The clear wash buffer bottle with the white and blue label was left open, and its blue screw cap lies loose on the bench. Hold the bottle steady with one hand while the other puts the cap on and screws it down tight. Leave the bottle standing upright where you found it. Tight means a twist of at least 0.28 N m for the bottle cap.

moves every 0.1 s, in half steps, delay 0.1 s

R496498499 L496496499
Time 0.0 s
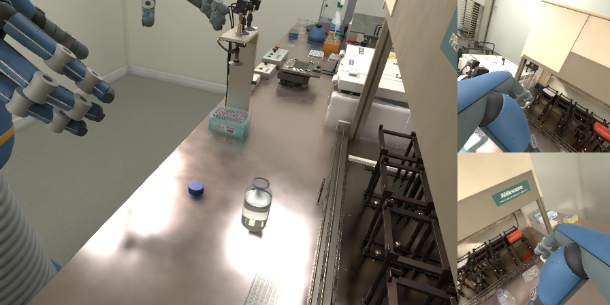C532 R449548373568563538545504411154t526483696i537667699m507668700r478668694e331447308 L478542459542557430412508453154t526517696i537333699m507332700r478331694e388491593

hold
Li501500500m501500500r500517502
Li503500500m502500500r500566490
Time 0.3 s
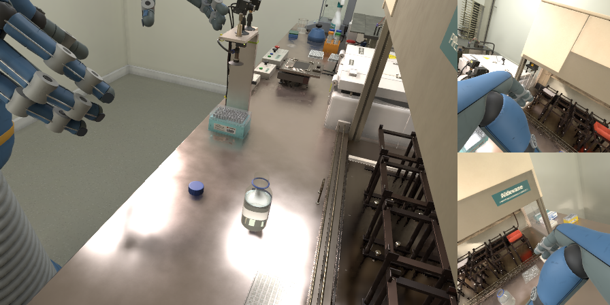C532 R449548373568563538545504411154t526483696i537667699m507668700r478668694e331447308 L477542459542557430412508453154t526517696i537333699m507332700r478332694e388491593

Li504500500m503500500r502593454
Lm503500500r504576417
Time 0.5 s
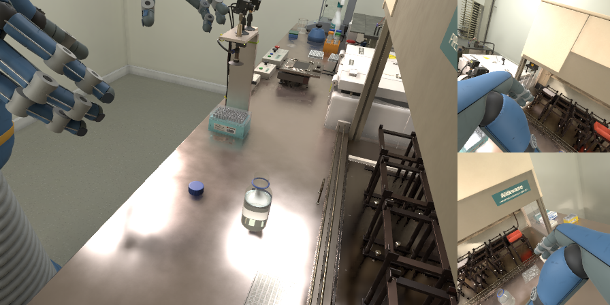C532 R449548373568563538545504411154t526483696i537667699m507668700r478668694e331447308 L477542459542557430412508453154t526517696i539333699m509332700r478381690e388491593

R496496497 Lr504533429
hold
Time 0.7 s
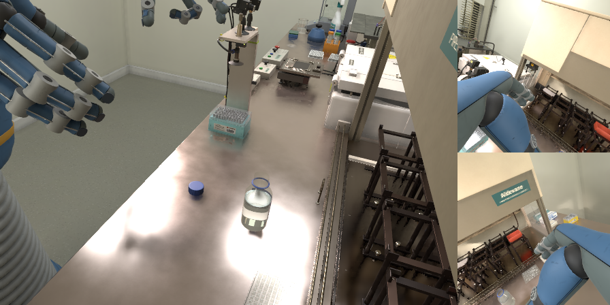C532 R449548373568563538545504411154t526483696i537667699m507668700r478668694e331447308 L477542459542557430412508453154t526517696i541333699m511332700r481435627e388491593

Lr500500490
Rt500501500i500499500m500499500r500499500 Lt500499500i501502501m500501500
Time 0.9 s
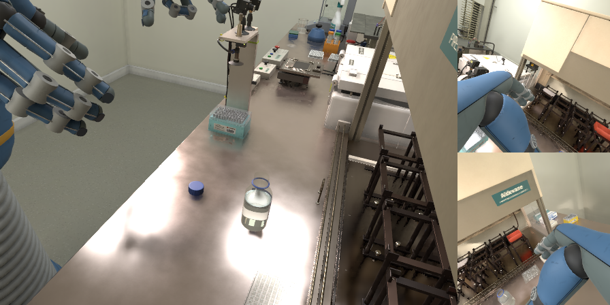C532 R449548373568563538545504411154t526483696i537667699m507668700r478668694e331447308 L477542459542557430412508453154t526518696i541333699m511332700r482435608e388491593

R505506497500498498500t500509502i500491501m500491500r500491500 L497504493504496501500t500491502i501513501m500509500e518476477
R518518493502494498500t500512502i500487501m500488500r500488500 L499514484508488501500t500486502i500515501m500512500e545452445
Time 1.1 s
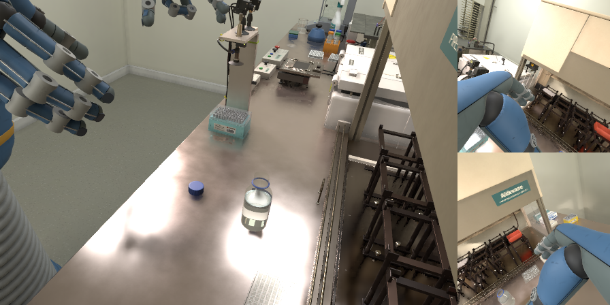C532 R449548373568563538545504411154t526484697i537665699m507667700r478667694e331447308 L478542459542557430412508453154t526517696i542334699m511333700r482436607e388491593

R534536490503490496500t500515501i500487500m500488500r500488500 L503530470513478504500t500487501i500511499m500512500e579424403
R550548485505486495500t500511500i500488500m500488500r500488500 L506544456519470508500t500492500i500510499m500512500e606414363
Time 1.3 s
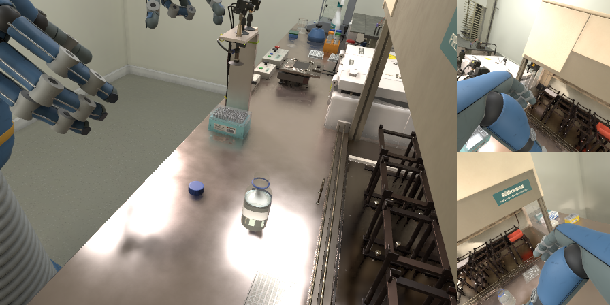C532 R450550373568562539547504412137t527493698i537655700m507658700r478658694e332448307 L478543459544559432414508450137t526508698i542348700m511343700r481436607e390489591

R558556482505484495500t500509499i500495500m500488500r500488500 L506554446522466512500i500512500m500512500e618414334
R560558481505482493500t500504500i500495500m500495500r500495500 L506560444524466515500i500514500m500512500e611420317
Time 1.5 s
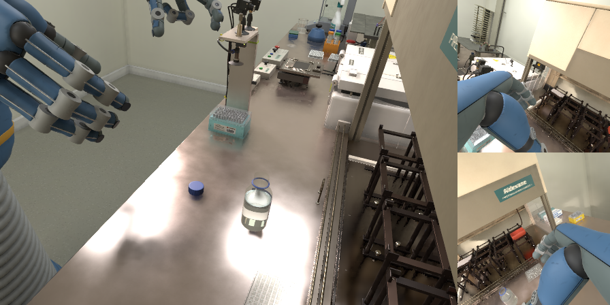C532 R455554372567561542550505414122t527501698i537648700m507650700r478650694e335452304 L479547456549563440418509443123t527501701i542354699m511350699r481436607e397482582

R560558483503482492500t499500500i500499500r500497500 L506564444523466516500t500496498i500513500m500512500e598428308
R560558484503482492500t500507501i500494501m500498500 L506572442525468519500t500489500i500512500m500512500e588440298
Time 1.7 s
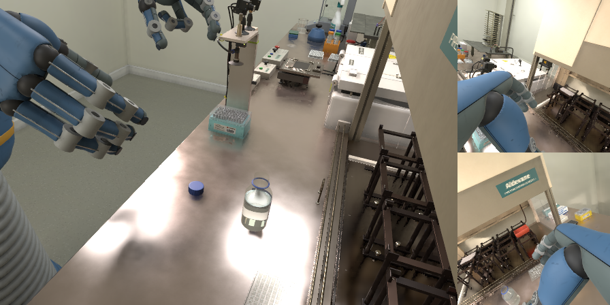C532 R460559371565560546555505417116t527504698i537646700m507646700r478646694e338458301 L480552452552569449424509436115t527501698i542363699m511358700r481436607e406475569

R562560485503482492500t500502500i500498500 L509582439528470523500t500488500i500506500m500512500e582458295
R565564488505482493500t500507500i500495500r500499500 L515596431531478528500t500488500i500503500m500505500e576484306
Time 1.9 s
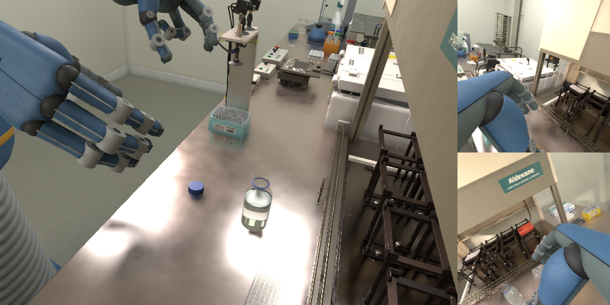C532 R465564370564559550559505420112t526507699i537643700m507645700r478645694e341464297 L481559448552574458429510430100t527494698i542370699m511366700r481436607e413469554

R569566488505482493500t500498499i500501499 L519606428533488532500t500489500i500501500m500504500
R571568491506482491500i500502500 L522612433530504534500t500501500m500501500
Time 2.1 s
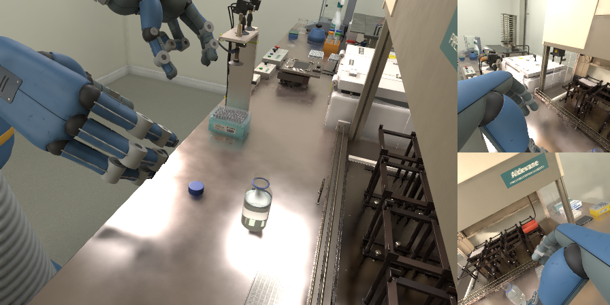C532 R470569370562557554564505423108t526509698i537641700m507644700r478645694e344470294 L483567444549581468434511426090t527487698i542371699m511370700r481436607e419466538

R572568493506482491500 L523608441528516534500t500494500i500505500m500506499r500500498
R570568494506482491500t500499500 L519600453525530529500t500497500i500501500m500501500r500500499
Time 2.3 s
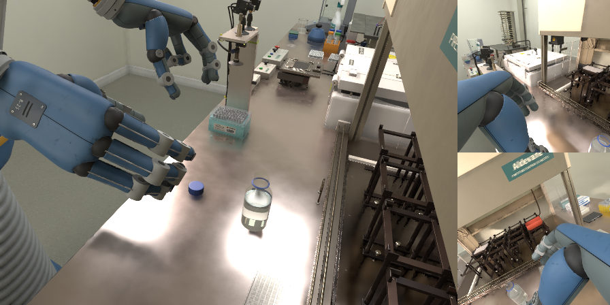C532 R477574369559555559568505427112t526506698i537644700m507644700r478645694e348477291 L484577438540588476433511427088t527485698i542372699m511371700r481436607e424468525

R570568496505482493500 L515590462522538526500t500495500i500499500
R569568498505482493500 L512580470518542522500t500495500i500501500m500501500
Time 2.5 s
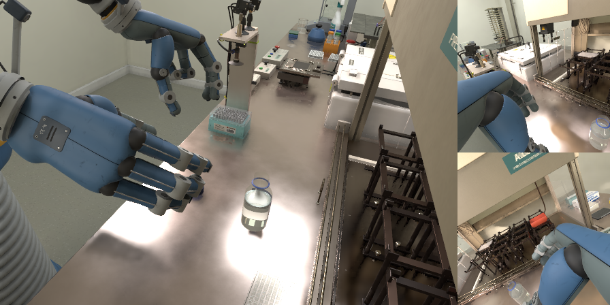C532 R482580369557553563572504431113t526506698i537644700m507644700r478645694e351485289 L485585435530593480427510433082t527481698i542374699m511373699r481436606e427470519

R571568499505482493500 L509570473517544517500t500497500i500499500m500499500r500500501e527544497
R571568501506484491500 L511566475516546515500
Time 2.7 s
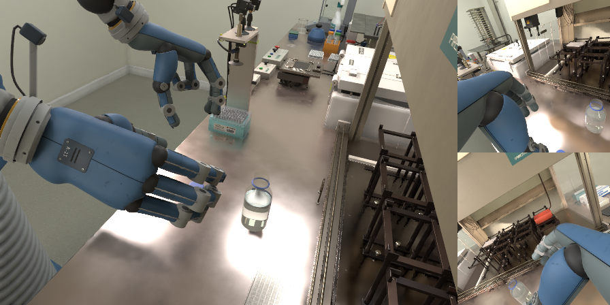C532 R488585370553551567576504436113t526506698i537644700m507644700r478645694e354493287 L486592432522596483419508442079t527479698i542374699m511373699r481436606e429473517

R573568501504484491500 L510562477516546513500
R573568503504484491500 L510560479514548513500
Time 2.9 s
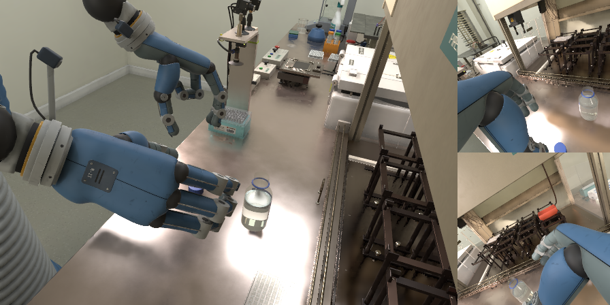C532 R494591370550549571580504440113t526506698i537644700m507644700r478645694e357502286 L486598430515598485412506453080t527478698i542373699m511372699r481436606e430476517

R572566507506484491500 L508556481514548511500
R570566509506484491500 L507554483515548509500
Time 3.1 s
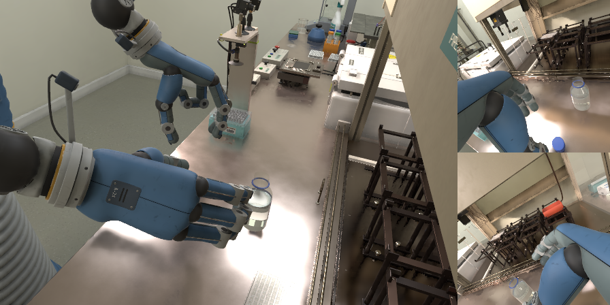C532 R500596371547548574584503445113t526506698i537644700m507644700r478645694e360511286 L487603428509599488406504465080t527478698i542373699m511372699r481436607e432478517

R569564513506486491500 L507552483515548507500
R565560514503488492500 L505548483515544507500
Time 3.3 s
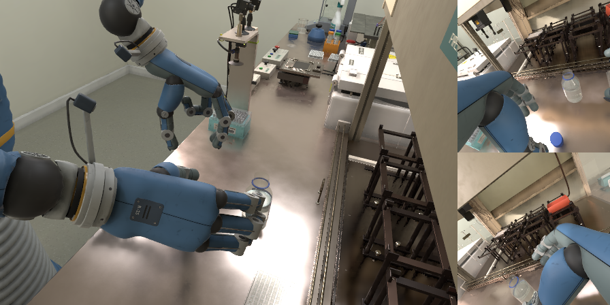C532 R505602372543546578587502451113t526506698i537644700m507644700r478645694e362522286 L488608427505600492403503478080t527478698i542373699m511372699r481436607e433480517

R558556517503492492500 L504544487513540504500
R548546517 L504542489509532504500
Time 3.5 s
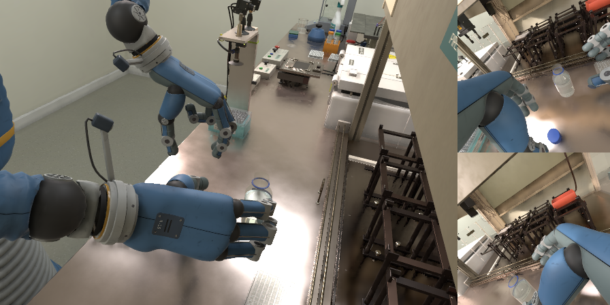C532 R511607374539545580590502456113t526506698i537644700m507644700r478645694e364533288 L488612426501600496401501490080t527478698i542373699m511372699r481436607e434482516

R538536517 L503538492506522501500
R522520512 L501526496
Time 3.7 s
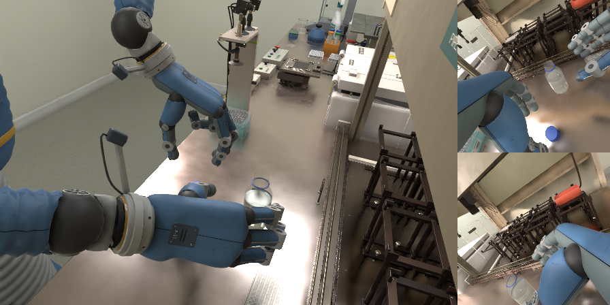C532 R515611375538544582591501458113t526506698i537644700m507644700r478645694e366542290 L489616425500600499400500499080t527478698i542373699m511372699r481436607e434483514

R511508508 L498512500500506498500
hold
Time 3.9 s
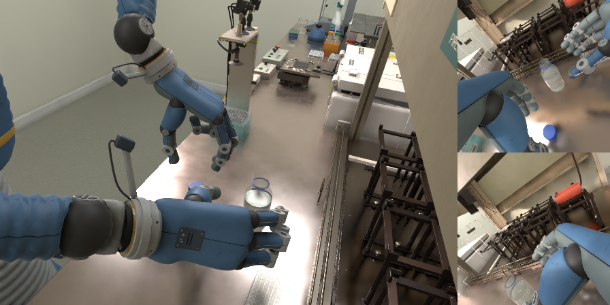C532 R517613376539543581590500457113t526506698i537644700m507644700r478645694e367546293 L489619424499600500400499502080t527478698i542373699m511372699r481436607e435485513

hold
R498496500
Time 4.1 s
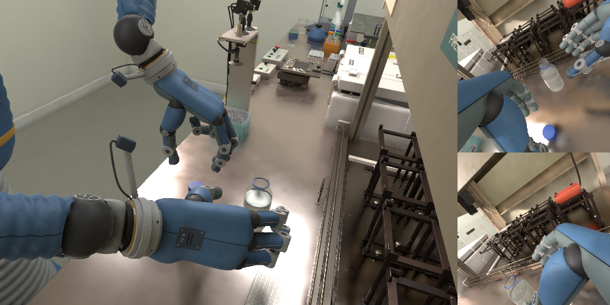C532 R517613376540543581590500456113t526506698i537644700m507644700r478645694e368547293 L489619424500600500400500503080t527478698i542373699m511372699r481436607e435485513

hold
R498496500
hold
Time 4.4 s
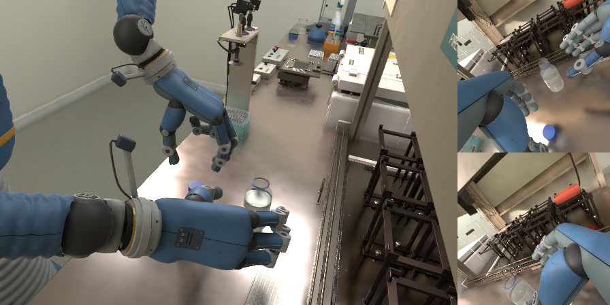C532 R517613376540543581589500455113t526506698i537644700m507644700r478645694e368547293 L489619424500600500400500503080t527478698i542373699m511372699r481436607e435485514

R496494501
R496490501 L496494501
hold
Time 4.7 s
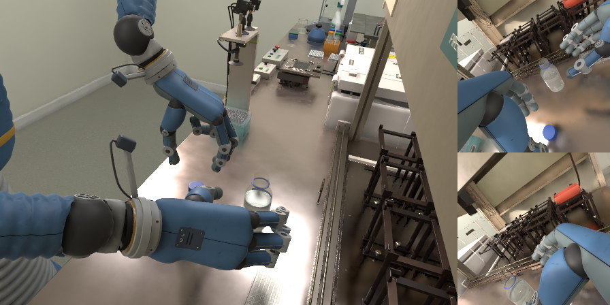C532 R517613376540543581589500455113t526506698i537644700m507644700r478645694e368547293 L489619424500600500400500503080t527478698i542373699m511372699r481436607e435485514

hold
R496494501
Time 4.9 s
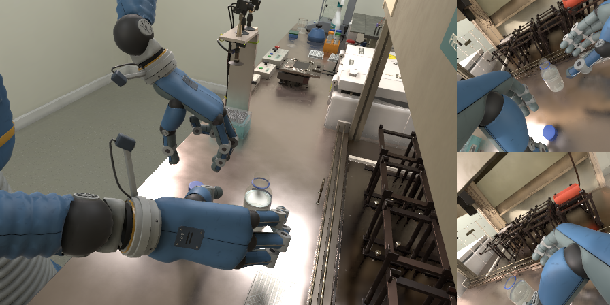C532 R517612376541543581589500455113t526506698i537644700m507644700r478645694e368546293 L489619425500600500400500503080t527478698i542373699m511372699r481436607e435485514

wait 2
R497498504t500502500m500499500r500499500 L496500499i500501500m500501500
R506508521t500506500i500495500m500495500r500495500 L499514492t500495500i500505500m500505500e513528482
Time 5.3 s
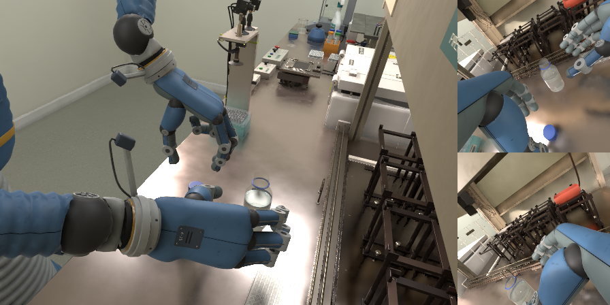C532 R517612376541543581589500455113t526506698i537644700m507644700r478645694e368546293 L489619425500600500400500503080t527478698i542373699m511372699r481436607e435485514

R514522543 L505534485
R524534567t500505500i500495500m500495500r500495500 L505558483i500505500m500505500
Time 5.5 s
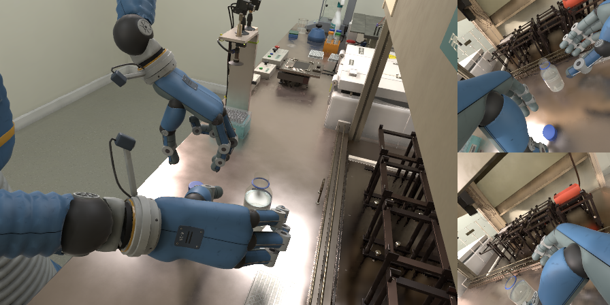C532 R517613377541543581589500455109t526508698i537643700m507642700r478643694e368546293 L489619424500600500400500503078t527477698i542374699m511374699r481436607e436485514

R528542578t500500501i500501500m500499500r500496500 L504574487t499496500i500505500m500505500
R529538576t500508500i500496500m500498500 L501572492t499496500m500505500
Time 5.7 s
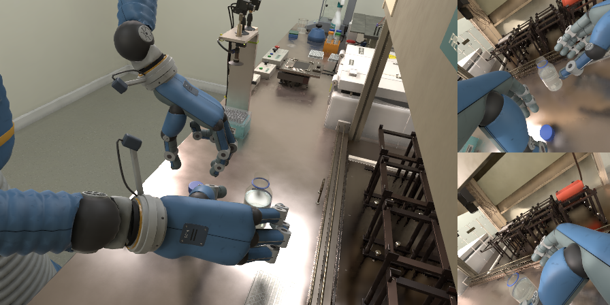C532 R519615381540543581590500456102t526511698i537639700m507639700r478640694e371549297 L489623423500600500400500503071t527474698i542378699m511377699r481436607e437488511

R525532565t500502500i500497500m500497500 L498562498t500496500
R518520548500502498500t500509500i500495500 L496544499i500501500
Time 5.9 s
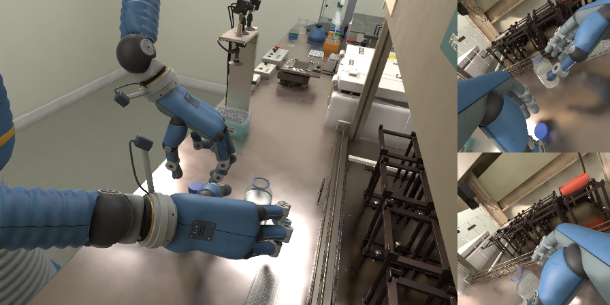C532 R522619388539543581590500456100t526513698i537639700m507638700r478637694e374552302 L490629422499600501400499503065t526471698i542381699m511381699r481436607e439492509

R512514533t500498500i500499500 L496530499t501489498i500506499m500505499r500499496
R505506519 L496516499t500497499i500501500m500501500r500500499
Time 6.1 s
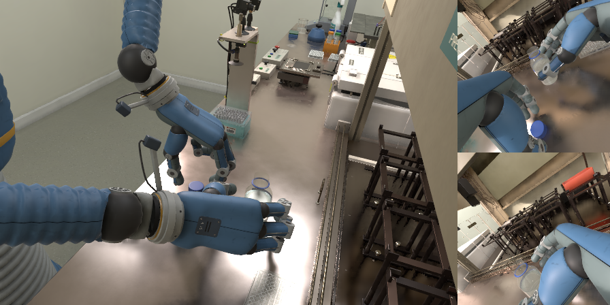C532 R524621392539543581590500456094t527516698i537636700m507636700r478637694e376554306 L490634422500600500400500503062t527470698i542381699m511382699r481436607e440495507

Lt500502500m500499500r500500501
Lt499505501i500497501
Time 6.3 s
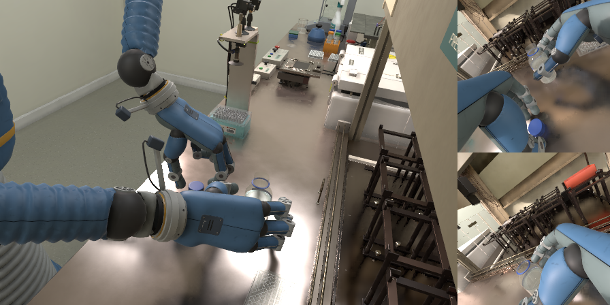C532 R525623394540543581590500456094t526516698i537635700m507636700r478637694e377556308 L490636422500600500400500503053t527463697i542385699m511385699r481435604e440496507

hold
R496496499
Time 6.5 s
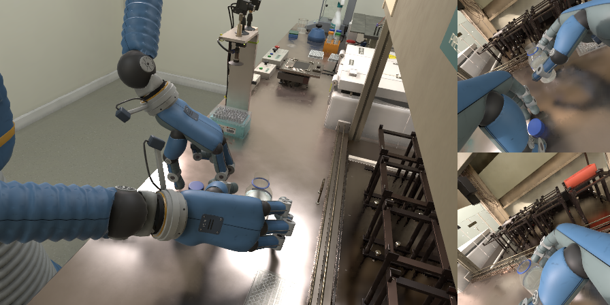C532 R525623395540543581590500456095t526514698i537635700m507636700r478637694e377556309 L490636422500600500400500503059t527468698i542383700m511383699r481435606e440497507

hold
hold
hold
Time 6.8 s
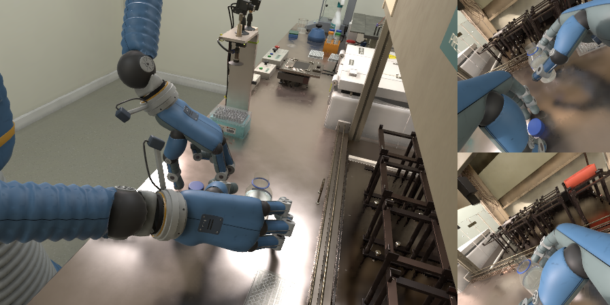C532 R525623395540543581590500455095t526514698i537635700m507636700r478637694e377556309 L490636422500600500400500503061t526469698i542382700m511382699r481435606e440497507

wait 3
R498496500t500505500i500495500m500495500r500495500 Lt500494500i500506500m500504500
R502496500 L496498499
R502498500i500495500m500495500r500495500 Lt500495500i500506500m500504500
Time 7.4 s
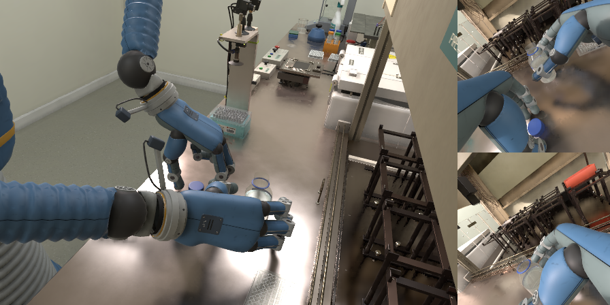C532 R525623395540543581590500455093t526515698i537634700m507634700r478636694e377556309 L490636422500600500400500503058t526467698i542383700m511383699r481435606e440497507

R502498500t500504500i500495500m500495500r500495500 Lt500496500i500506500m500504500
R500498500t500504500i500495500m500495500r500495500 Lt500496500i500506500m500504501
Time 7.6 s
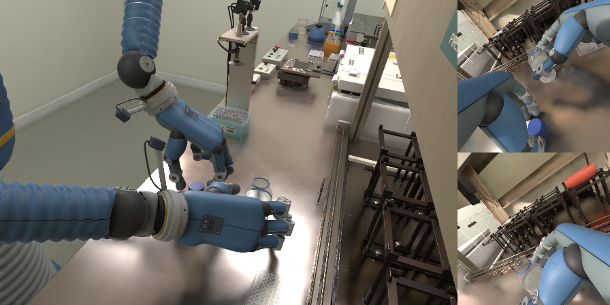C532 R525623395540543581590500456086t527519698i537630700m507631700r478632694e377557309 L490636422500600500400500503051t526463698i542388700m511386699r481435606e440497507

Ri500495500m500495500r500495500 Lt500496500i500506500m500504501
R498496502t500504500i500495500m500495500r500495500 L498500500t500496500i500506500m500505500
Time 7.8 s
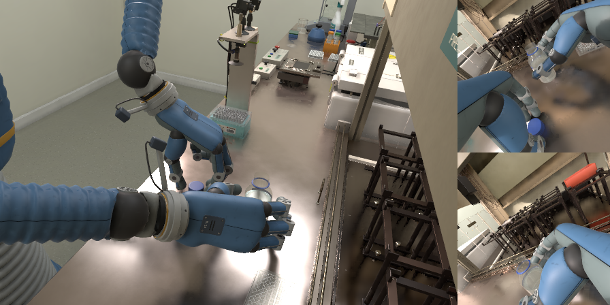C532 R526623395540543581590500456080t527521698i537627700m507627700r478629694e377557309 L490636422500600500400500503045t526462698i542392700m511389699r481435606e440497507

R498496502t500504500i500495500m500495500r500495500 Lt500495500i500506500m500506500
Rt500504500i500495500m500495500r500495500 Lt500495500i500506500m500506500
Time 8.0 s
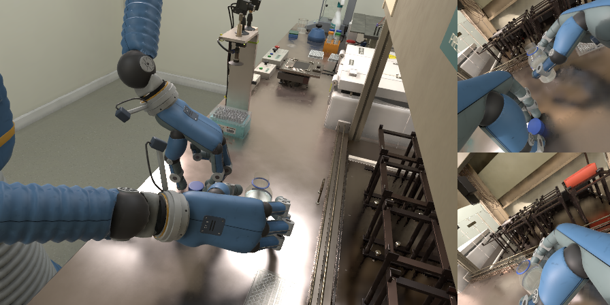C532 R526623395540543581590500456076t527523698i537624700m507624700r478626694e378557310 L490636422500600500400500503041t526460698i542396700m511392700r481435606e440497507

Rt500504500i500495500m500495500r500495500 Lt500494500i500506500m500505500
R498494500t500504500i500495500m500495500r500495500 Lt500499500i500501500m500506500
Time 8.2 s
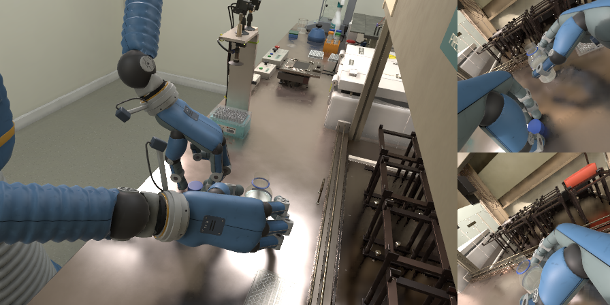C532 R526624395540543581590500455070t527526698i537621700m507621700r478623694e378557310 L490636422500600500400500503035t526458698i542399700m511396700r481435606e440497507

Rt500504500i500495500m500495500r500495500 Lm500506499
Rt500504500i500495500m500495500r500495500 Lt500496499i500503499m500501499
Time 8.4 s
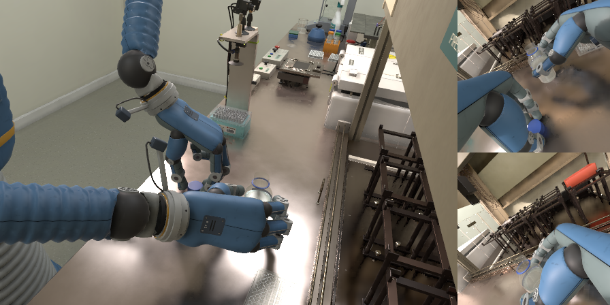C532 R526624395540543581590500455064t527528698i537617700m507618700r478619694e378557310 L490636422500600500400500503033t526458699i542400700m511399700r481435606e440497507

Rt500505500i500494500m499500500r500495500 Lt501484497i499509498m500504498r500500498
Rt500505500i500494500m500501500r500495500 Lt502472493i498514496m500509496r500500495
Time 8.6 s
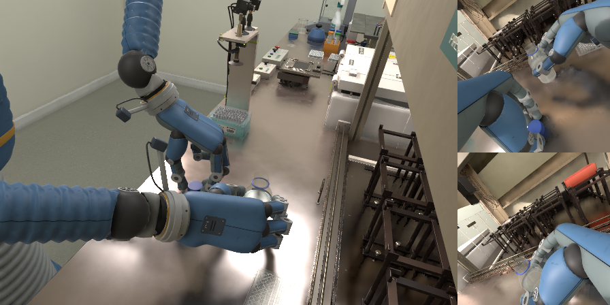C532 R526624395540543581590500455059t527530698i537614700m507615700r478616694e378557310 L490636422500600500400500503033t526459699i542400700m511400700r481435606e440497507

Rt500505499i500497499m500497499r500494500 Lt503464489i497517494m499514494
Rt501517497i500491498m500493499 Li497517494r500500495
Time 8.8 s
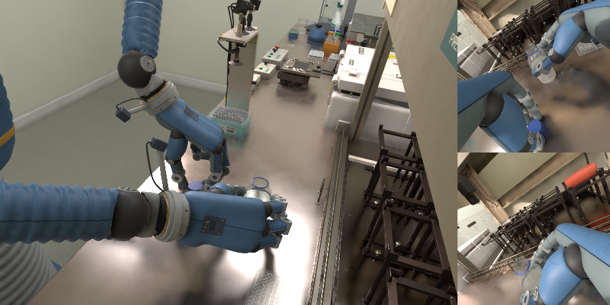C532 R526623395540543581590500455057t527531698i537612700m507616700r478613694e378557310 L490636422500600500400500503030t526456698i542402700m511400699r481435604e440497507

Rt502528494i500484496m500490498 Li497518494m499515494r500500495
Rt502532492i500482495m500491497r500495499 Lt504467490r500499495
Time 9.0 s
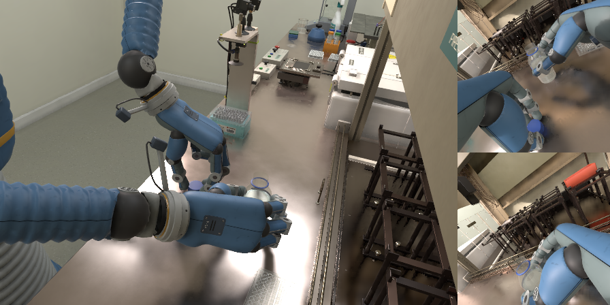C532 R526624395540543581590500455055t527533698i537612700m507614700r478610694e378557310 L490636422500600500400500503028t526455698i542402700m510400699r481435601e440497507

Rt502532492i500480495m501489497 Lr500499496
L498496500m500515494r500499496
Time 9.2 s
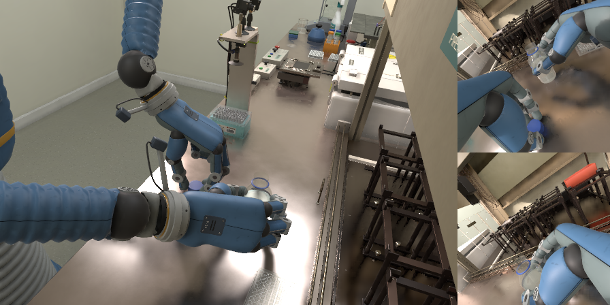C532 R526624395540543581590500455053t527534698i537612700m507614700r478609694e378557310 L490636422500600500400500503028t526455698i542402700m510400699r481435597e440497507

Rt502532493r500495499 L496486499r500499496
Rm500489497 L496472499500498500500e500498502
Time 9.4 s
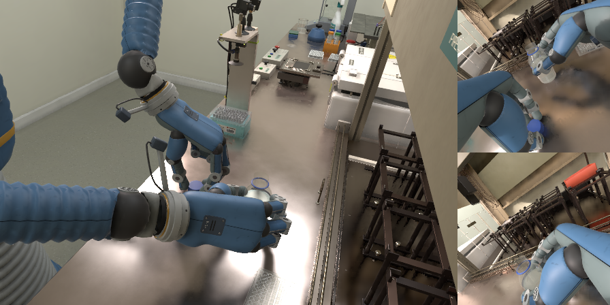C532 R526624395540543581590500455053t527534698i537611700m507613700r478609694e378557310 L490636422500600500400500503028t526455698i543402700m510400699r481434595e440497507

R496494499 L498452500497492506500r500498497
L504434499494484513500
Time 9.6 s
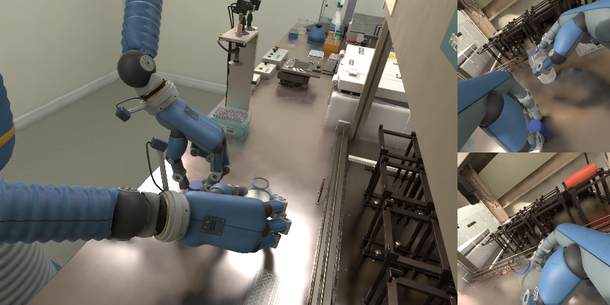C532 R526624395540543581590500455053t527534698i537611699m507613700r478608694e378557310 L490635422500600500400500503028t526455698i543402700m510400699r481433592e440496507

R496496499 L511420498491476519500
R496498499 L515412497487468524500
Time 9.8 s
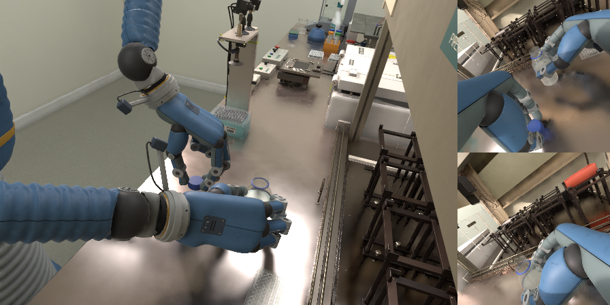C532 R526624395540543581590500455053t527534698i537611699m507613700r478608694e378557310 L490631422498600498400498499028t526455698i543402700m511400699r481432591e439494509

L522404492487464524500
R496500501 L525402486489460525500
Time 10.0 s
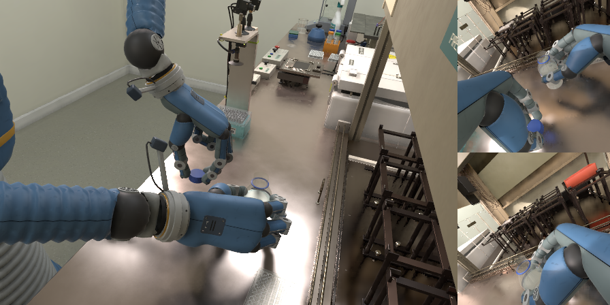C532 R526624395540543581590500456053t527534698i537611699m507613700r478608694e378557310 L491625421492600495401492492028t526455698i543402700m511400699r481432591e438491511

L533400477492460521500
R496502501 L538400468495458515500
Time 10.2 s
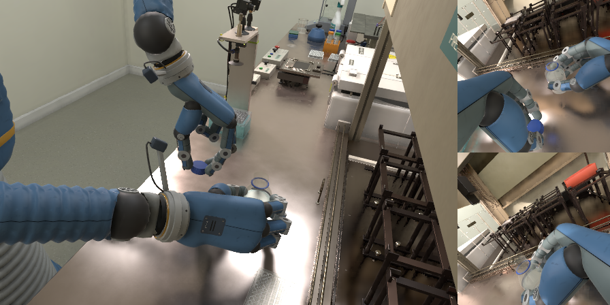C532 R526624395540543581590500455053t528534698i537611699m507613699r478608694e378557310 L493617421486599490403485481028t526455698i543402700m511400699r481432591e437488512

L546404460499456508500
R496504499 L551412452502454500500
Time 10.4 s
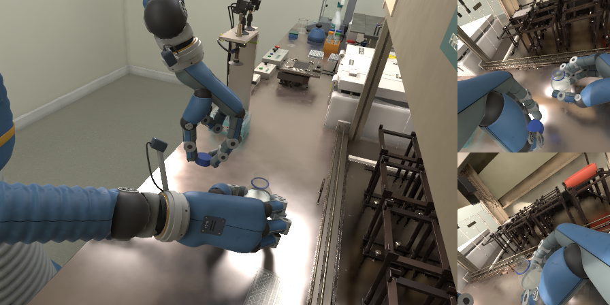C532 R526624395541543581590499455053t528534698i537611699m507613699r478608694e378558310 L496610418482597486407479471028t526455698i543402700m511400699r481432591e436486510

L556424449506456491500
L559440446507458483500
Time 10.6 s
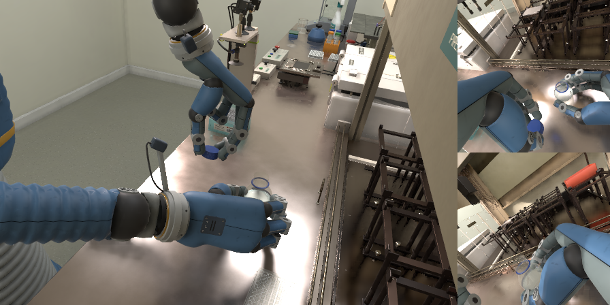C532 R526624395541543581590499455053t528534698i537611699m507613699r478607694e378558310 L500603415482597484412477459028t526455698i543402700m511400699r481432591e436485505

R496504501 L561454444508460477500
Rt499533492 L561466444509462473500
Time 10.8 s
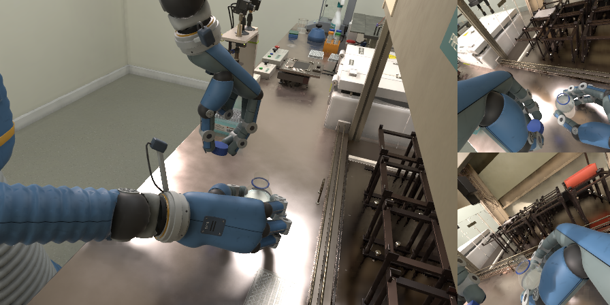C532 R526624395541543581590499455053t529534698i538611699m507613699r478607694e378558310 L505598411487598484417480448028t526455698i543402700m510400699r481432591e435484497

L559480446508464469500
L556494449508466467500
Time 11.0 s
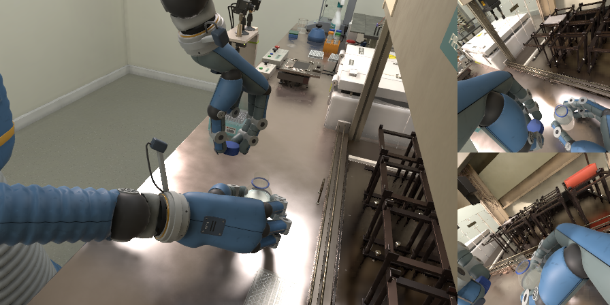C532 R526624395541543581590499455053t529534698i538611699m507613699r478607694e378558310 L511595407494599485422486439028t526455698i543402700m510400699r481432591e434484487

L551508454506472469500
L544518459505478472500
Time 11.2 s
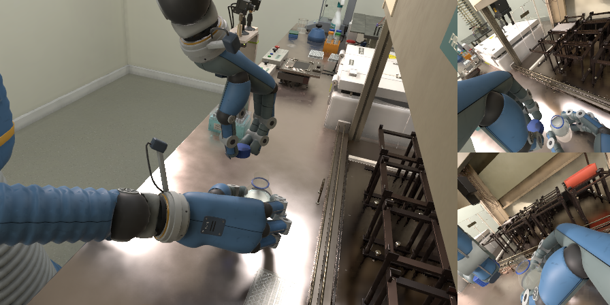C532 R526624395541543581590499455053t528534698i538611699m507613699r478607694e378558310 L516594403503599488427494431028t526455698i543402700m510400699r481432591e433486478

L532526471t505467490r500499499
L520530481
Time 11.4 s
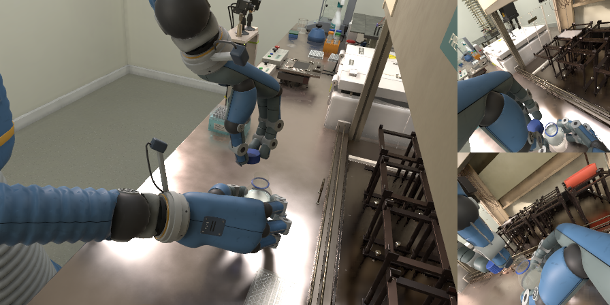C532 R526624395541542581590499455053t528534698i538611699m507613699r478607694e378558310 L520595399511599490432500426028t526455698i543402700m510400699r481432591e432490470

L512524492
hold
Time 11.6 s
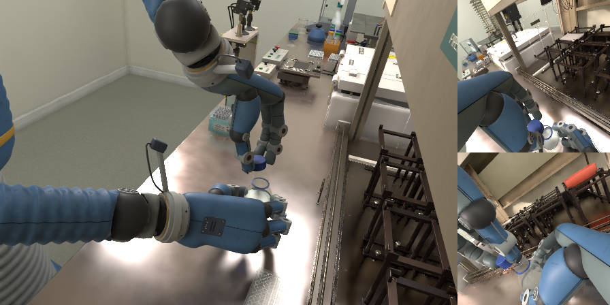C532 R526624395541542581590499455053t528534698i538611699m507613699r478607694e378558310 L523598397515599491434503425028t526455698i543402700m510400699r481431590e432493465

hold
Rt498532492r501496499 Lt504469491i497517495m500514495
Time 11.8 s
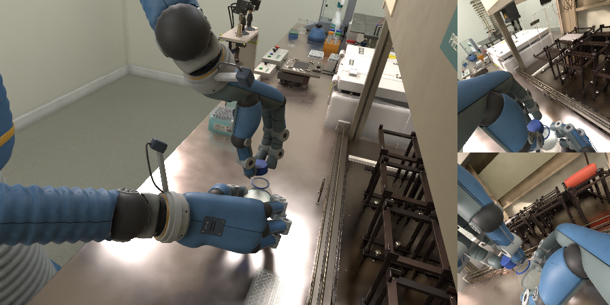C532 R526624395541542581589499455053t528534698i538611699m507613699r478607694e378558310 L524599397516598491434504425028t526455698i543402700m510400699r481431590e432494464

Lt504476494i497514496m500511496
Li497513496
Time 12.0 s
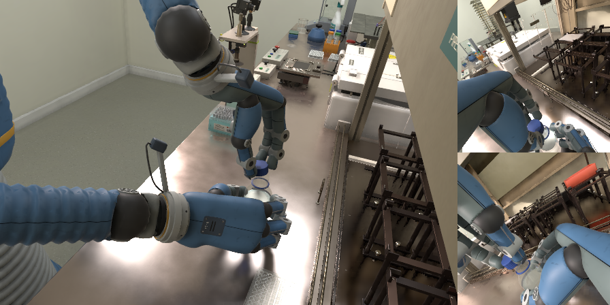C532 R526624395541543581590499455053t528534698i538611699m507613699r478607694e378558310 L524600397516598491434504425028t526455698i543402700m511400699r481431590e432494464

hold
hold
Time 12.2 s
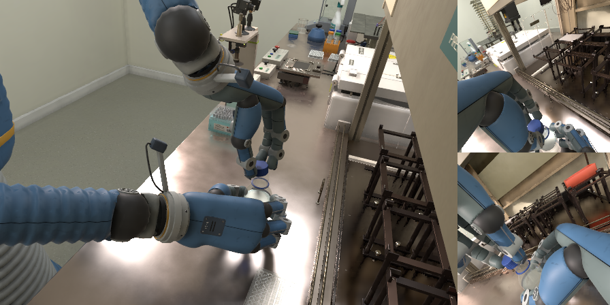C532 R526624395541542581590499455053t528534698i538611699m507613699r479607693e378558310 L524600397516598491434504425028t527455698i543402700m511400699r481431590e432494464

R496504501
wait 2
L497500504
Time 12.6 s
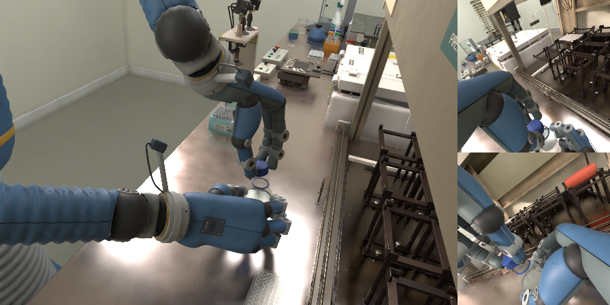C532 R526624395541542581590499455053t528534698i538611699m507613699r479607693e378558310 L524600397516598491434504425029t527455698i542402700m511400699r481431590e432494465

L499502504
L501506504500500498500
L503508505
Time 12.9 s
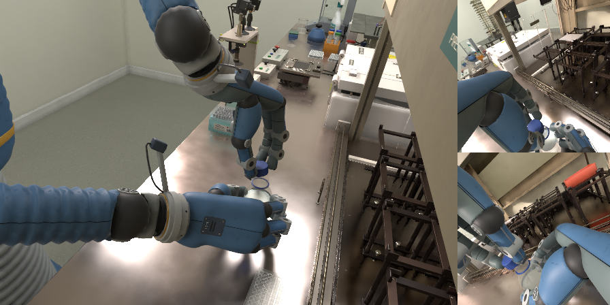C532 R526624395541542581590499455053t528534698i538611699m507613699r479607693e378558310 L524600397516598491434504425029t527455698i542402700m511400699r481431590e432494465

Rt497532492 L502508502
L502508500
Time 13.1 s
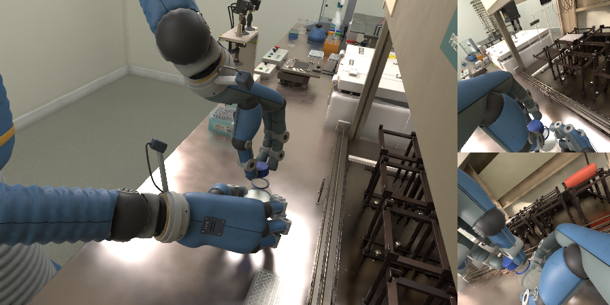C532 R526624395541543581590499455053t528534698i538611699m507613699r479607693e378558310 L524601397517598491434504425029t527455698i542402700m511400699r481431590e432495465

L504504499
L507502497t502476494m500510496
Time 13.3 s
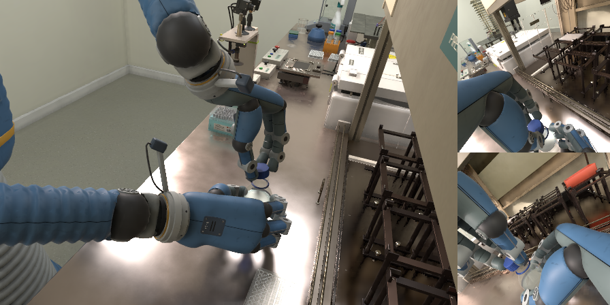C532 R526624395541543581590499455053t528533698i538611699m507613699r479607693e378558310 L525602397517598491434504425029t527455698i542402700m511400699r481431590e432496464

L507502497500500502500t502474493i497514495m500511496
L509502496503500507500t503471492i497516495m499512495
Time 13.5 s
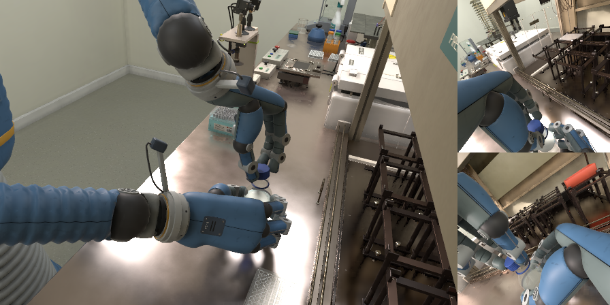C532 R526624395541543581589499455053t528534698i538611700m507613699r479607693e378558310 L525602397517598491434504425029t527455698i542402700m511400699r481431590e433496464

L509504498506500511500t504468490i497517494m499514494
L509504498509500516500t505466490i497518494m499515494
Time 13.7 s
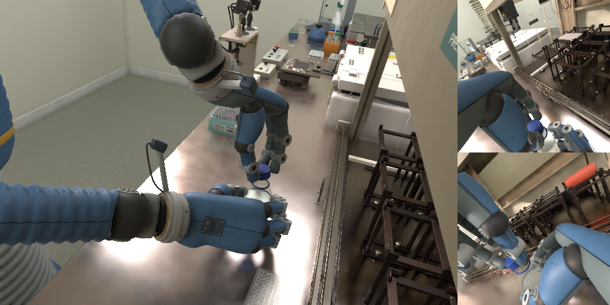C532 R526624395541542581589500455053t528534698i538611700m507613699r479607693e378558310 L526602397515598491434503425028t526455698i542403700m511400699r481431590e433497463

L507506497511500516500
L507506497511500516500
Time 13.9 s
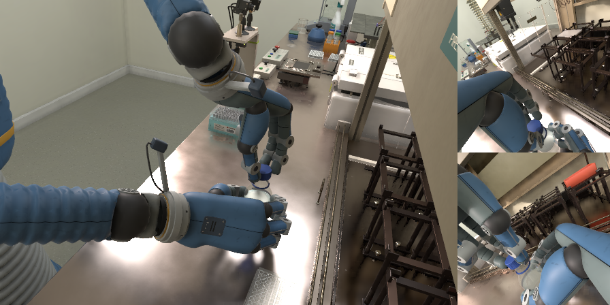C532 R526624395541542581589500455053t528534698i538611700m507613699r479607693e378558310 L526602396511599493434502425028t526455698i542403700m510400699r481431590e433500461

L504510499511500516500
L500512500508500512500
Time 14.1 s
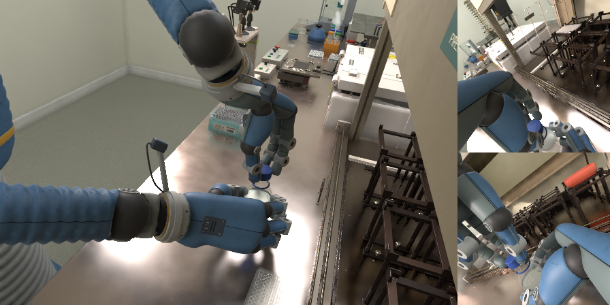C532 R526624395541542581589500455053t528534698i538611700m507613699r479607693e378558310 L527602396505600496434501425028t526455698i543403700m510400699r481431590e432504457

L495516503
Rt496532492 L493520505
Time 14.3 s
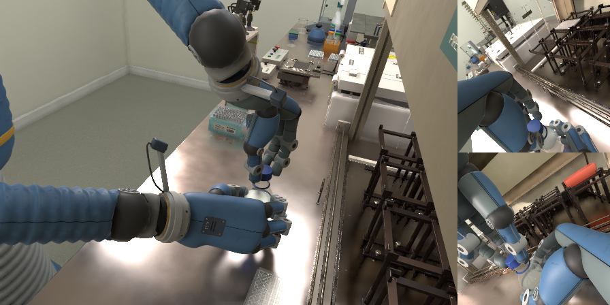C532 R526624395541542581589500455053t528534698i538611700m507613699r479607693e378558310 L527602396501600499434500425028t526455698i543403700m510400699r481431590e431509453

R498496502 L495496503
L497496504
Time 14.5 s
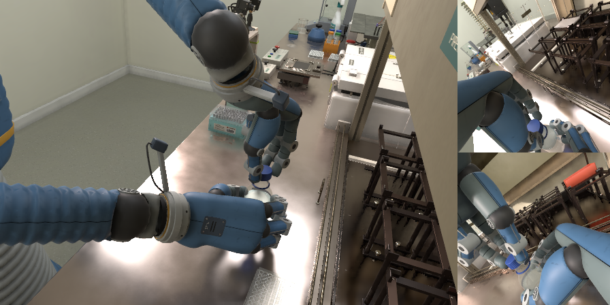C532 R526624395540542581589500455053t528534698i538611700m507613700r479607694e378558310 L527602396500600500434500425027t526455698i543404700m510400699r481431590e431509453

hold
hold
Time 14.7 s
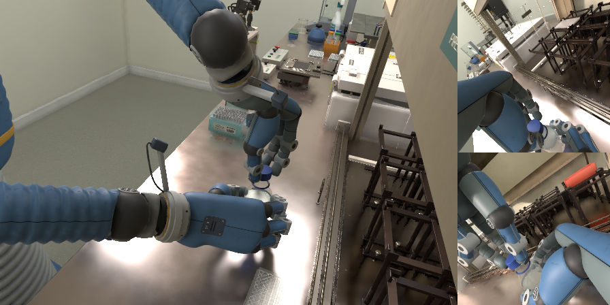C532 R526624395540543581589500455053t528534698i537611700m507613699r479607693e378558310 L527602396500600500434500425028t526455698i543403700m510400699r481431590e431509453

R496498501
hold
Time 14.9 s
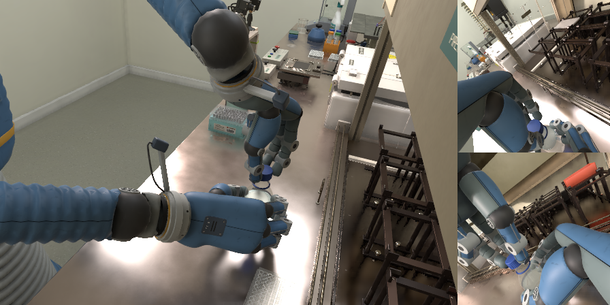C532 R526624395540543581589500455053t528534698i537611700m507613699r479607694e378557310 L527602396500600500434500425028t526455698i543403700m510400699r481431590e431509453

L495496503
L493492503499500496500
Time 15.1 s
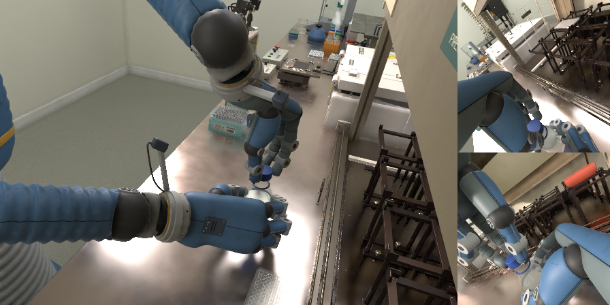C532 R526624395540543581589500455053t527534698i537611700m507613700r479607694e378557310 L527602396500600500434500425028t526455698i543403700m510400699r481431590e431509453

L489488504496500491500
L484486507491500484500t504472492i497515495m500512495
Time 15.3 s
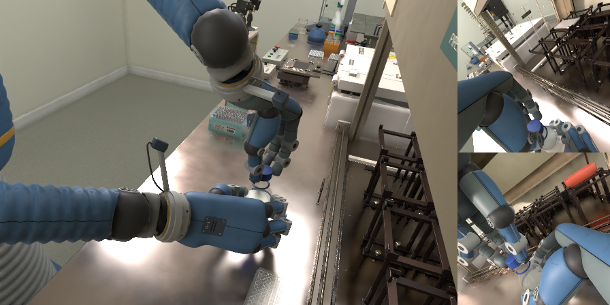C532 R526624395540543581589500455053t527534698i537611700m507613699r479607694e378557310 L527602396501600500434500425028t526455698i543403700m510400699r481431590e431508453

L482486509489500480500t504474493i497514495m500511496
L480490509487500479500t504471492i496515495m500512495
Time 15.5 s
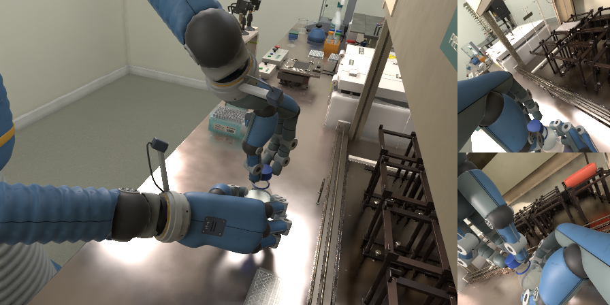C532 R526624395540543581590500455053t527534698i537611700m507613699r479607694e378557310 L527601396504600498434502425028t526455698i543403700m510400699r481431590e432505456

L480494507489500484500t504468490i496517494m500514494
L483498505492500488500t504466490
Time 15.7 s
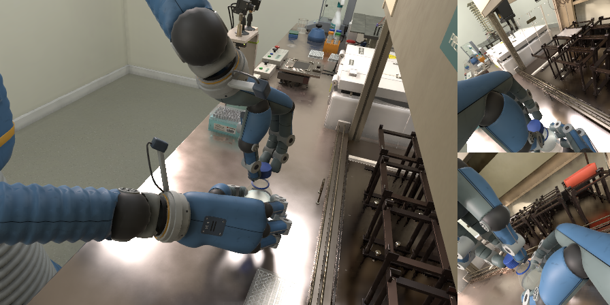C532 R526624395540543581590500455053t527534698i537611700m507613700r479607694e378557310 L526600396511599495434504425028t527455698i542403700m510400699r481431590e432499460

L487498506495500493500i497518494
hold
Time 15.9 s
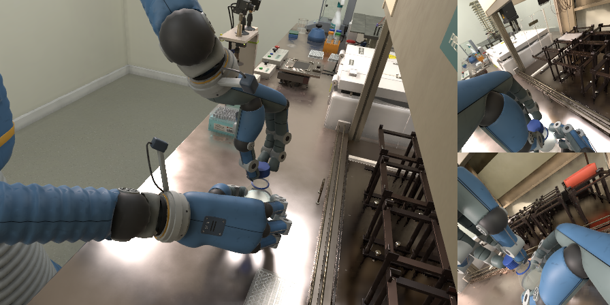C532 R526624395540543581590500455053t527534698i537611700m507613700r479608694e378557310 L525600396516598492434504425028t527455698i542403700m510400699r481431590e432496463

L493498503
hold
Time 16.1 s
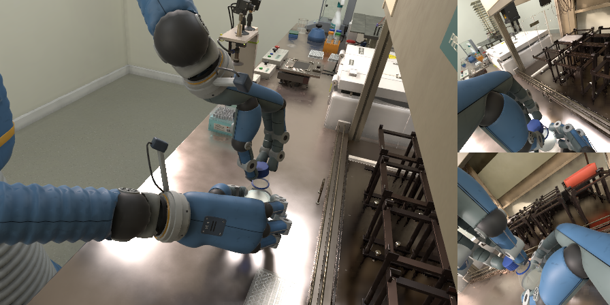C532 R526624395540543581590500455053t527534698i537611700m507613700r479607694e378557310 L524601397518598491434505425028t527455698i542403700m511400699r481431590e432495464

L496498501500500502500t503472492i497515495m500512496
Lt502476493i497513495m500510496
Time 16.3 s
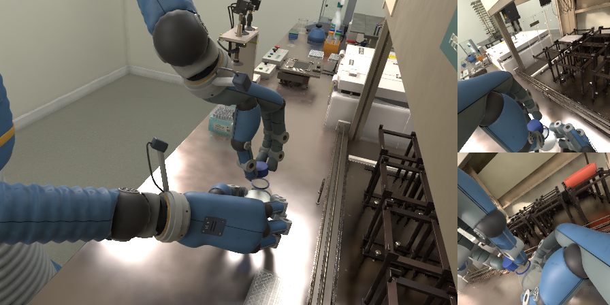C532 R526624395540543581590500455053t527534698i537611700m507613700r479607694e378557310 L524601397517598491434505425028t527455698i542403700m511400699r481431590e432495464

L498496502
L500498502
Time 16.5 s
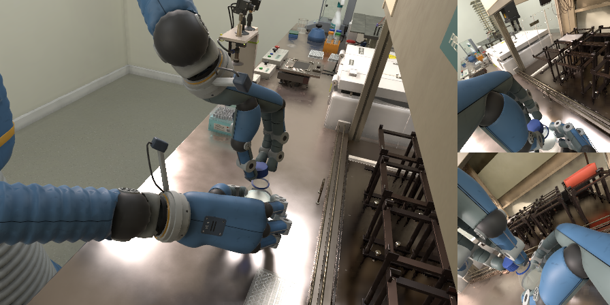C532 R526624395540543581589500455053t527534698i537611700m507613700r479607694e378557310 L524601397517598491434504425028t527455698i542403700m511400699r481431590e432495464

L502500502
L504502501498500502500
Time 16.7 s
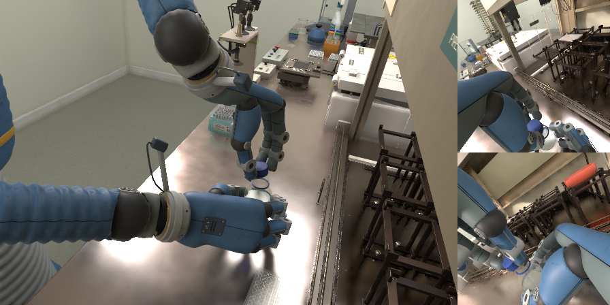C532 R526624395540543581589500455053t527534698i537611700m507613700r479607694e378557310 L524601397517598491434504425028t527455698i542403700m511400699r481431590e432495464

L504506501
L504506501
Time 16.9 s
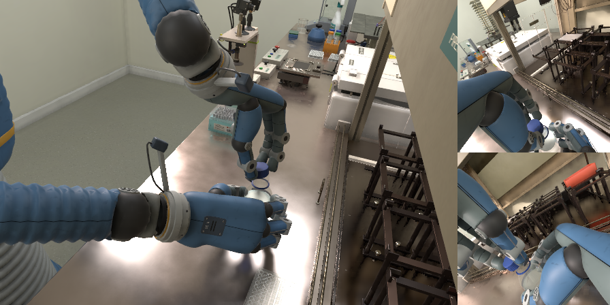C532 R526624395540543581589500455053t527534698i537611700m507613700r479607694e378557310 L524601397516598491434504425028t527455698i542403700m511400699r481431590e432495464

L504506499
L507502497
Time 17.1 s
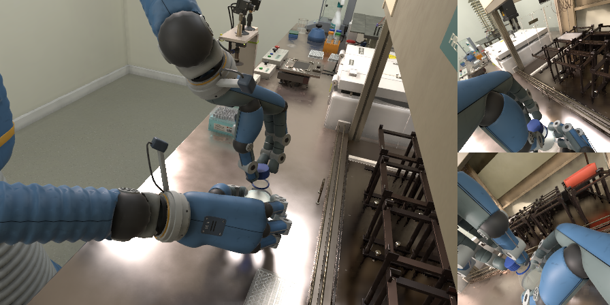C532 R526624395540543581589500455053t527534698i537611700m507613700r479607694e378557310 L525602396516598490434503425028t527455698i542403700m511400699r481431590e433496464

L507500497
L507502497504500503500
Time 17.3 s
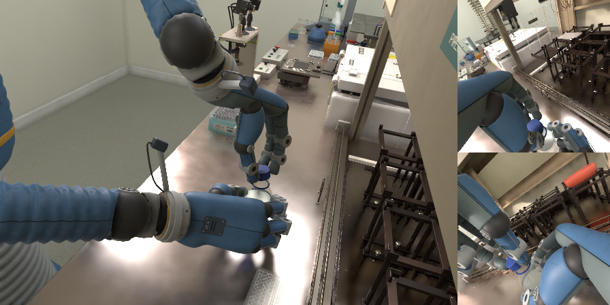C532 R526624395540543581589500455053t527534698i537611700m507613700r479607694e378557310 L526602396516598490434503425028t527455698i542403700m511400699r481431590e433497464

L507502497507500507500
L509502498510500514500t503473493i497514496m500512496
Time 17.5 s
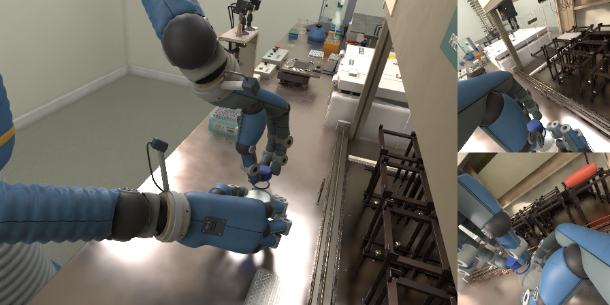C532 R526624395540543581589500455053t527534698i537611700m507613700r479607694e378557310 L526602396515598490434503425028t526455698i542403700m511400699r481431590e433498463

L507500495511500516500t503469491i497516495m500513495
L507500497511500518500t503466489i497517494m500515494
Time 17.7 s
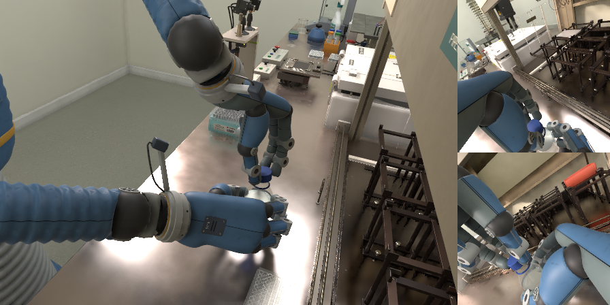C532 R526624395540543581589500455053t527534698i537611700m507613700r479607694e378557310 L527603396511599493434502425028t526455698i542403700m511400699r481431590e433501461

L504502499509500516500
L500506502508500514500t504467490
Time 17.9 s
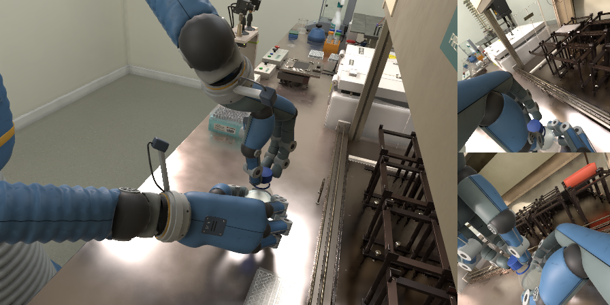C532 R526624395540543581589500455053t527534698i537611700m507613700r479607694e378557310 L527603395506600496434501425028t526455698i542403700m511400699r481431590e432505457

L497508504
L493510505
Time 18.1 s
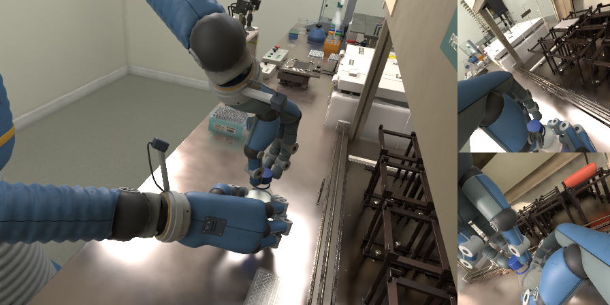C532 R526624395540543581589500455053t527534698i537611700m507613700r479607694e378557310 L527604395500600498434499425028t526455698i542403700m511400699r481431590e431510453

L493508505
L493506505
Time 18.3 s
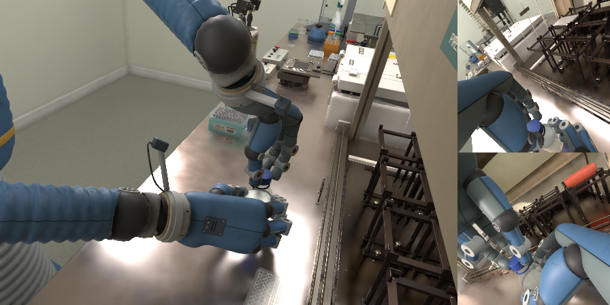C532 R526624395540543581589500455053t527534698i537611700m507613700r479608694e378557310 L527605395499600499434499425028t526455698i542404700m511400699r481431590e431511452

hold
hold
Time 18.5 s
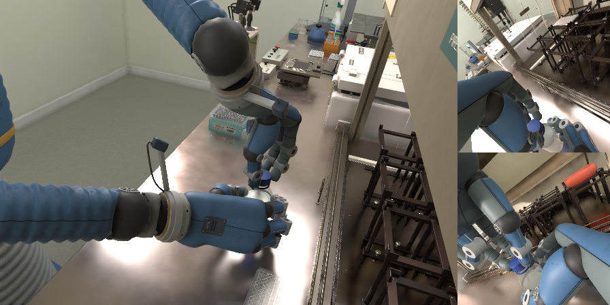C532 R526624395540543581589500455053t527534698i537611700m507613700r479608694e378557310 L527605395499600499434499425028t526455698i542404699m511400699r481431590e431511452

L497502504500516500500
L499502504500532500500
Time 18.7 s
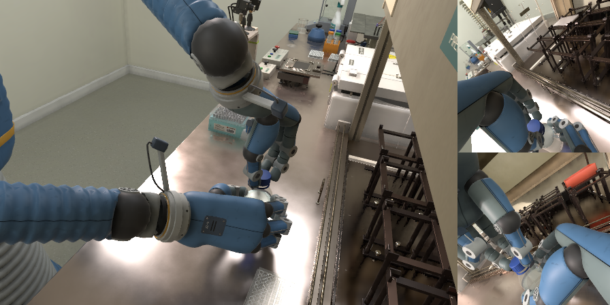C532 R526624395540543581589500455053t527534698i537611700m507613700r479608694e378557310 L527605395500600499434499425028t526455698i542404699m511400699r481431590e431511452

R496500501 L500502502500558500500
L500502502500576500500
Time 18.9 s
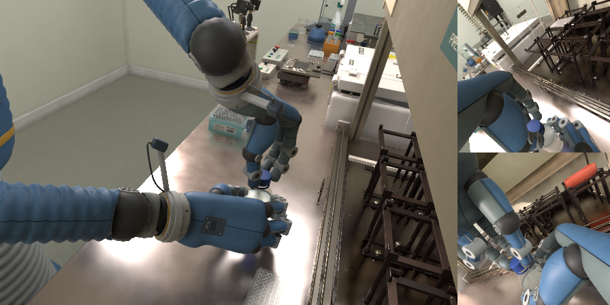C532 R526624395540543581590500455053t527534698i537611700m507613700r479608694e378557310 L527605395500600500429500429028t526455698i542404699m511400699r481431590e432509455

R496502501 L498502502498592500500
L496504501498610502500
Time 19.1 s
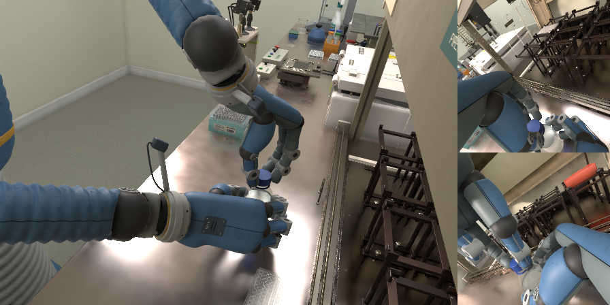C532 R526624395540543581589500455053t527534698i537611700m507613700r479608694e378557310 L527605395500600501417500444027t526455698i542404699m511400699r481431590e434503462

L494504501498624502500
L493502503498620502500
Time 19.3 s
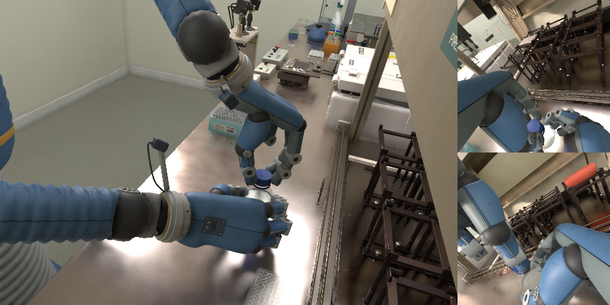C532 R526624395540543581589500455053t527534698i537611700m507613700r479608694e378557310 L527605395500600501405500468027t526455698i542404699m511400699r481431590e436498472

L493502503496606501500
L494504501496592501500
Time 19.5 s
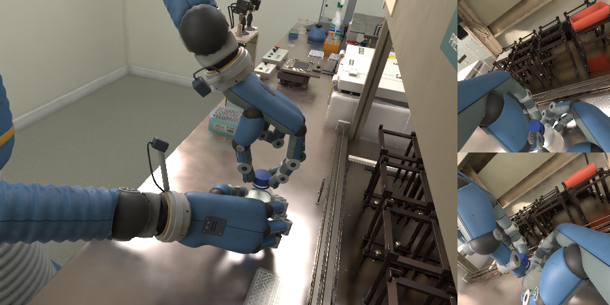C532 R526624395540543581589500455053t527534698i537611700m507613700r479608694e378557310 L527605395499600502400499503027t527455698i542404699m511400699r481431590e438496483

R496502501 L496504501496576499500
L496502501496556499500
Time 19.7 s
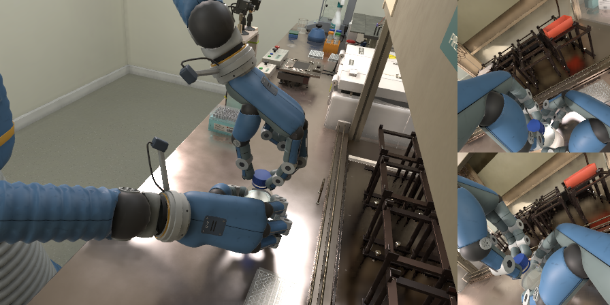C532 R526624395541543581589500455053t527534698i537611700m507613700r479608694e378557310 L526605395499600502404498529027t527455698i542404699m511400699r481431590e440497492

L496502501496538499500
L498502502496528499500
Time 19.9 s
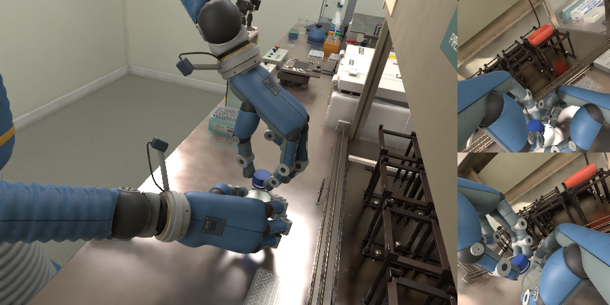C532 R526624395541543581589500455053t527534698i537611700m507613700r479607693e378557310 L526605395499600502411499546027t527455698i542404699m511400699r481431590e441500498

L498502500496524499500
L498504502498522500500
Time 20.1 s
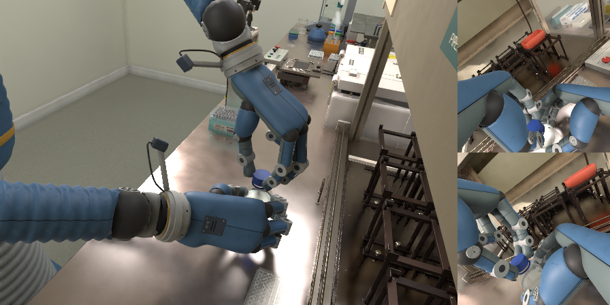C532 R526624395541543581589500455053t527534698i537611700m507613700r479607693e378557310 L526605395500600501416499554027t527455698i542404699m511400699r481431590e442502501

L496502501498522500500
L496502501498522500500
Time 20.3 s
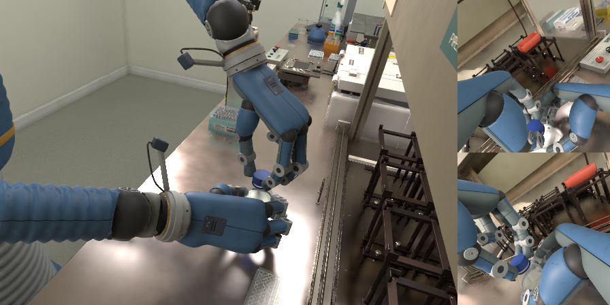C532 R526624395541543581589500455053t527534698i537611700m507613700r479607693e378557310 L526606395500600501419499559027t527455698i542404699m511400699r481431590e442504503

L496502501498522500500
L496502501500522500500e511558504
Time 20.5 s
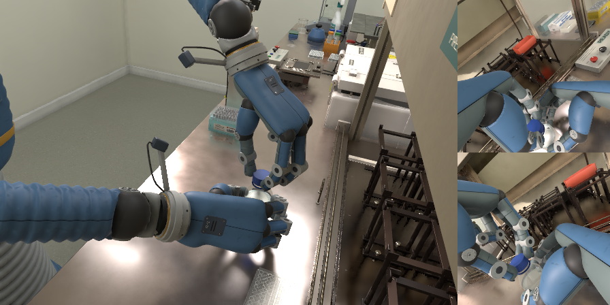C532 R526624395541543581589500455053t527534698i537611700m507613700r479607693e378557310 L526605395500600501423499564027t527455698i542404699m511400699r481431590e443505504

L496502499500522500500
L493504495500524500500e516592503
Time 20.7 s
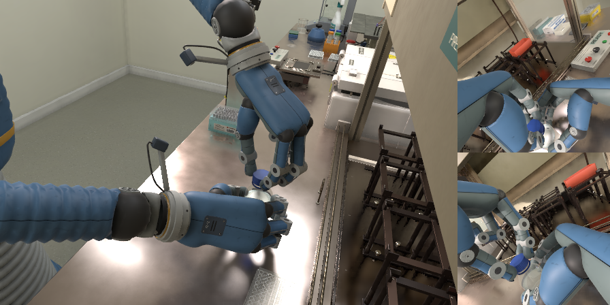C532 R526624395541543581589500455053t527534698i537611700m507613700r479607693e378557310 L526606395500600501427500568027t527455698i542404699m511400699r481431590e443508505

L494504497498522500500e516622511
L497504504498518500500e515620509
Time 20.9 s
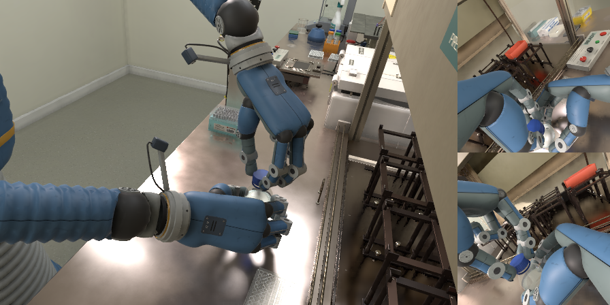C532 R526624394541543581589500455053t527534698i537611700m507613700r479607693e378557310 L526605395500600501431499573027t527455698i542404699m511400699r481431590e444512507

hold
hold
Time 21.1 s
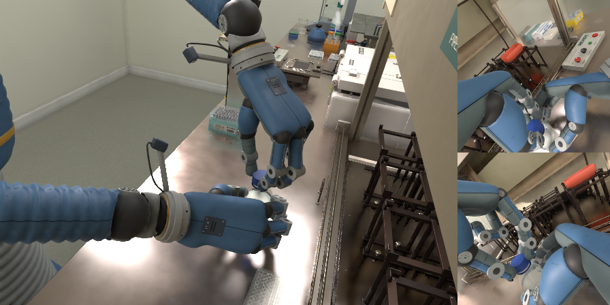C532 R526624394541543581589500455053t527534698i537611700m507613700r479607694e378557310 L526606395500600501436499577027t527455698i542404699m511400699r481431590e445520509

hold
hold
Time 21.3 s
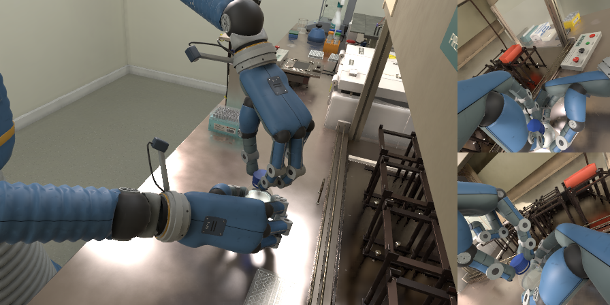C532 R527624395541543581589500455053t527534698i537611700m507613700r479607693e378557310 L526606395500600501437500578027t527455698i542404699m511400699r481431590e445524510

L496502501500500500500
L496498499
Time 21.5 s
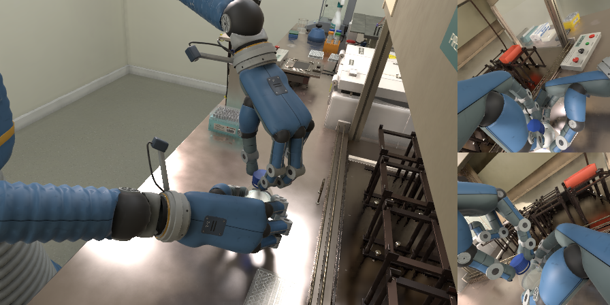C532 R526624395541543581589499455053t527534698i537611700m507613700r479607693e378557310 L526606395500600500437500578027t527455698i542404699m511400699r481431590e445525511

hold
hold
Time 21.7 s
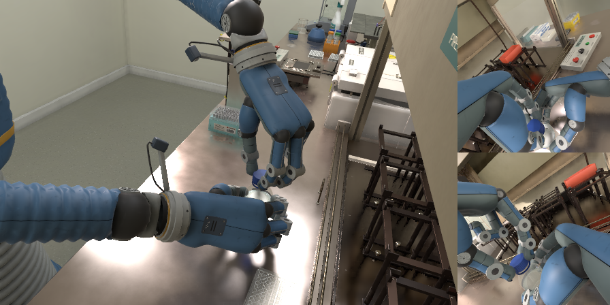C532 R526624395541543581589499455053t527534698i538611700m507613700r479607693e378557310 L526606395500600500437500578027t527455698i542403699m511400699r481431590e445525511

L496498499
hold
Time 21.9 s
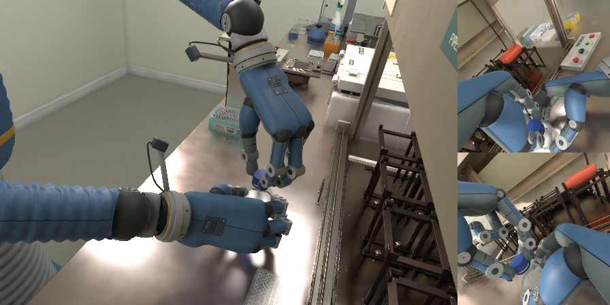C532 R526624395541543581589499455053t527534698i538611700m507613700r479607693e378557310 L526606395500600500437500578027t527455698i542403699m511400699r481431590e445525511

L496496499
hold
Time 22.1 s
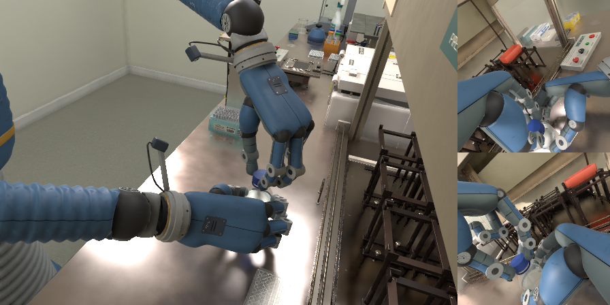C532 R526624395541543581589499455053t527534698i538611700m507613700r479607693e378557310 L526606395500600500437500578028t527455698i542403699m511400699r481431590e445525511

hold
hold
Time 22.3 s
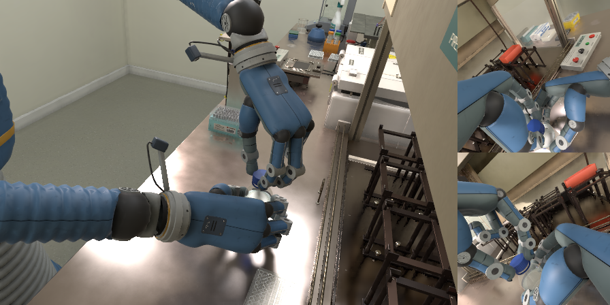C532 R526624395541543581589499455053t527534698i538611700m507613700r479607693e378557310 L526606395500600500437500578028t527455698i542403699m511400699r481431590e445525511

L496500499500498500500t501478494i498510497m500510496
L498502500500494500500t500495499i499502499m500502499
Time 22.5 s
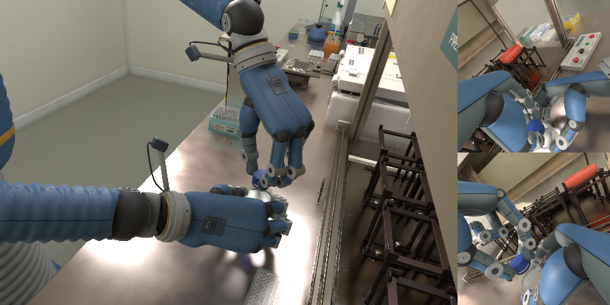C532 R526624395541543581589499455053t527534698i538611700m507613700r479607693e378557310 L526605395500600500437499578028t527455698i542403699m511400699r481431590e445524511

L498504500500476500500t500501500i500499500m500499500
L496504499500456500500t500502500i500498500m500498500
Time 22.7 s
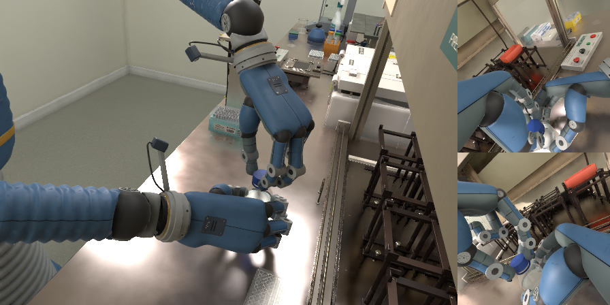C532 R526624395541543581589499455053t527534698i538611700m507613700r479608693e378557310 L526606395499600500436499577030t527456698i542403699m511399699r481431590e445524511

L496502499500442500500t500503500i500497500m500497500e502486468
Ri498481496m501489497 L494500499500432498500t501504500i500493500m500495500r500501502
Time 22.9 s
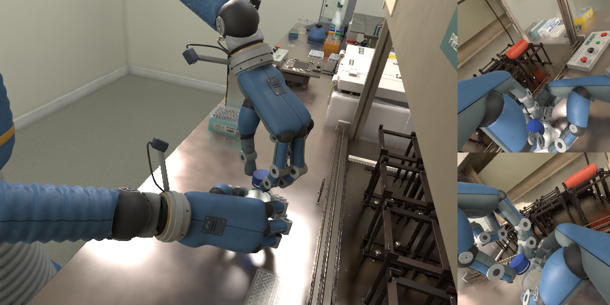C532 R526624395541543581589499455053t527534698i538611700m507613700r479608693e378557310 L526606395499600500427499568033t526458698i543401700m511398699r481431590e445523510

L494496499502424498500t500507500i500486500m500489500r500502508
L496494499502418498500t500503500i499489500m500492500r500505510e500484423
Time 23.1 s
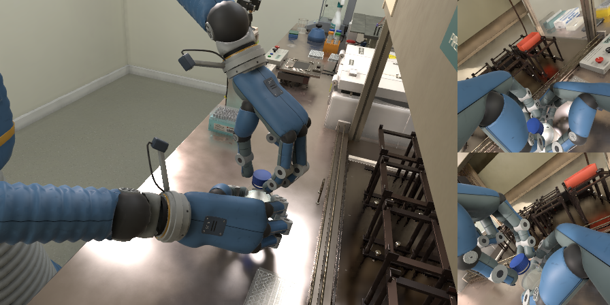C532 R527624395541543581589499455053t527534698i537611700m507613700r479608693e378557310 L526607395499600499415499553039t527461698i542397700m511394699r481432591e445521509

L496494497502408498500r500503511
L496496497502394500500r500501508
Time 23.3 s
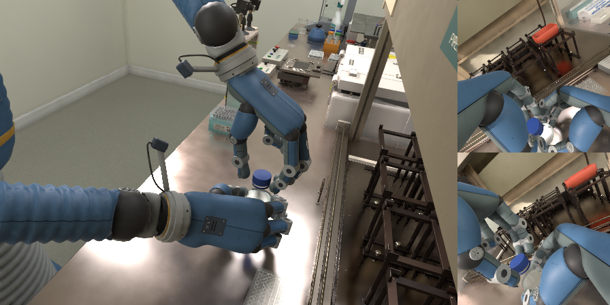C532 R526624395541543581589499455053t527534698i536611700m507613700r479608693e378557310 L526606395499600499405499532050t527463698i542388700m511388699r481435599e445518506

L496496497502384500500i500501500r500500505
L496494497504378499500r500500503
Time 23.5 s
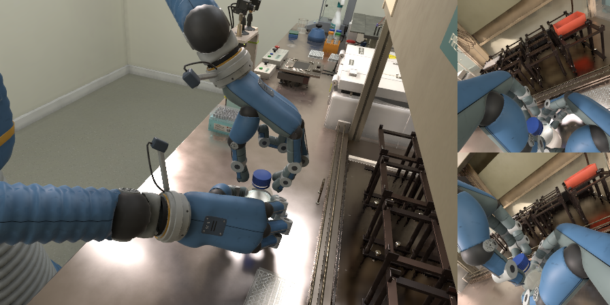C532 R526624395541543581589499455053t527534698i536611700m507613700r479608693e378558310 L526607395498600498400499504049t527463698i541388700m511388699r481435604e445517499

L494494497506384499500
L492496497506402499500
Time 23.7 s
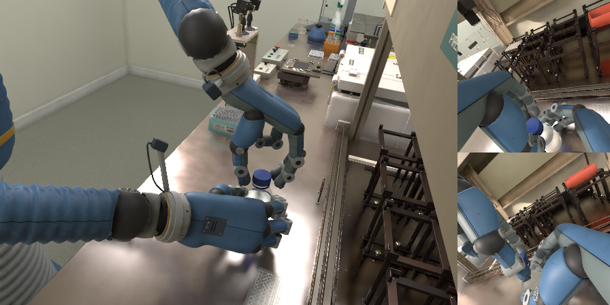C532 R526624395541543581590499455053t527534698i536611700m507613700r479608693e378558310 L526607395499600497405498470049t527463698i542389700m511388699r481435606e444516488

L492494497506424499500
R495502503 L492496501504438499500
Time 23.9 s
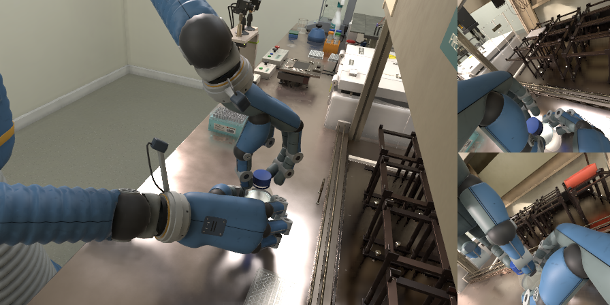C532 R526624394541543581590499455053t527534698i536611700m507613700r479608693e378558310 L526607395499600498416498445049t527463698i542389700m511388699r481435606e441518475

L493498503504446499500
L491498504504452499500
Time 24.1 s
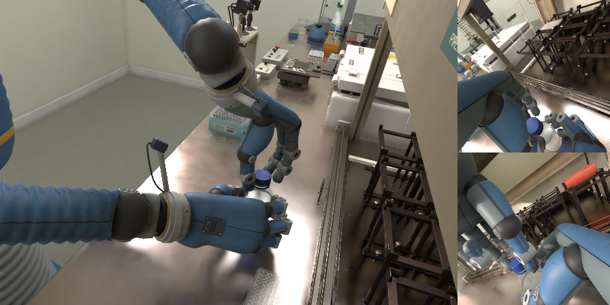C532 R526624394541543581589499455053t527534698i536611700m507613700r479608693e378558310 L526607394499600498427498432049t527463698i542389700m511388699r481435606e439520466

L491496502502466498500
hold
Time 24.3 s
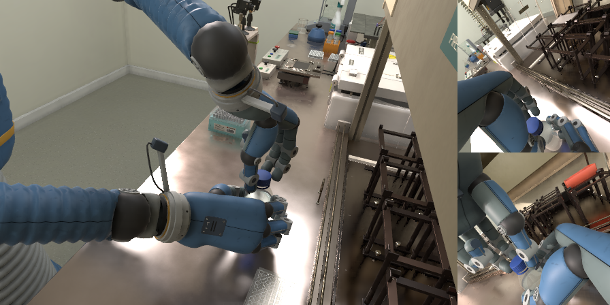C532 R526624395541543581589499455053t527534698i536611700m507613700r479608693e378558310 L526607394499600499436498423049t527463698i542389700m511388699r481435606e435523458

hold
hold
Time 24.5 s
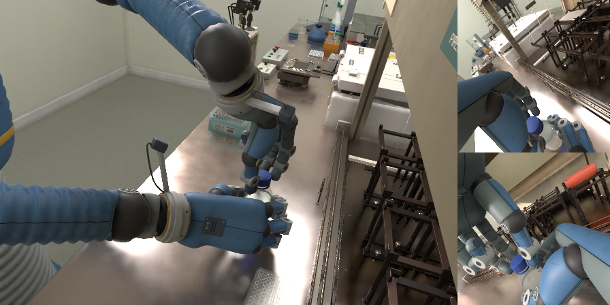C532 R526624394541543581589499455053t527534698i536611700m507613700r479608694e378558310 L526607394499600499440499420049t527463698i542389700m511388699r481435606e433524453

hold
L493498505
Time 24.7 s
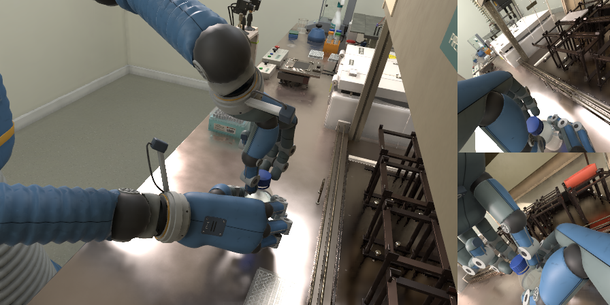C532 R526624395541543581589499455053t527534698i536611700m507613700r479608694e378558310 L526607394499600499440499420049t527463698i542389700m511388699r481435606e433524452

hold
hold
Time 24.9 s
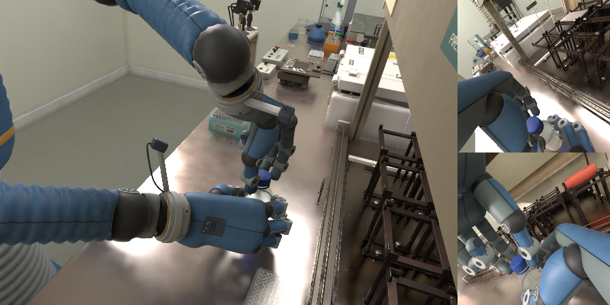C532 R526624394541543581589499455053t527534698i536611700m507613700r479608694e378558310 L526607394499600499440499420049t527463698i542389700m511388699r481435606e433524452

Lt500494500i500504500m500504500
hold
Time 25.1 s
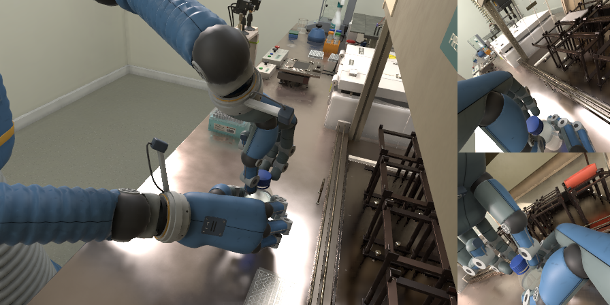C532 R526624394541543581589499455053t527534698i536611700m507613700r479608694e378558310 L526607394500600499440499420048t527463698i542389700m511388699r481435606e433524452

Lt500494500i500504500m500504500
L493498505500502500500t500495500i500504500m500504500
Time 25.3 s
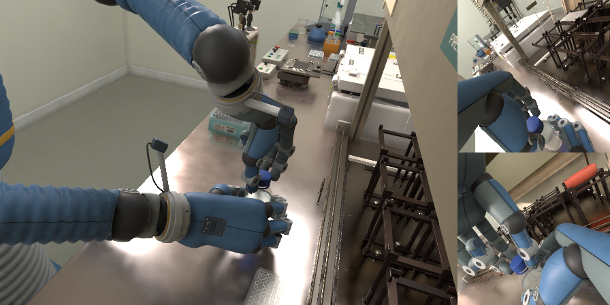C532 R526624395541543581589499455053t527534698i536611700m507613700r479608694e378558310 L526607394500600499440499420040t527458698i542392700m511391699r481435606e433524452

Lt500495500i500505500m500504500
Lt500495500i500499500m500505500
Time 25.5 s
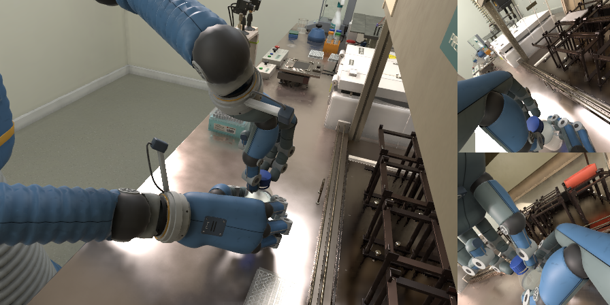C532 R526624394541543581589499455053t527534698i536611700m507613700r479608694e378558310 L526607394500600500440499420035t527455698i542394700m511393699r481435606e433524453

Lt499495500i500498500m500499500
L495498503500502500500t500495498i499504499m500502499
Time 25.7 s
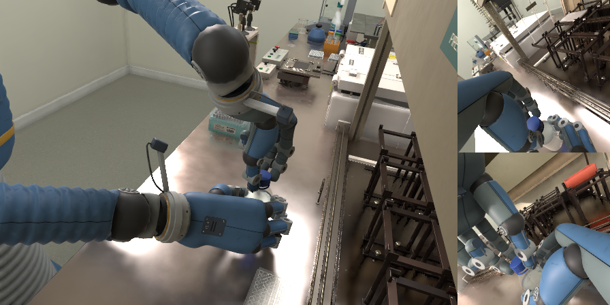C532 R526624394541543581589499455053t527534698i536611700m507613700r479608694e378558310 L526607394500600500440500420033t527453698i542393700m511395700r481435606e433524453

L495496503500508500500t501485495i499511498m500508497r500500496
L497496504500516500500t502480494i498514497m499512496r500500495
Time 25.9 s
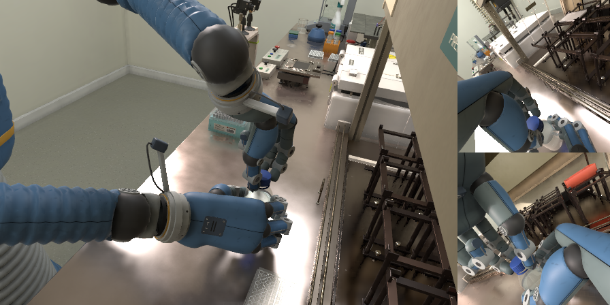C532 R526624394541543581589499455053t527534698i536611700m507613700r479608694e378558310 L526607394500600500439500421031t527451698i542394700m511394699r481435606e433524453

L497496504500532500500t502480494r500500495
L497496504498548500500t502479494i498512497m499511496r500500495e533494573
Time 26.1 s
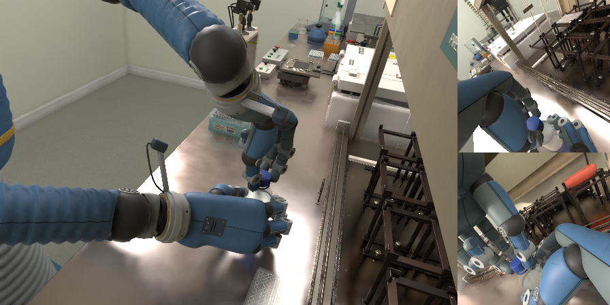C532 R526624394541543581589499455053t527534698i536611700m507613700r479608694e378557310 L526607394500600500436500423029t527451697i542396700m511396699r481435602e434523455

Rt499531493i499481495 L497496506498558500500t502477493i499513496m500511496r500499495
L497496506498570502500t502472491i498515496m500513495r500499496
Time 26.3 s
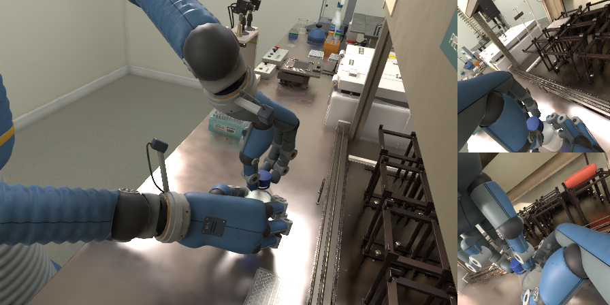C532 R526624394541543581589500455053t527534698i536611700m507613700r479608694e378557310 L526607394500600501426501433029t527451697i541396700m510396699r481435599e437521461

L497496506498588502500t503470491i498516496m500514495r500499496
L497496506497606504500r500499496
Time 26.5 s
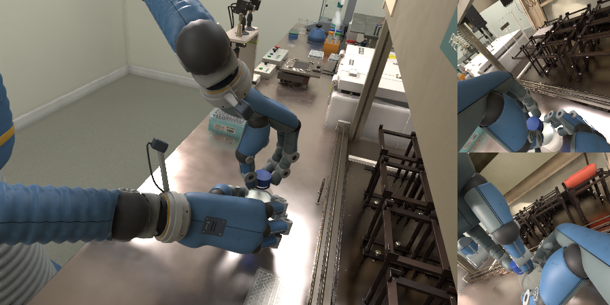C532 R527624394541543581589499455053t527534698i536611700m507613700r479608693e378557310 L526607395500600501414501448028t527450697i542396699m511396699r481434596e440519470

L497496508497616504500t503471490r500499496
L497496508497618504500i498515495r500499497
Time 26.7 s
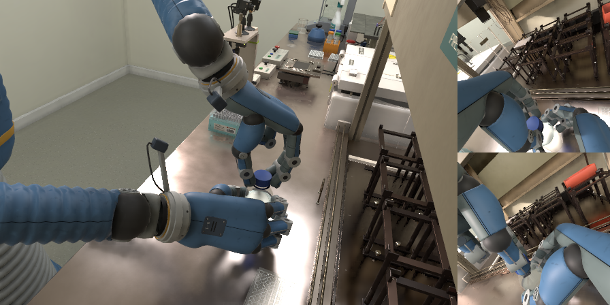C532 R527624394541543581589500455053t527534698i536611700m507613700r479607693e378557310 L526607395500600502403500475028t527450698i542397700m511397699r481434593e443517481

L499496506496608501500r500498498e510506614
L499496506496598501500e503498584
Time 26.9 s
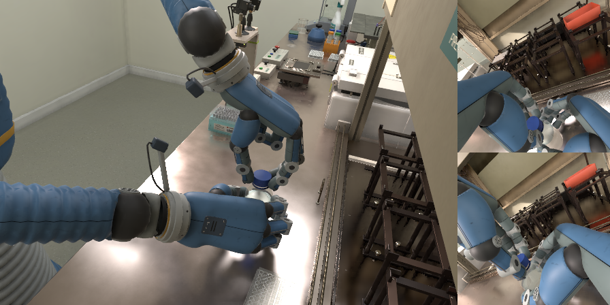C532 R527624394541543581589499455053t527534698i536611700m507613700r479607693e378557310 L525607395499600502400499508028t527450697i542397700m511397699r481433591e444516493

L499496504496588501500
L499494504496580501500
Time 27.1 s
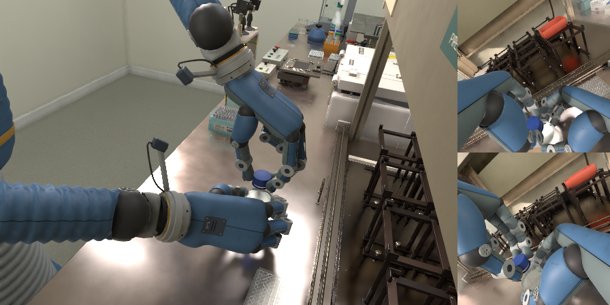C532 R527624394541543581589499455053t527534698i536611700m507613700r479607693e378557310 L525607396499600502406498534028t527450697i542397699m511397699r481432591e445515501

R496502501 L500494502496574501500
L502494502494566499500
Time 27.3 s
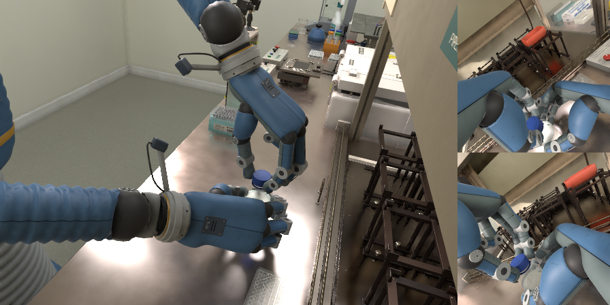C532 R526624394541543581589499455053t527533698i536611700m507613700r479607693e378557310 L525607396499600503416498554028t527450697i542397699m511396699r481431591e445515506

L500494502494548499500
L500494502
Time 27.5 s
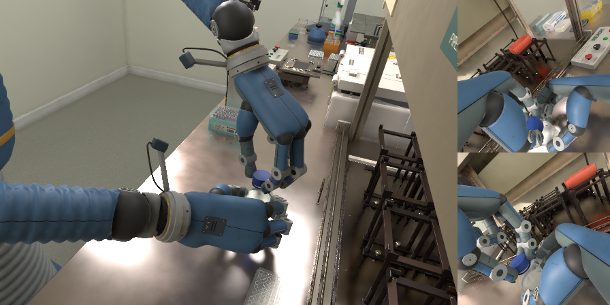C532 R527624394541543581589499455053t527533698i536611700m507613700r479607693e378557310 L526607396499600502428498569028t527450697i542397699m511397699r481431591e445518509

hold
R493502503
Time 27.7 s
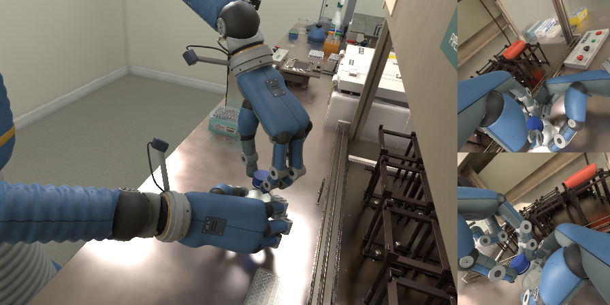C532 R527624395541543581589499455053t527533698i536611700m507613700r479607693e378557310 L526607396500600501433499574028t527450697i542397699m511397699r481431591e445520511

hold
L498494500
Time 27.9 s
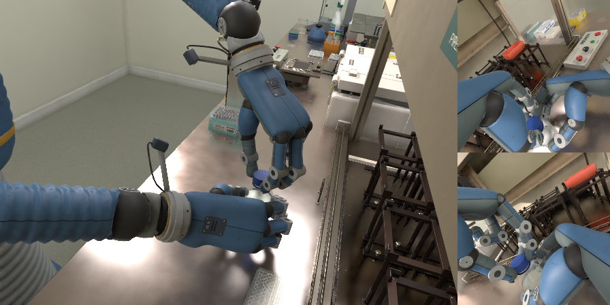C532 R527624394541543581589499455053t527533698i536611700m507613700r479607693e378557310 L526607396499600500433499574028t527450697i542397699m511397699r481431591e445521511

Lt502478493i498512497m500510496
L498494500500498500500t501492498i499504499m500504499
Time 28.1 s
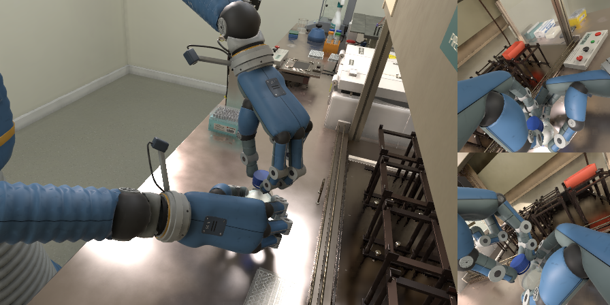C532 R527624394541543581589500455053t527534698i536611700m507613700r479607693e378557310 L526607396499600500433499574028t527450697i542397699m511397699r481431591e445521511

L496494499500494500500t500501500i500499500m500499500
L496494499500476500500t500502500i500498500m500498500
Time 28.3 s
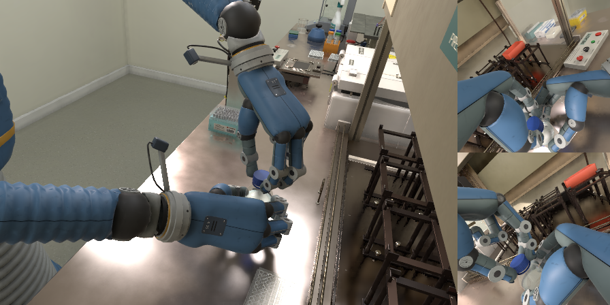C532 R527624395541543581589500455053t527533698i536611700m507613700r479607693e378557310 L526607396499600500433499574030t527452698i542396700m511396699r481431591e445521511

L496494499500456498500t500502500i500497500m500497500
L496496497502442498500t500503500i500496500m500496500e500480457
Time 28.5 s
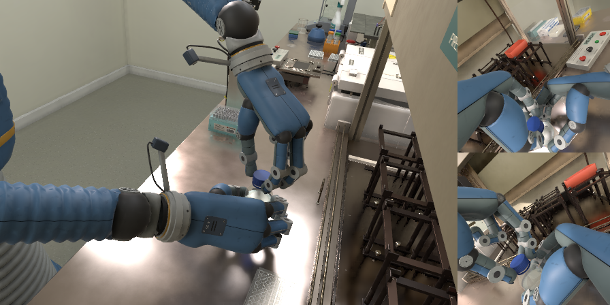C532 R527624395541543581589499455053t527533698i536611700m507613700r479607693e378557310 L526607396499600500428499570033t527454698i542394700m511395699r481431591e445520511

L494496497502432498500t500509500i500493500m500494500r500502507
L495496495502424500500i500496500r500504510
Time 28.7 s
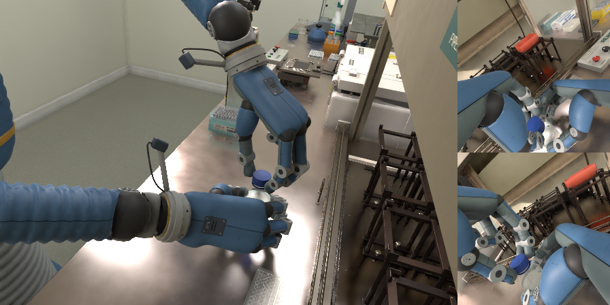C532 R526624395541543581589499455053t527533698i536611700m507613700r479607693e378557310 L526607396499600500418500557038t527456698i542392700m511392699r481432591e445516510

L496498497502416500500t500505500r500504511
L497496495502406500500r500501508e494492389
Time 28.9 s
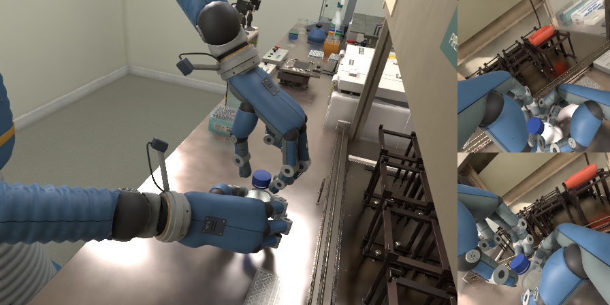C532 R526624395541543581589499455053t527533698i536611700m507613700r479607693e378557310 L526607396499600499407499538048t527462698i542388700m511389699r481435599e444514507

L497496495504394499500r500500505
L497496495504386499500r500500503
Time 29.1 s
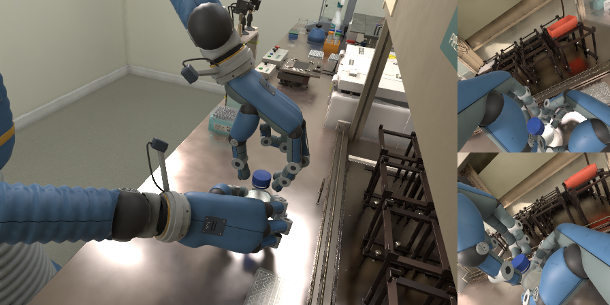C532 R526624395541543581589499455053t527533698i536611700m507613700r479607693e378558310 L526607396498600498401499513048t527462698i542388700m511388699r481436604e444512501

L497494495504382499500r500500502
L494494497506390499500
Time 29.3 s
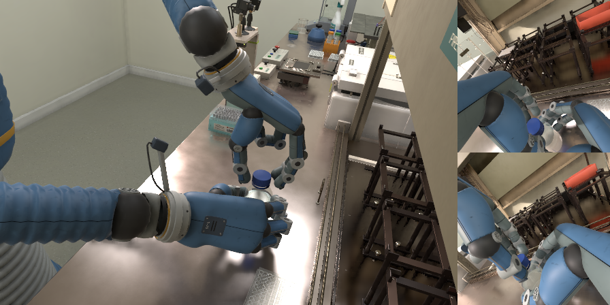C532 R526624395541543581589499455053t527533698i536611700m507613700r479607693e378558310 L526606395499600498402498481048t527462698i542389700m511388699r481436606e443511491

L492496499506410499500
L492498499506430499500
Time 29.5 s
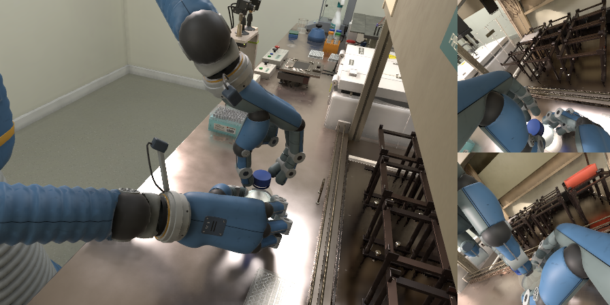C532 R526624395541543581590499455053t527533698i536611700m507613700r479607693e378557310 L527606395499600498412498452048t527462698i542389700m511388699r481436606e441513478

R495502503 L492498501504444499500
L491498502504448501500
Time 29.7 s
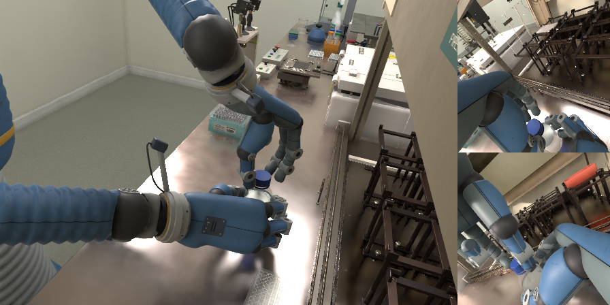C532 R526624394541543581589499455053t527533698i536611700m507613700r479607693e378557310 L527606395499600498423498436048t527462698i542389700m511388699r481435606e439515468

L491500504502454500500
hold
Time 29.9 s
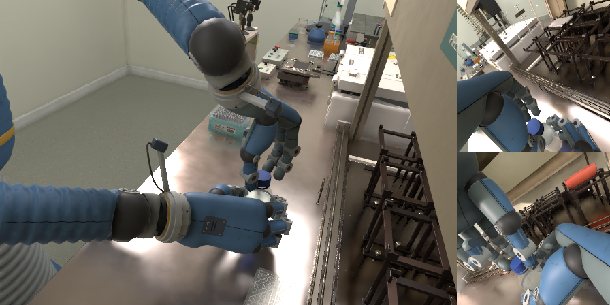C532 R526624394541543581589499455053t527533698i536611700m507613700r479607693e378557310 L527606395499600499433498426048t527462698i542389700m511388699r481435606e436518460

L489500504502484498500
hold
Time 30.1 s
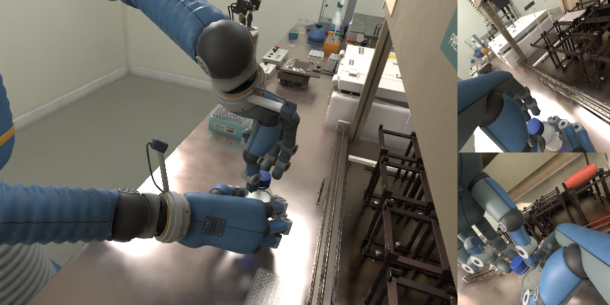C532 R526624394541543581589499455053t527533698i536611700m507613700r479607693e378557310 L526606395498600499440498420048t527462698i542389700m511388699r481435606e433522453

hold
hold
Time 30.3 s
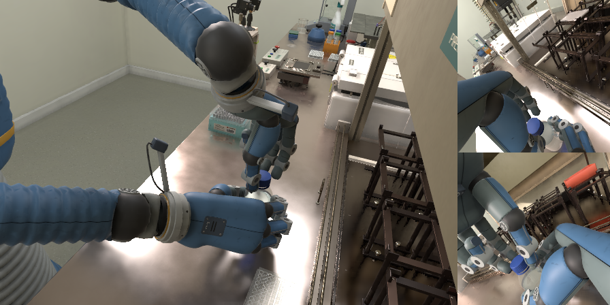C532 R526624394541543581589499455053t527533698i536611700m507613700r479607693e378558310 L526606394499600499441499419048t527462698i542389700m511388699r481435606e432522451

hold
Lt500495500i499505500m500504500
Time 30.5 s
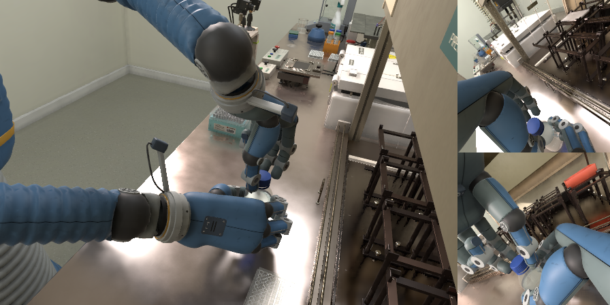C532 R526624394541543581589499455053t527533698i536611700m507613700r479607693e378558310 L526606395499600500441499419048t527462698i542389700m511388699r481435606e432522451

L495498505
L495498505500502500500i500505500m500504500
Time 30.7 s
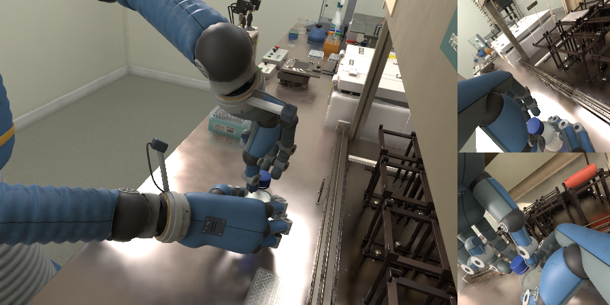C532 R526624394541543581589499455053t527533698i536611700m507613700r479607693e378557310 L526606395499600500441499419043t527460698i542391700m511390699r481435606e432522451

Lt500497500i500505500m500504500
Lt500497500i500505500m500504500
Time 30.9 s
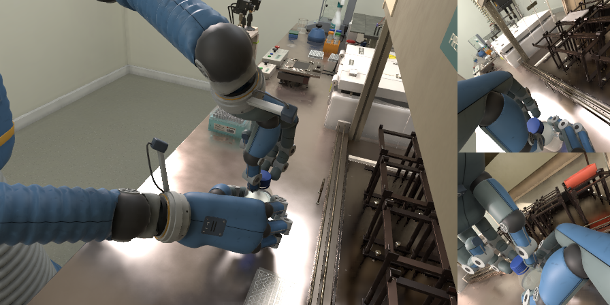C532 R526624394541543581589499455053t527533698i536611700m507613700r479607693e378557310 L526606395499600500441499420038t527458698i542394700m511393699r481435606e432523451

Lt499497500i500505500m500504500
L493496505500502500500t499496500i500501500m500505500
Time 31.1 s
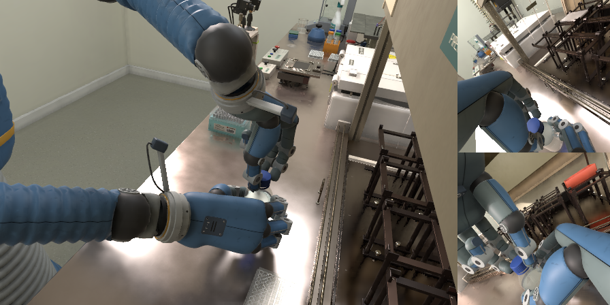C532 R526624394541543581589499455053t527533698i536611700m507613700r479607693e378557310 L526606395499600500440499420034t527456698i542397700m511395699r481435606e432523451

L493496505500504500500t499500500i500501500m501500500
L493496503500508500500t501489497i499506498m500505498r500500498
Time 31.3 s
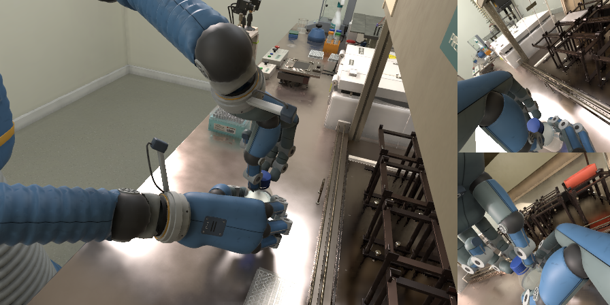C532 R526624394541543581589499455053t527533698i536611700m507613700r479607693e378557310 L526606395499600500440499420032t527455698i542397700m511396700r481435606e432522451

L495496503500516500500t502480494i498511497m499509496r500500495
L497496504498530500500t502479494i498511497m499510496
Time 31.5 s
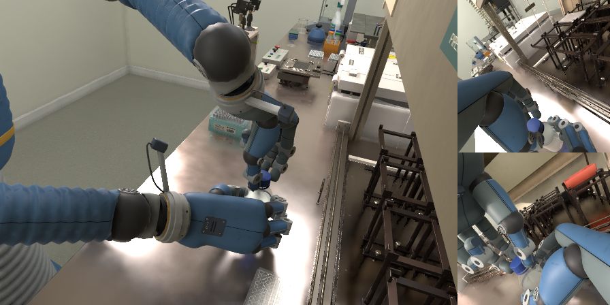C532 R526624394541543581589499455053t527533698i536611700m507613700r479607693e378558310 L526606395499600500438500421030t527453697i542398700m511396699r481435605e433522452

L497496504498546500500t501480495i498512497m500511496r500500495
L497496506498558500500t501478494i499513496m500512496r500500495
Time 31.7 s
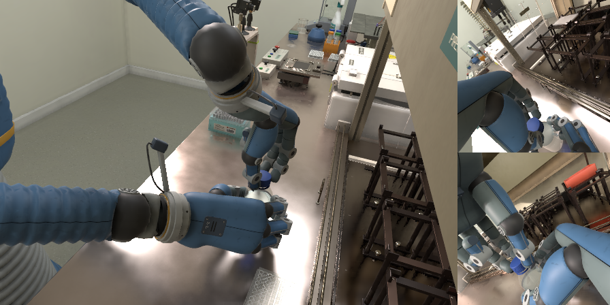C532 R526624394541543581589499455053t527533698i536611700m507613700r479607693e378557310 L526606395500600500432500427029t527452697i541399700m510397699r481435602e434520456

L497496506498564502500t502474492i498515495m500513495r500499495e533484596
L497496506498580502500t502471491i498516495m499514495r500499496
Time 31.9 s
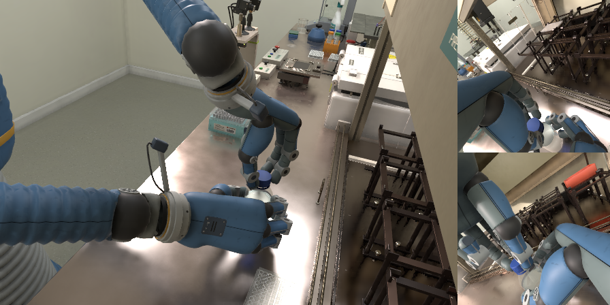C532 R526624394541543581589499455053t527533698i536611700m507613700r479607693e378557310 L526606395500600501421501439028t527453697i542400699m511397699r481435598e437517464

L497496506498598502500r500499496
L497496506498606502500i498515496r500499496
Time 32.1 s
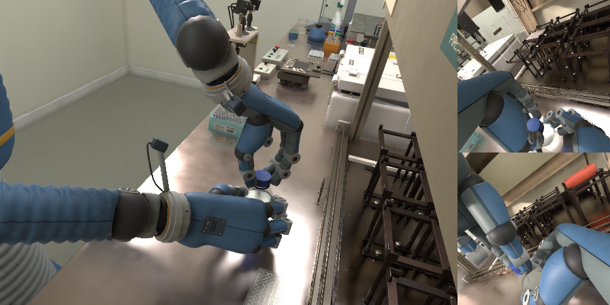C532 R527624394541543581589499455053t527533698i536611700m507613700r479607693e378557310 L526606395500600501410500457028t527453697i542400699m511398699r481434596e440514472

L497496506498596502500r500499496
L497496506496582501500
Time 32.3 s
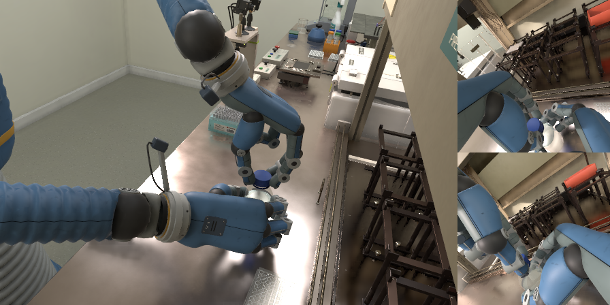C532 R527624395541543581589499455053t527533698i536611700m507613700r479607693e378557310 L526606395500600502401500486028t527453697i542400699m510398699r481434593e442512484

L497496504496572501500t502470491r500498498
L497496504496568501500
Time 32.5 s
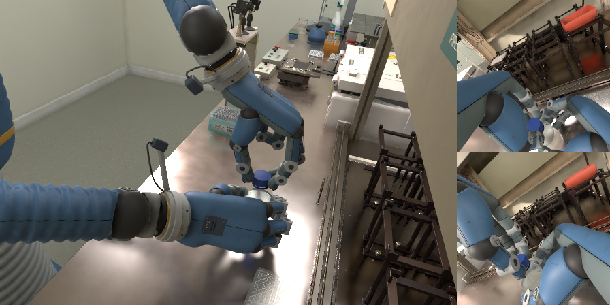C532 R527624395541543581589499455053t527533698i536611700m507613700r479607693e378557310 L526606395500600502400499508028t528453697i542400700m510398699r481433591e444511493

L497496504496568501500
L498496502496568499500
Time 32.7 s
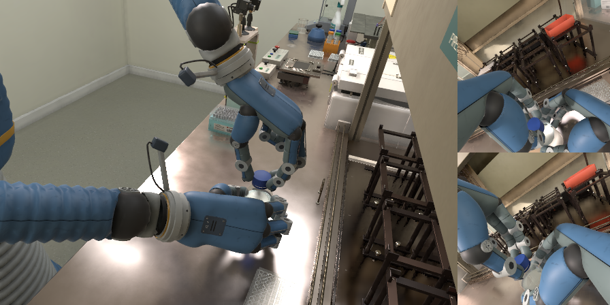C532 R527624394541543580589499455053t527533698i536611700m507613699r479607693e378557310 L526606396499600501403499526027t530452698i542399700m510399699r481432590e444512499

L498496502496568499500e507550542
L498496502498568500500t496471490i497517494
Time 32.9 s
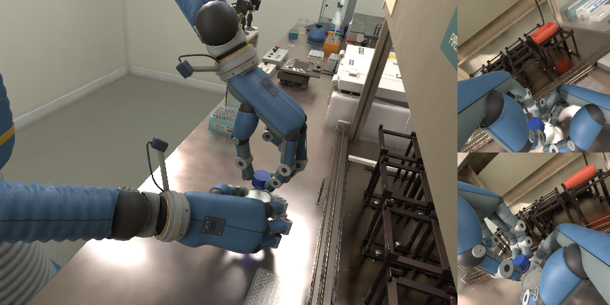C532 R527624394542543580589499454053t527533698i536610700m507612699r479607693e378557310 L526606396499600501410499543027t533452698i542399700m510399699r481432590e444513504

L498496502498568500500
L498496502498558500500t492472490m501511495
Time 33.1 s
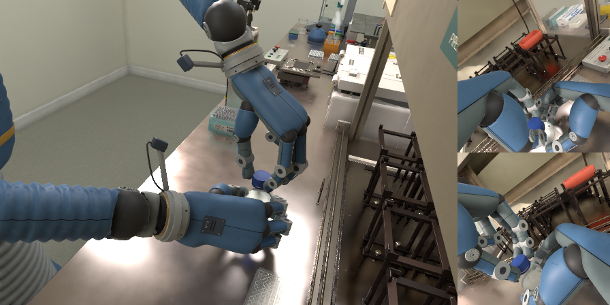C532 R527624394542543580589499454053t527533698i536610700m507612699r479606693e378557310 L526606396499600502419498559027t534452698i542398700m510400699r481432590e445516508

L498496500496540499500
Lt490472491
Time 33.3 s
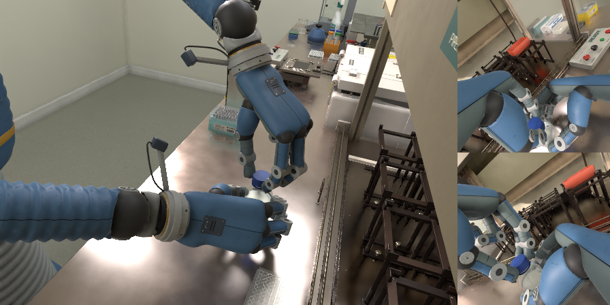C532 R527624394542543580589499454053t528532698i536610699m507612699r479606693e378557310 L526606396500600502429499571027t535451697i542397700m510400699r481432590e445519510

R494496499500500500500 L494496499500494500500
Rt496533492i500482495r500498500 Lt488472491m500510496
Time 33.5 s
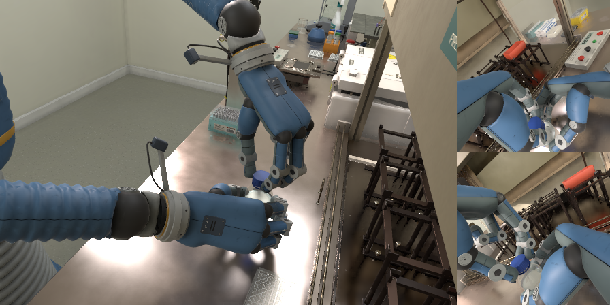C532 R527624394542543580589499454053t528532698i536610699m507612699r479606693e378556310 L527606396500600500432499574027t536451697i542397700m510400698r481432590e445521511

hold
R496496499 Lt487472490
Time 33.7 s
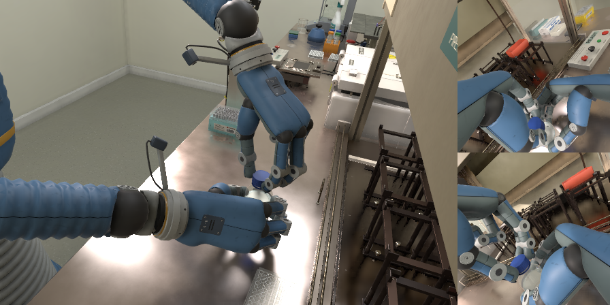C532 R527624394543543579588499452053t528532698i536610699m507612699r478606693e378555310 L526606396499600501428499570027t534452698i542397700m510400698r481432590e445519510

hold
Rt497522496i500488497m500494498r500498500 L496496501t493482495i499512497m500507498
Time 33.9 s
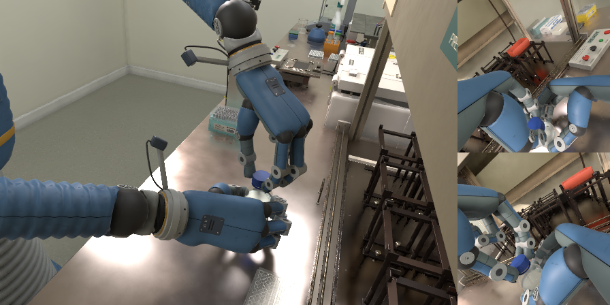C532 R527624394543543579588499452053t528532698i536610699m507612699r478606693e378555310 L526606396500600501428499569027t533452697i542397700m510400699r481432590e445519510

R496494499t499505500i500497500m500498500r500499500 L496496501502502500500t499496499i500503499m500502499
Rt500499500i500501500m500501500r500501500 L496496501502500500500t501501500i500499500m500499500
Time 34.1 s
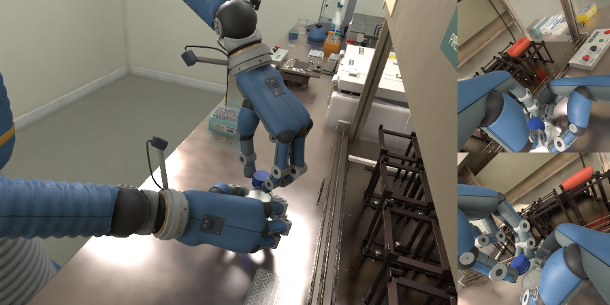C532 R527624394543543579588499452053t528532698i537610699m507612699r478606693e378555310 L526606396500600501428499569028t534452698i542397700m510400699r481432590e445519510

R496492499t500499500i500503500m500503500r500503500 Lt500502500i500498500m500498500
R496492501t500498499i500504500m500504500r500505500 L494496499t498503500i499497500m500496500
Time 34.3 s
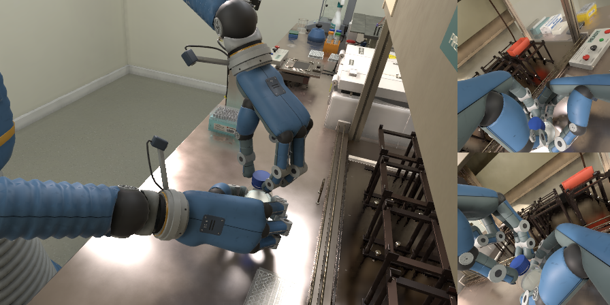C532 R527624394543543579588499453057t528530699i537611700m507613699r478606693e378555310 L526606396499600502428498569031t536454698i542396700m510399699r481432590e445519510

Rt499496499i500507500m500506500r500507500 L494494499t497505500i500494500m500494500r500501502
R496490499t499488499i500514500m500513500r500517500 L494488499t495514500i500486499m501484500r500502508
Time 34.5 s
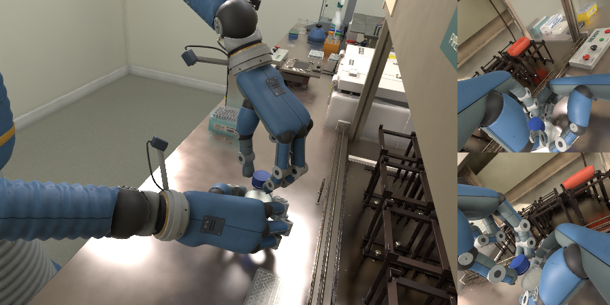C532 R527624394542543580589499454060t528529698i537614700m507615699r478610693e378555310 L526606396499600502428498569035t534456698i542394700m510396699r481432590e445519510

R493488493t499483500i500521500m500520500r500518501 L496470501t494521500i500481499m501479500r500504510
R488484486t499479500i500525500m500523500r500526501 L495446507498498500500t495525500i500477500m501475501r500503510
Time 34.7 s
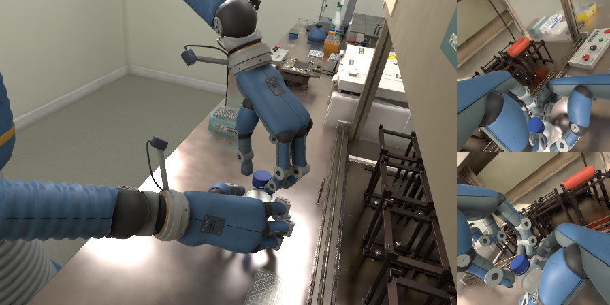C532 R527623394542543580589499454077t527521698i537624700m507624699r478620693e378555310 L526606396499600502428498569053t531464698i542385700m511386699r481434596e445518510

R479478470t500479500i500524500m500524500r500528500 L492420521494494501500i500483500m500482500r500501508
R471470456t500486500r500521499 L488402534487488504500t498510500i500491500
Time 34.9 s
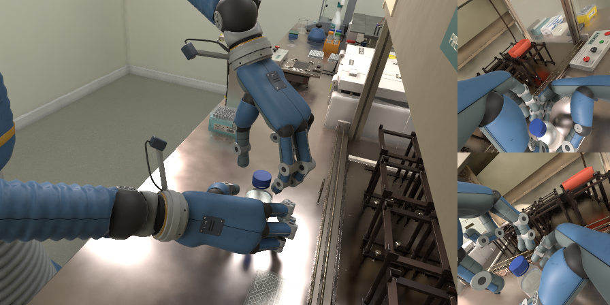C532 R526623393542543580589499453107t526508698i537641700m507640699r478637695e378555309 L526602397499600501427499569085t528480698i542369700m511370700r481436602e445517510

R461462438 L484400552479482506500m500497500
R454454427t500499500 L482404566474476509500r500500501
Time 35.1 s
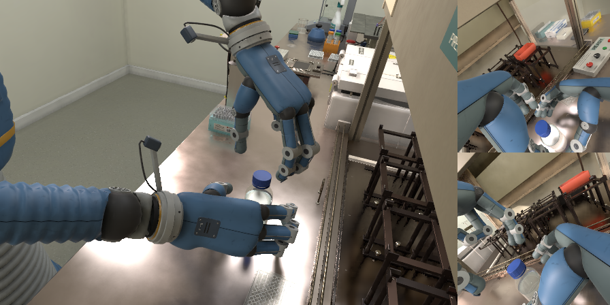C532 R524621389543543579588499453127t527498698i537651700m507651699r478651694e376553306 L525594399499600498425501566095t527486698i542365700m511364699r481435605e444514515

R452452418r500501500 L478414577470472511500r500500501
R454450418 L475424583469470513500
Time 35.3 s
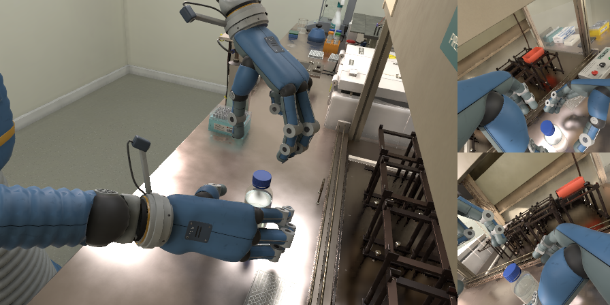C532 R520618383543543579588499453128t527498698i537651700m507652699r478652693e373550301 L524587404498599490421505561097t527487698i542364700m511364699r481435606e442511523

R457454425 L475438581472474511500
R461460434 L479450571475478512500e477518581
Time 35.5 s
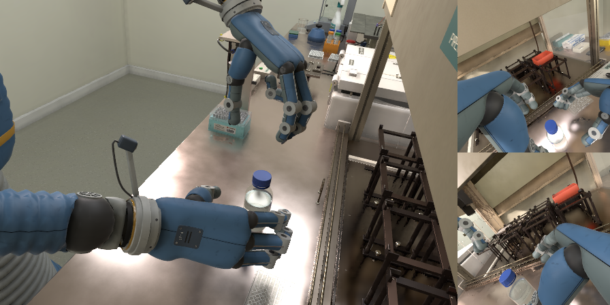C532 R517614377543543579588499452128t527498698i537651700m507652699r478652694e369547295 L522581410497598481416508553097t527487698i542364700m511364700r481435606e440509533

R467468447 L483464558480482511500e481518562
R475476459 L488476543486488508500e489518537
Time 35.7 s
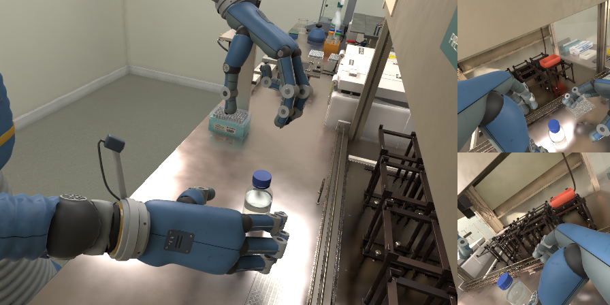C532 R514611372543543579588499453128t527498698i537651700m507652699r478652694e365545290 L520577415497596473413510547097t527487698i542364700m511364700r481435606e437509542

L491486525493492507500
hold
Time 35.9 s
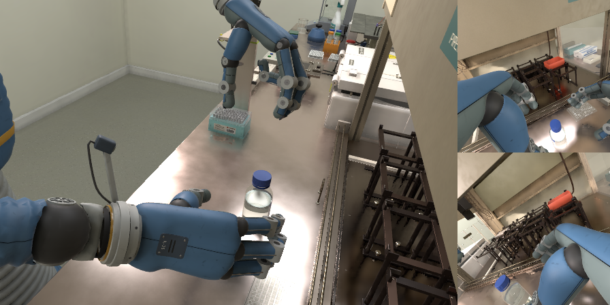C532 R512610368543543579588499453128t527498698i537651700m507652699r478652694e362543287 L520575419496595469411511544097t527487698i542364700m511364700r481435606e435510548

hold
hold
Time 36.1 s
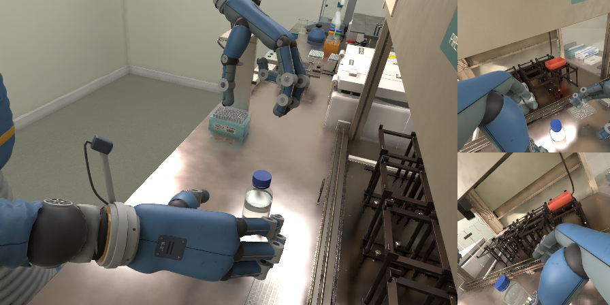C532 R512609368542543580589499454128t527498698i537651700m507652699r478652694e361543286 L520575419495595468410510543097t527487698i542364700m511364700r481435606e434511549

hold
hold
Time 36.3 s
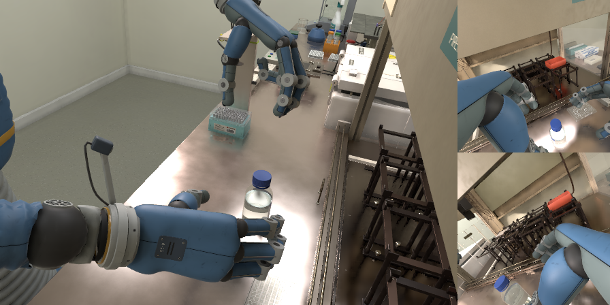C532 R512609368542543580589499454128t527498698i537651700m507652699r478652694e361543286 L520575419495595468410509543097t527487698i542364700m511364700r481435606e434511549

hold
hold
L494496497
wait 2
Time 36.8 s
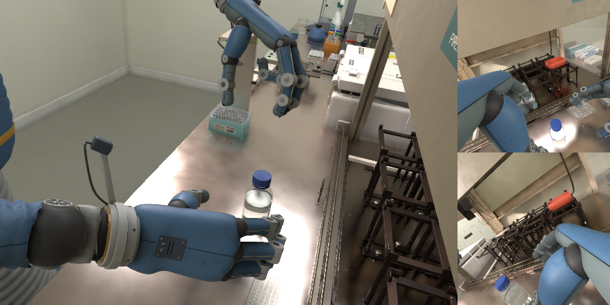C532 R512609368542543580589499454128t527498698i537651700m507652699r478652694e361543286 L520575419495595469410509543097t527487698i542364700m511364700r481435606e434511549

hold
hold
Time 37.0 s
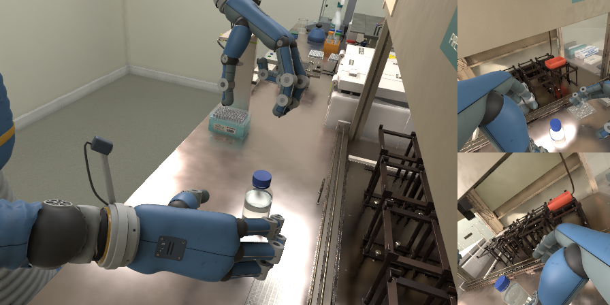C532 R512609368542543580589499454128t527498698i537651700m507652699r478652694e361543286 L519575419495595469410509543097t527487698i542364700m511364700r481435606e434511549

hold
hold
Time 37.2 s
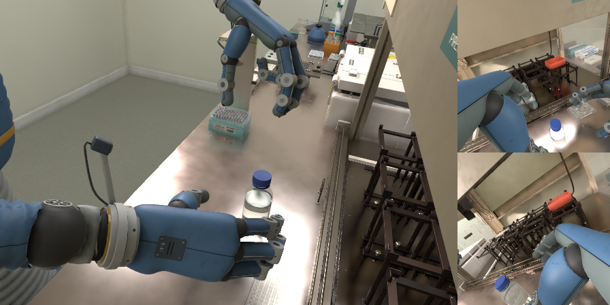C532 R512609368542543580589499454128t527498698i537651700m507652699r478652694e361543286 L519575419495595469410509543097t527487698i542364700m511364700r481435606e434511549

hold
hold
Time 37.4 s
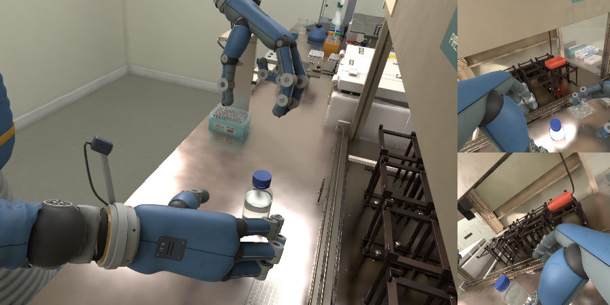C532 R512609368542543580589499454128t527498698i537651700m507652699r478652694e361543286 L519575419495595469410509543097t527487698i542364700m511364700r481435606e434511549

hold
hold
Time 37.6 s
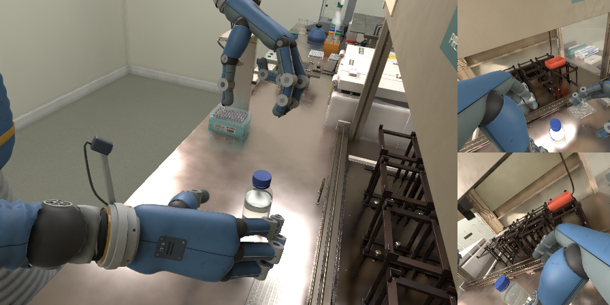C532 R512609368542543580589499454128t527498698i537651700m507652699r478652694e361543286 L519575419495595469410509543097t527487698i542364700m511364700r481435606e434511549

done
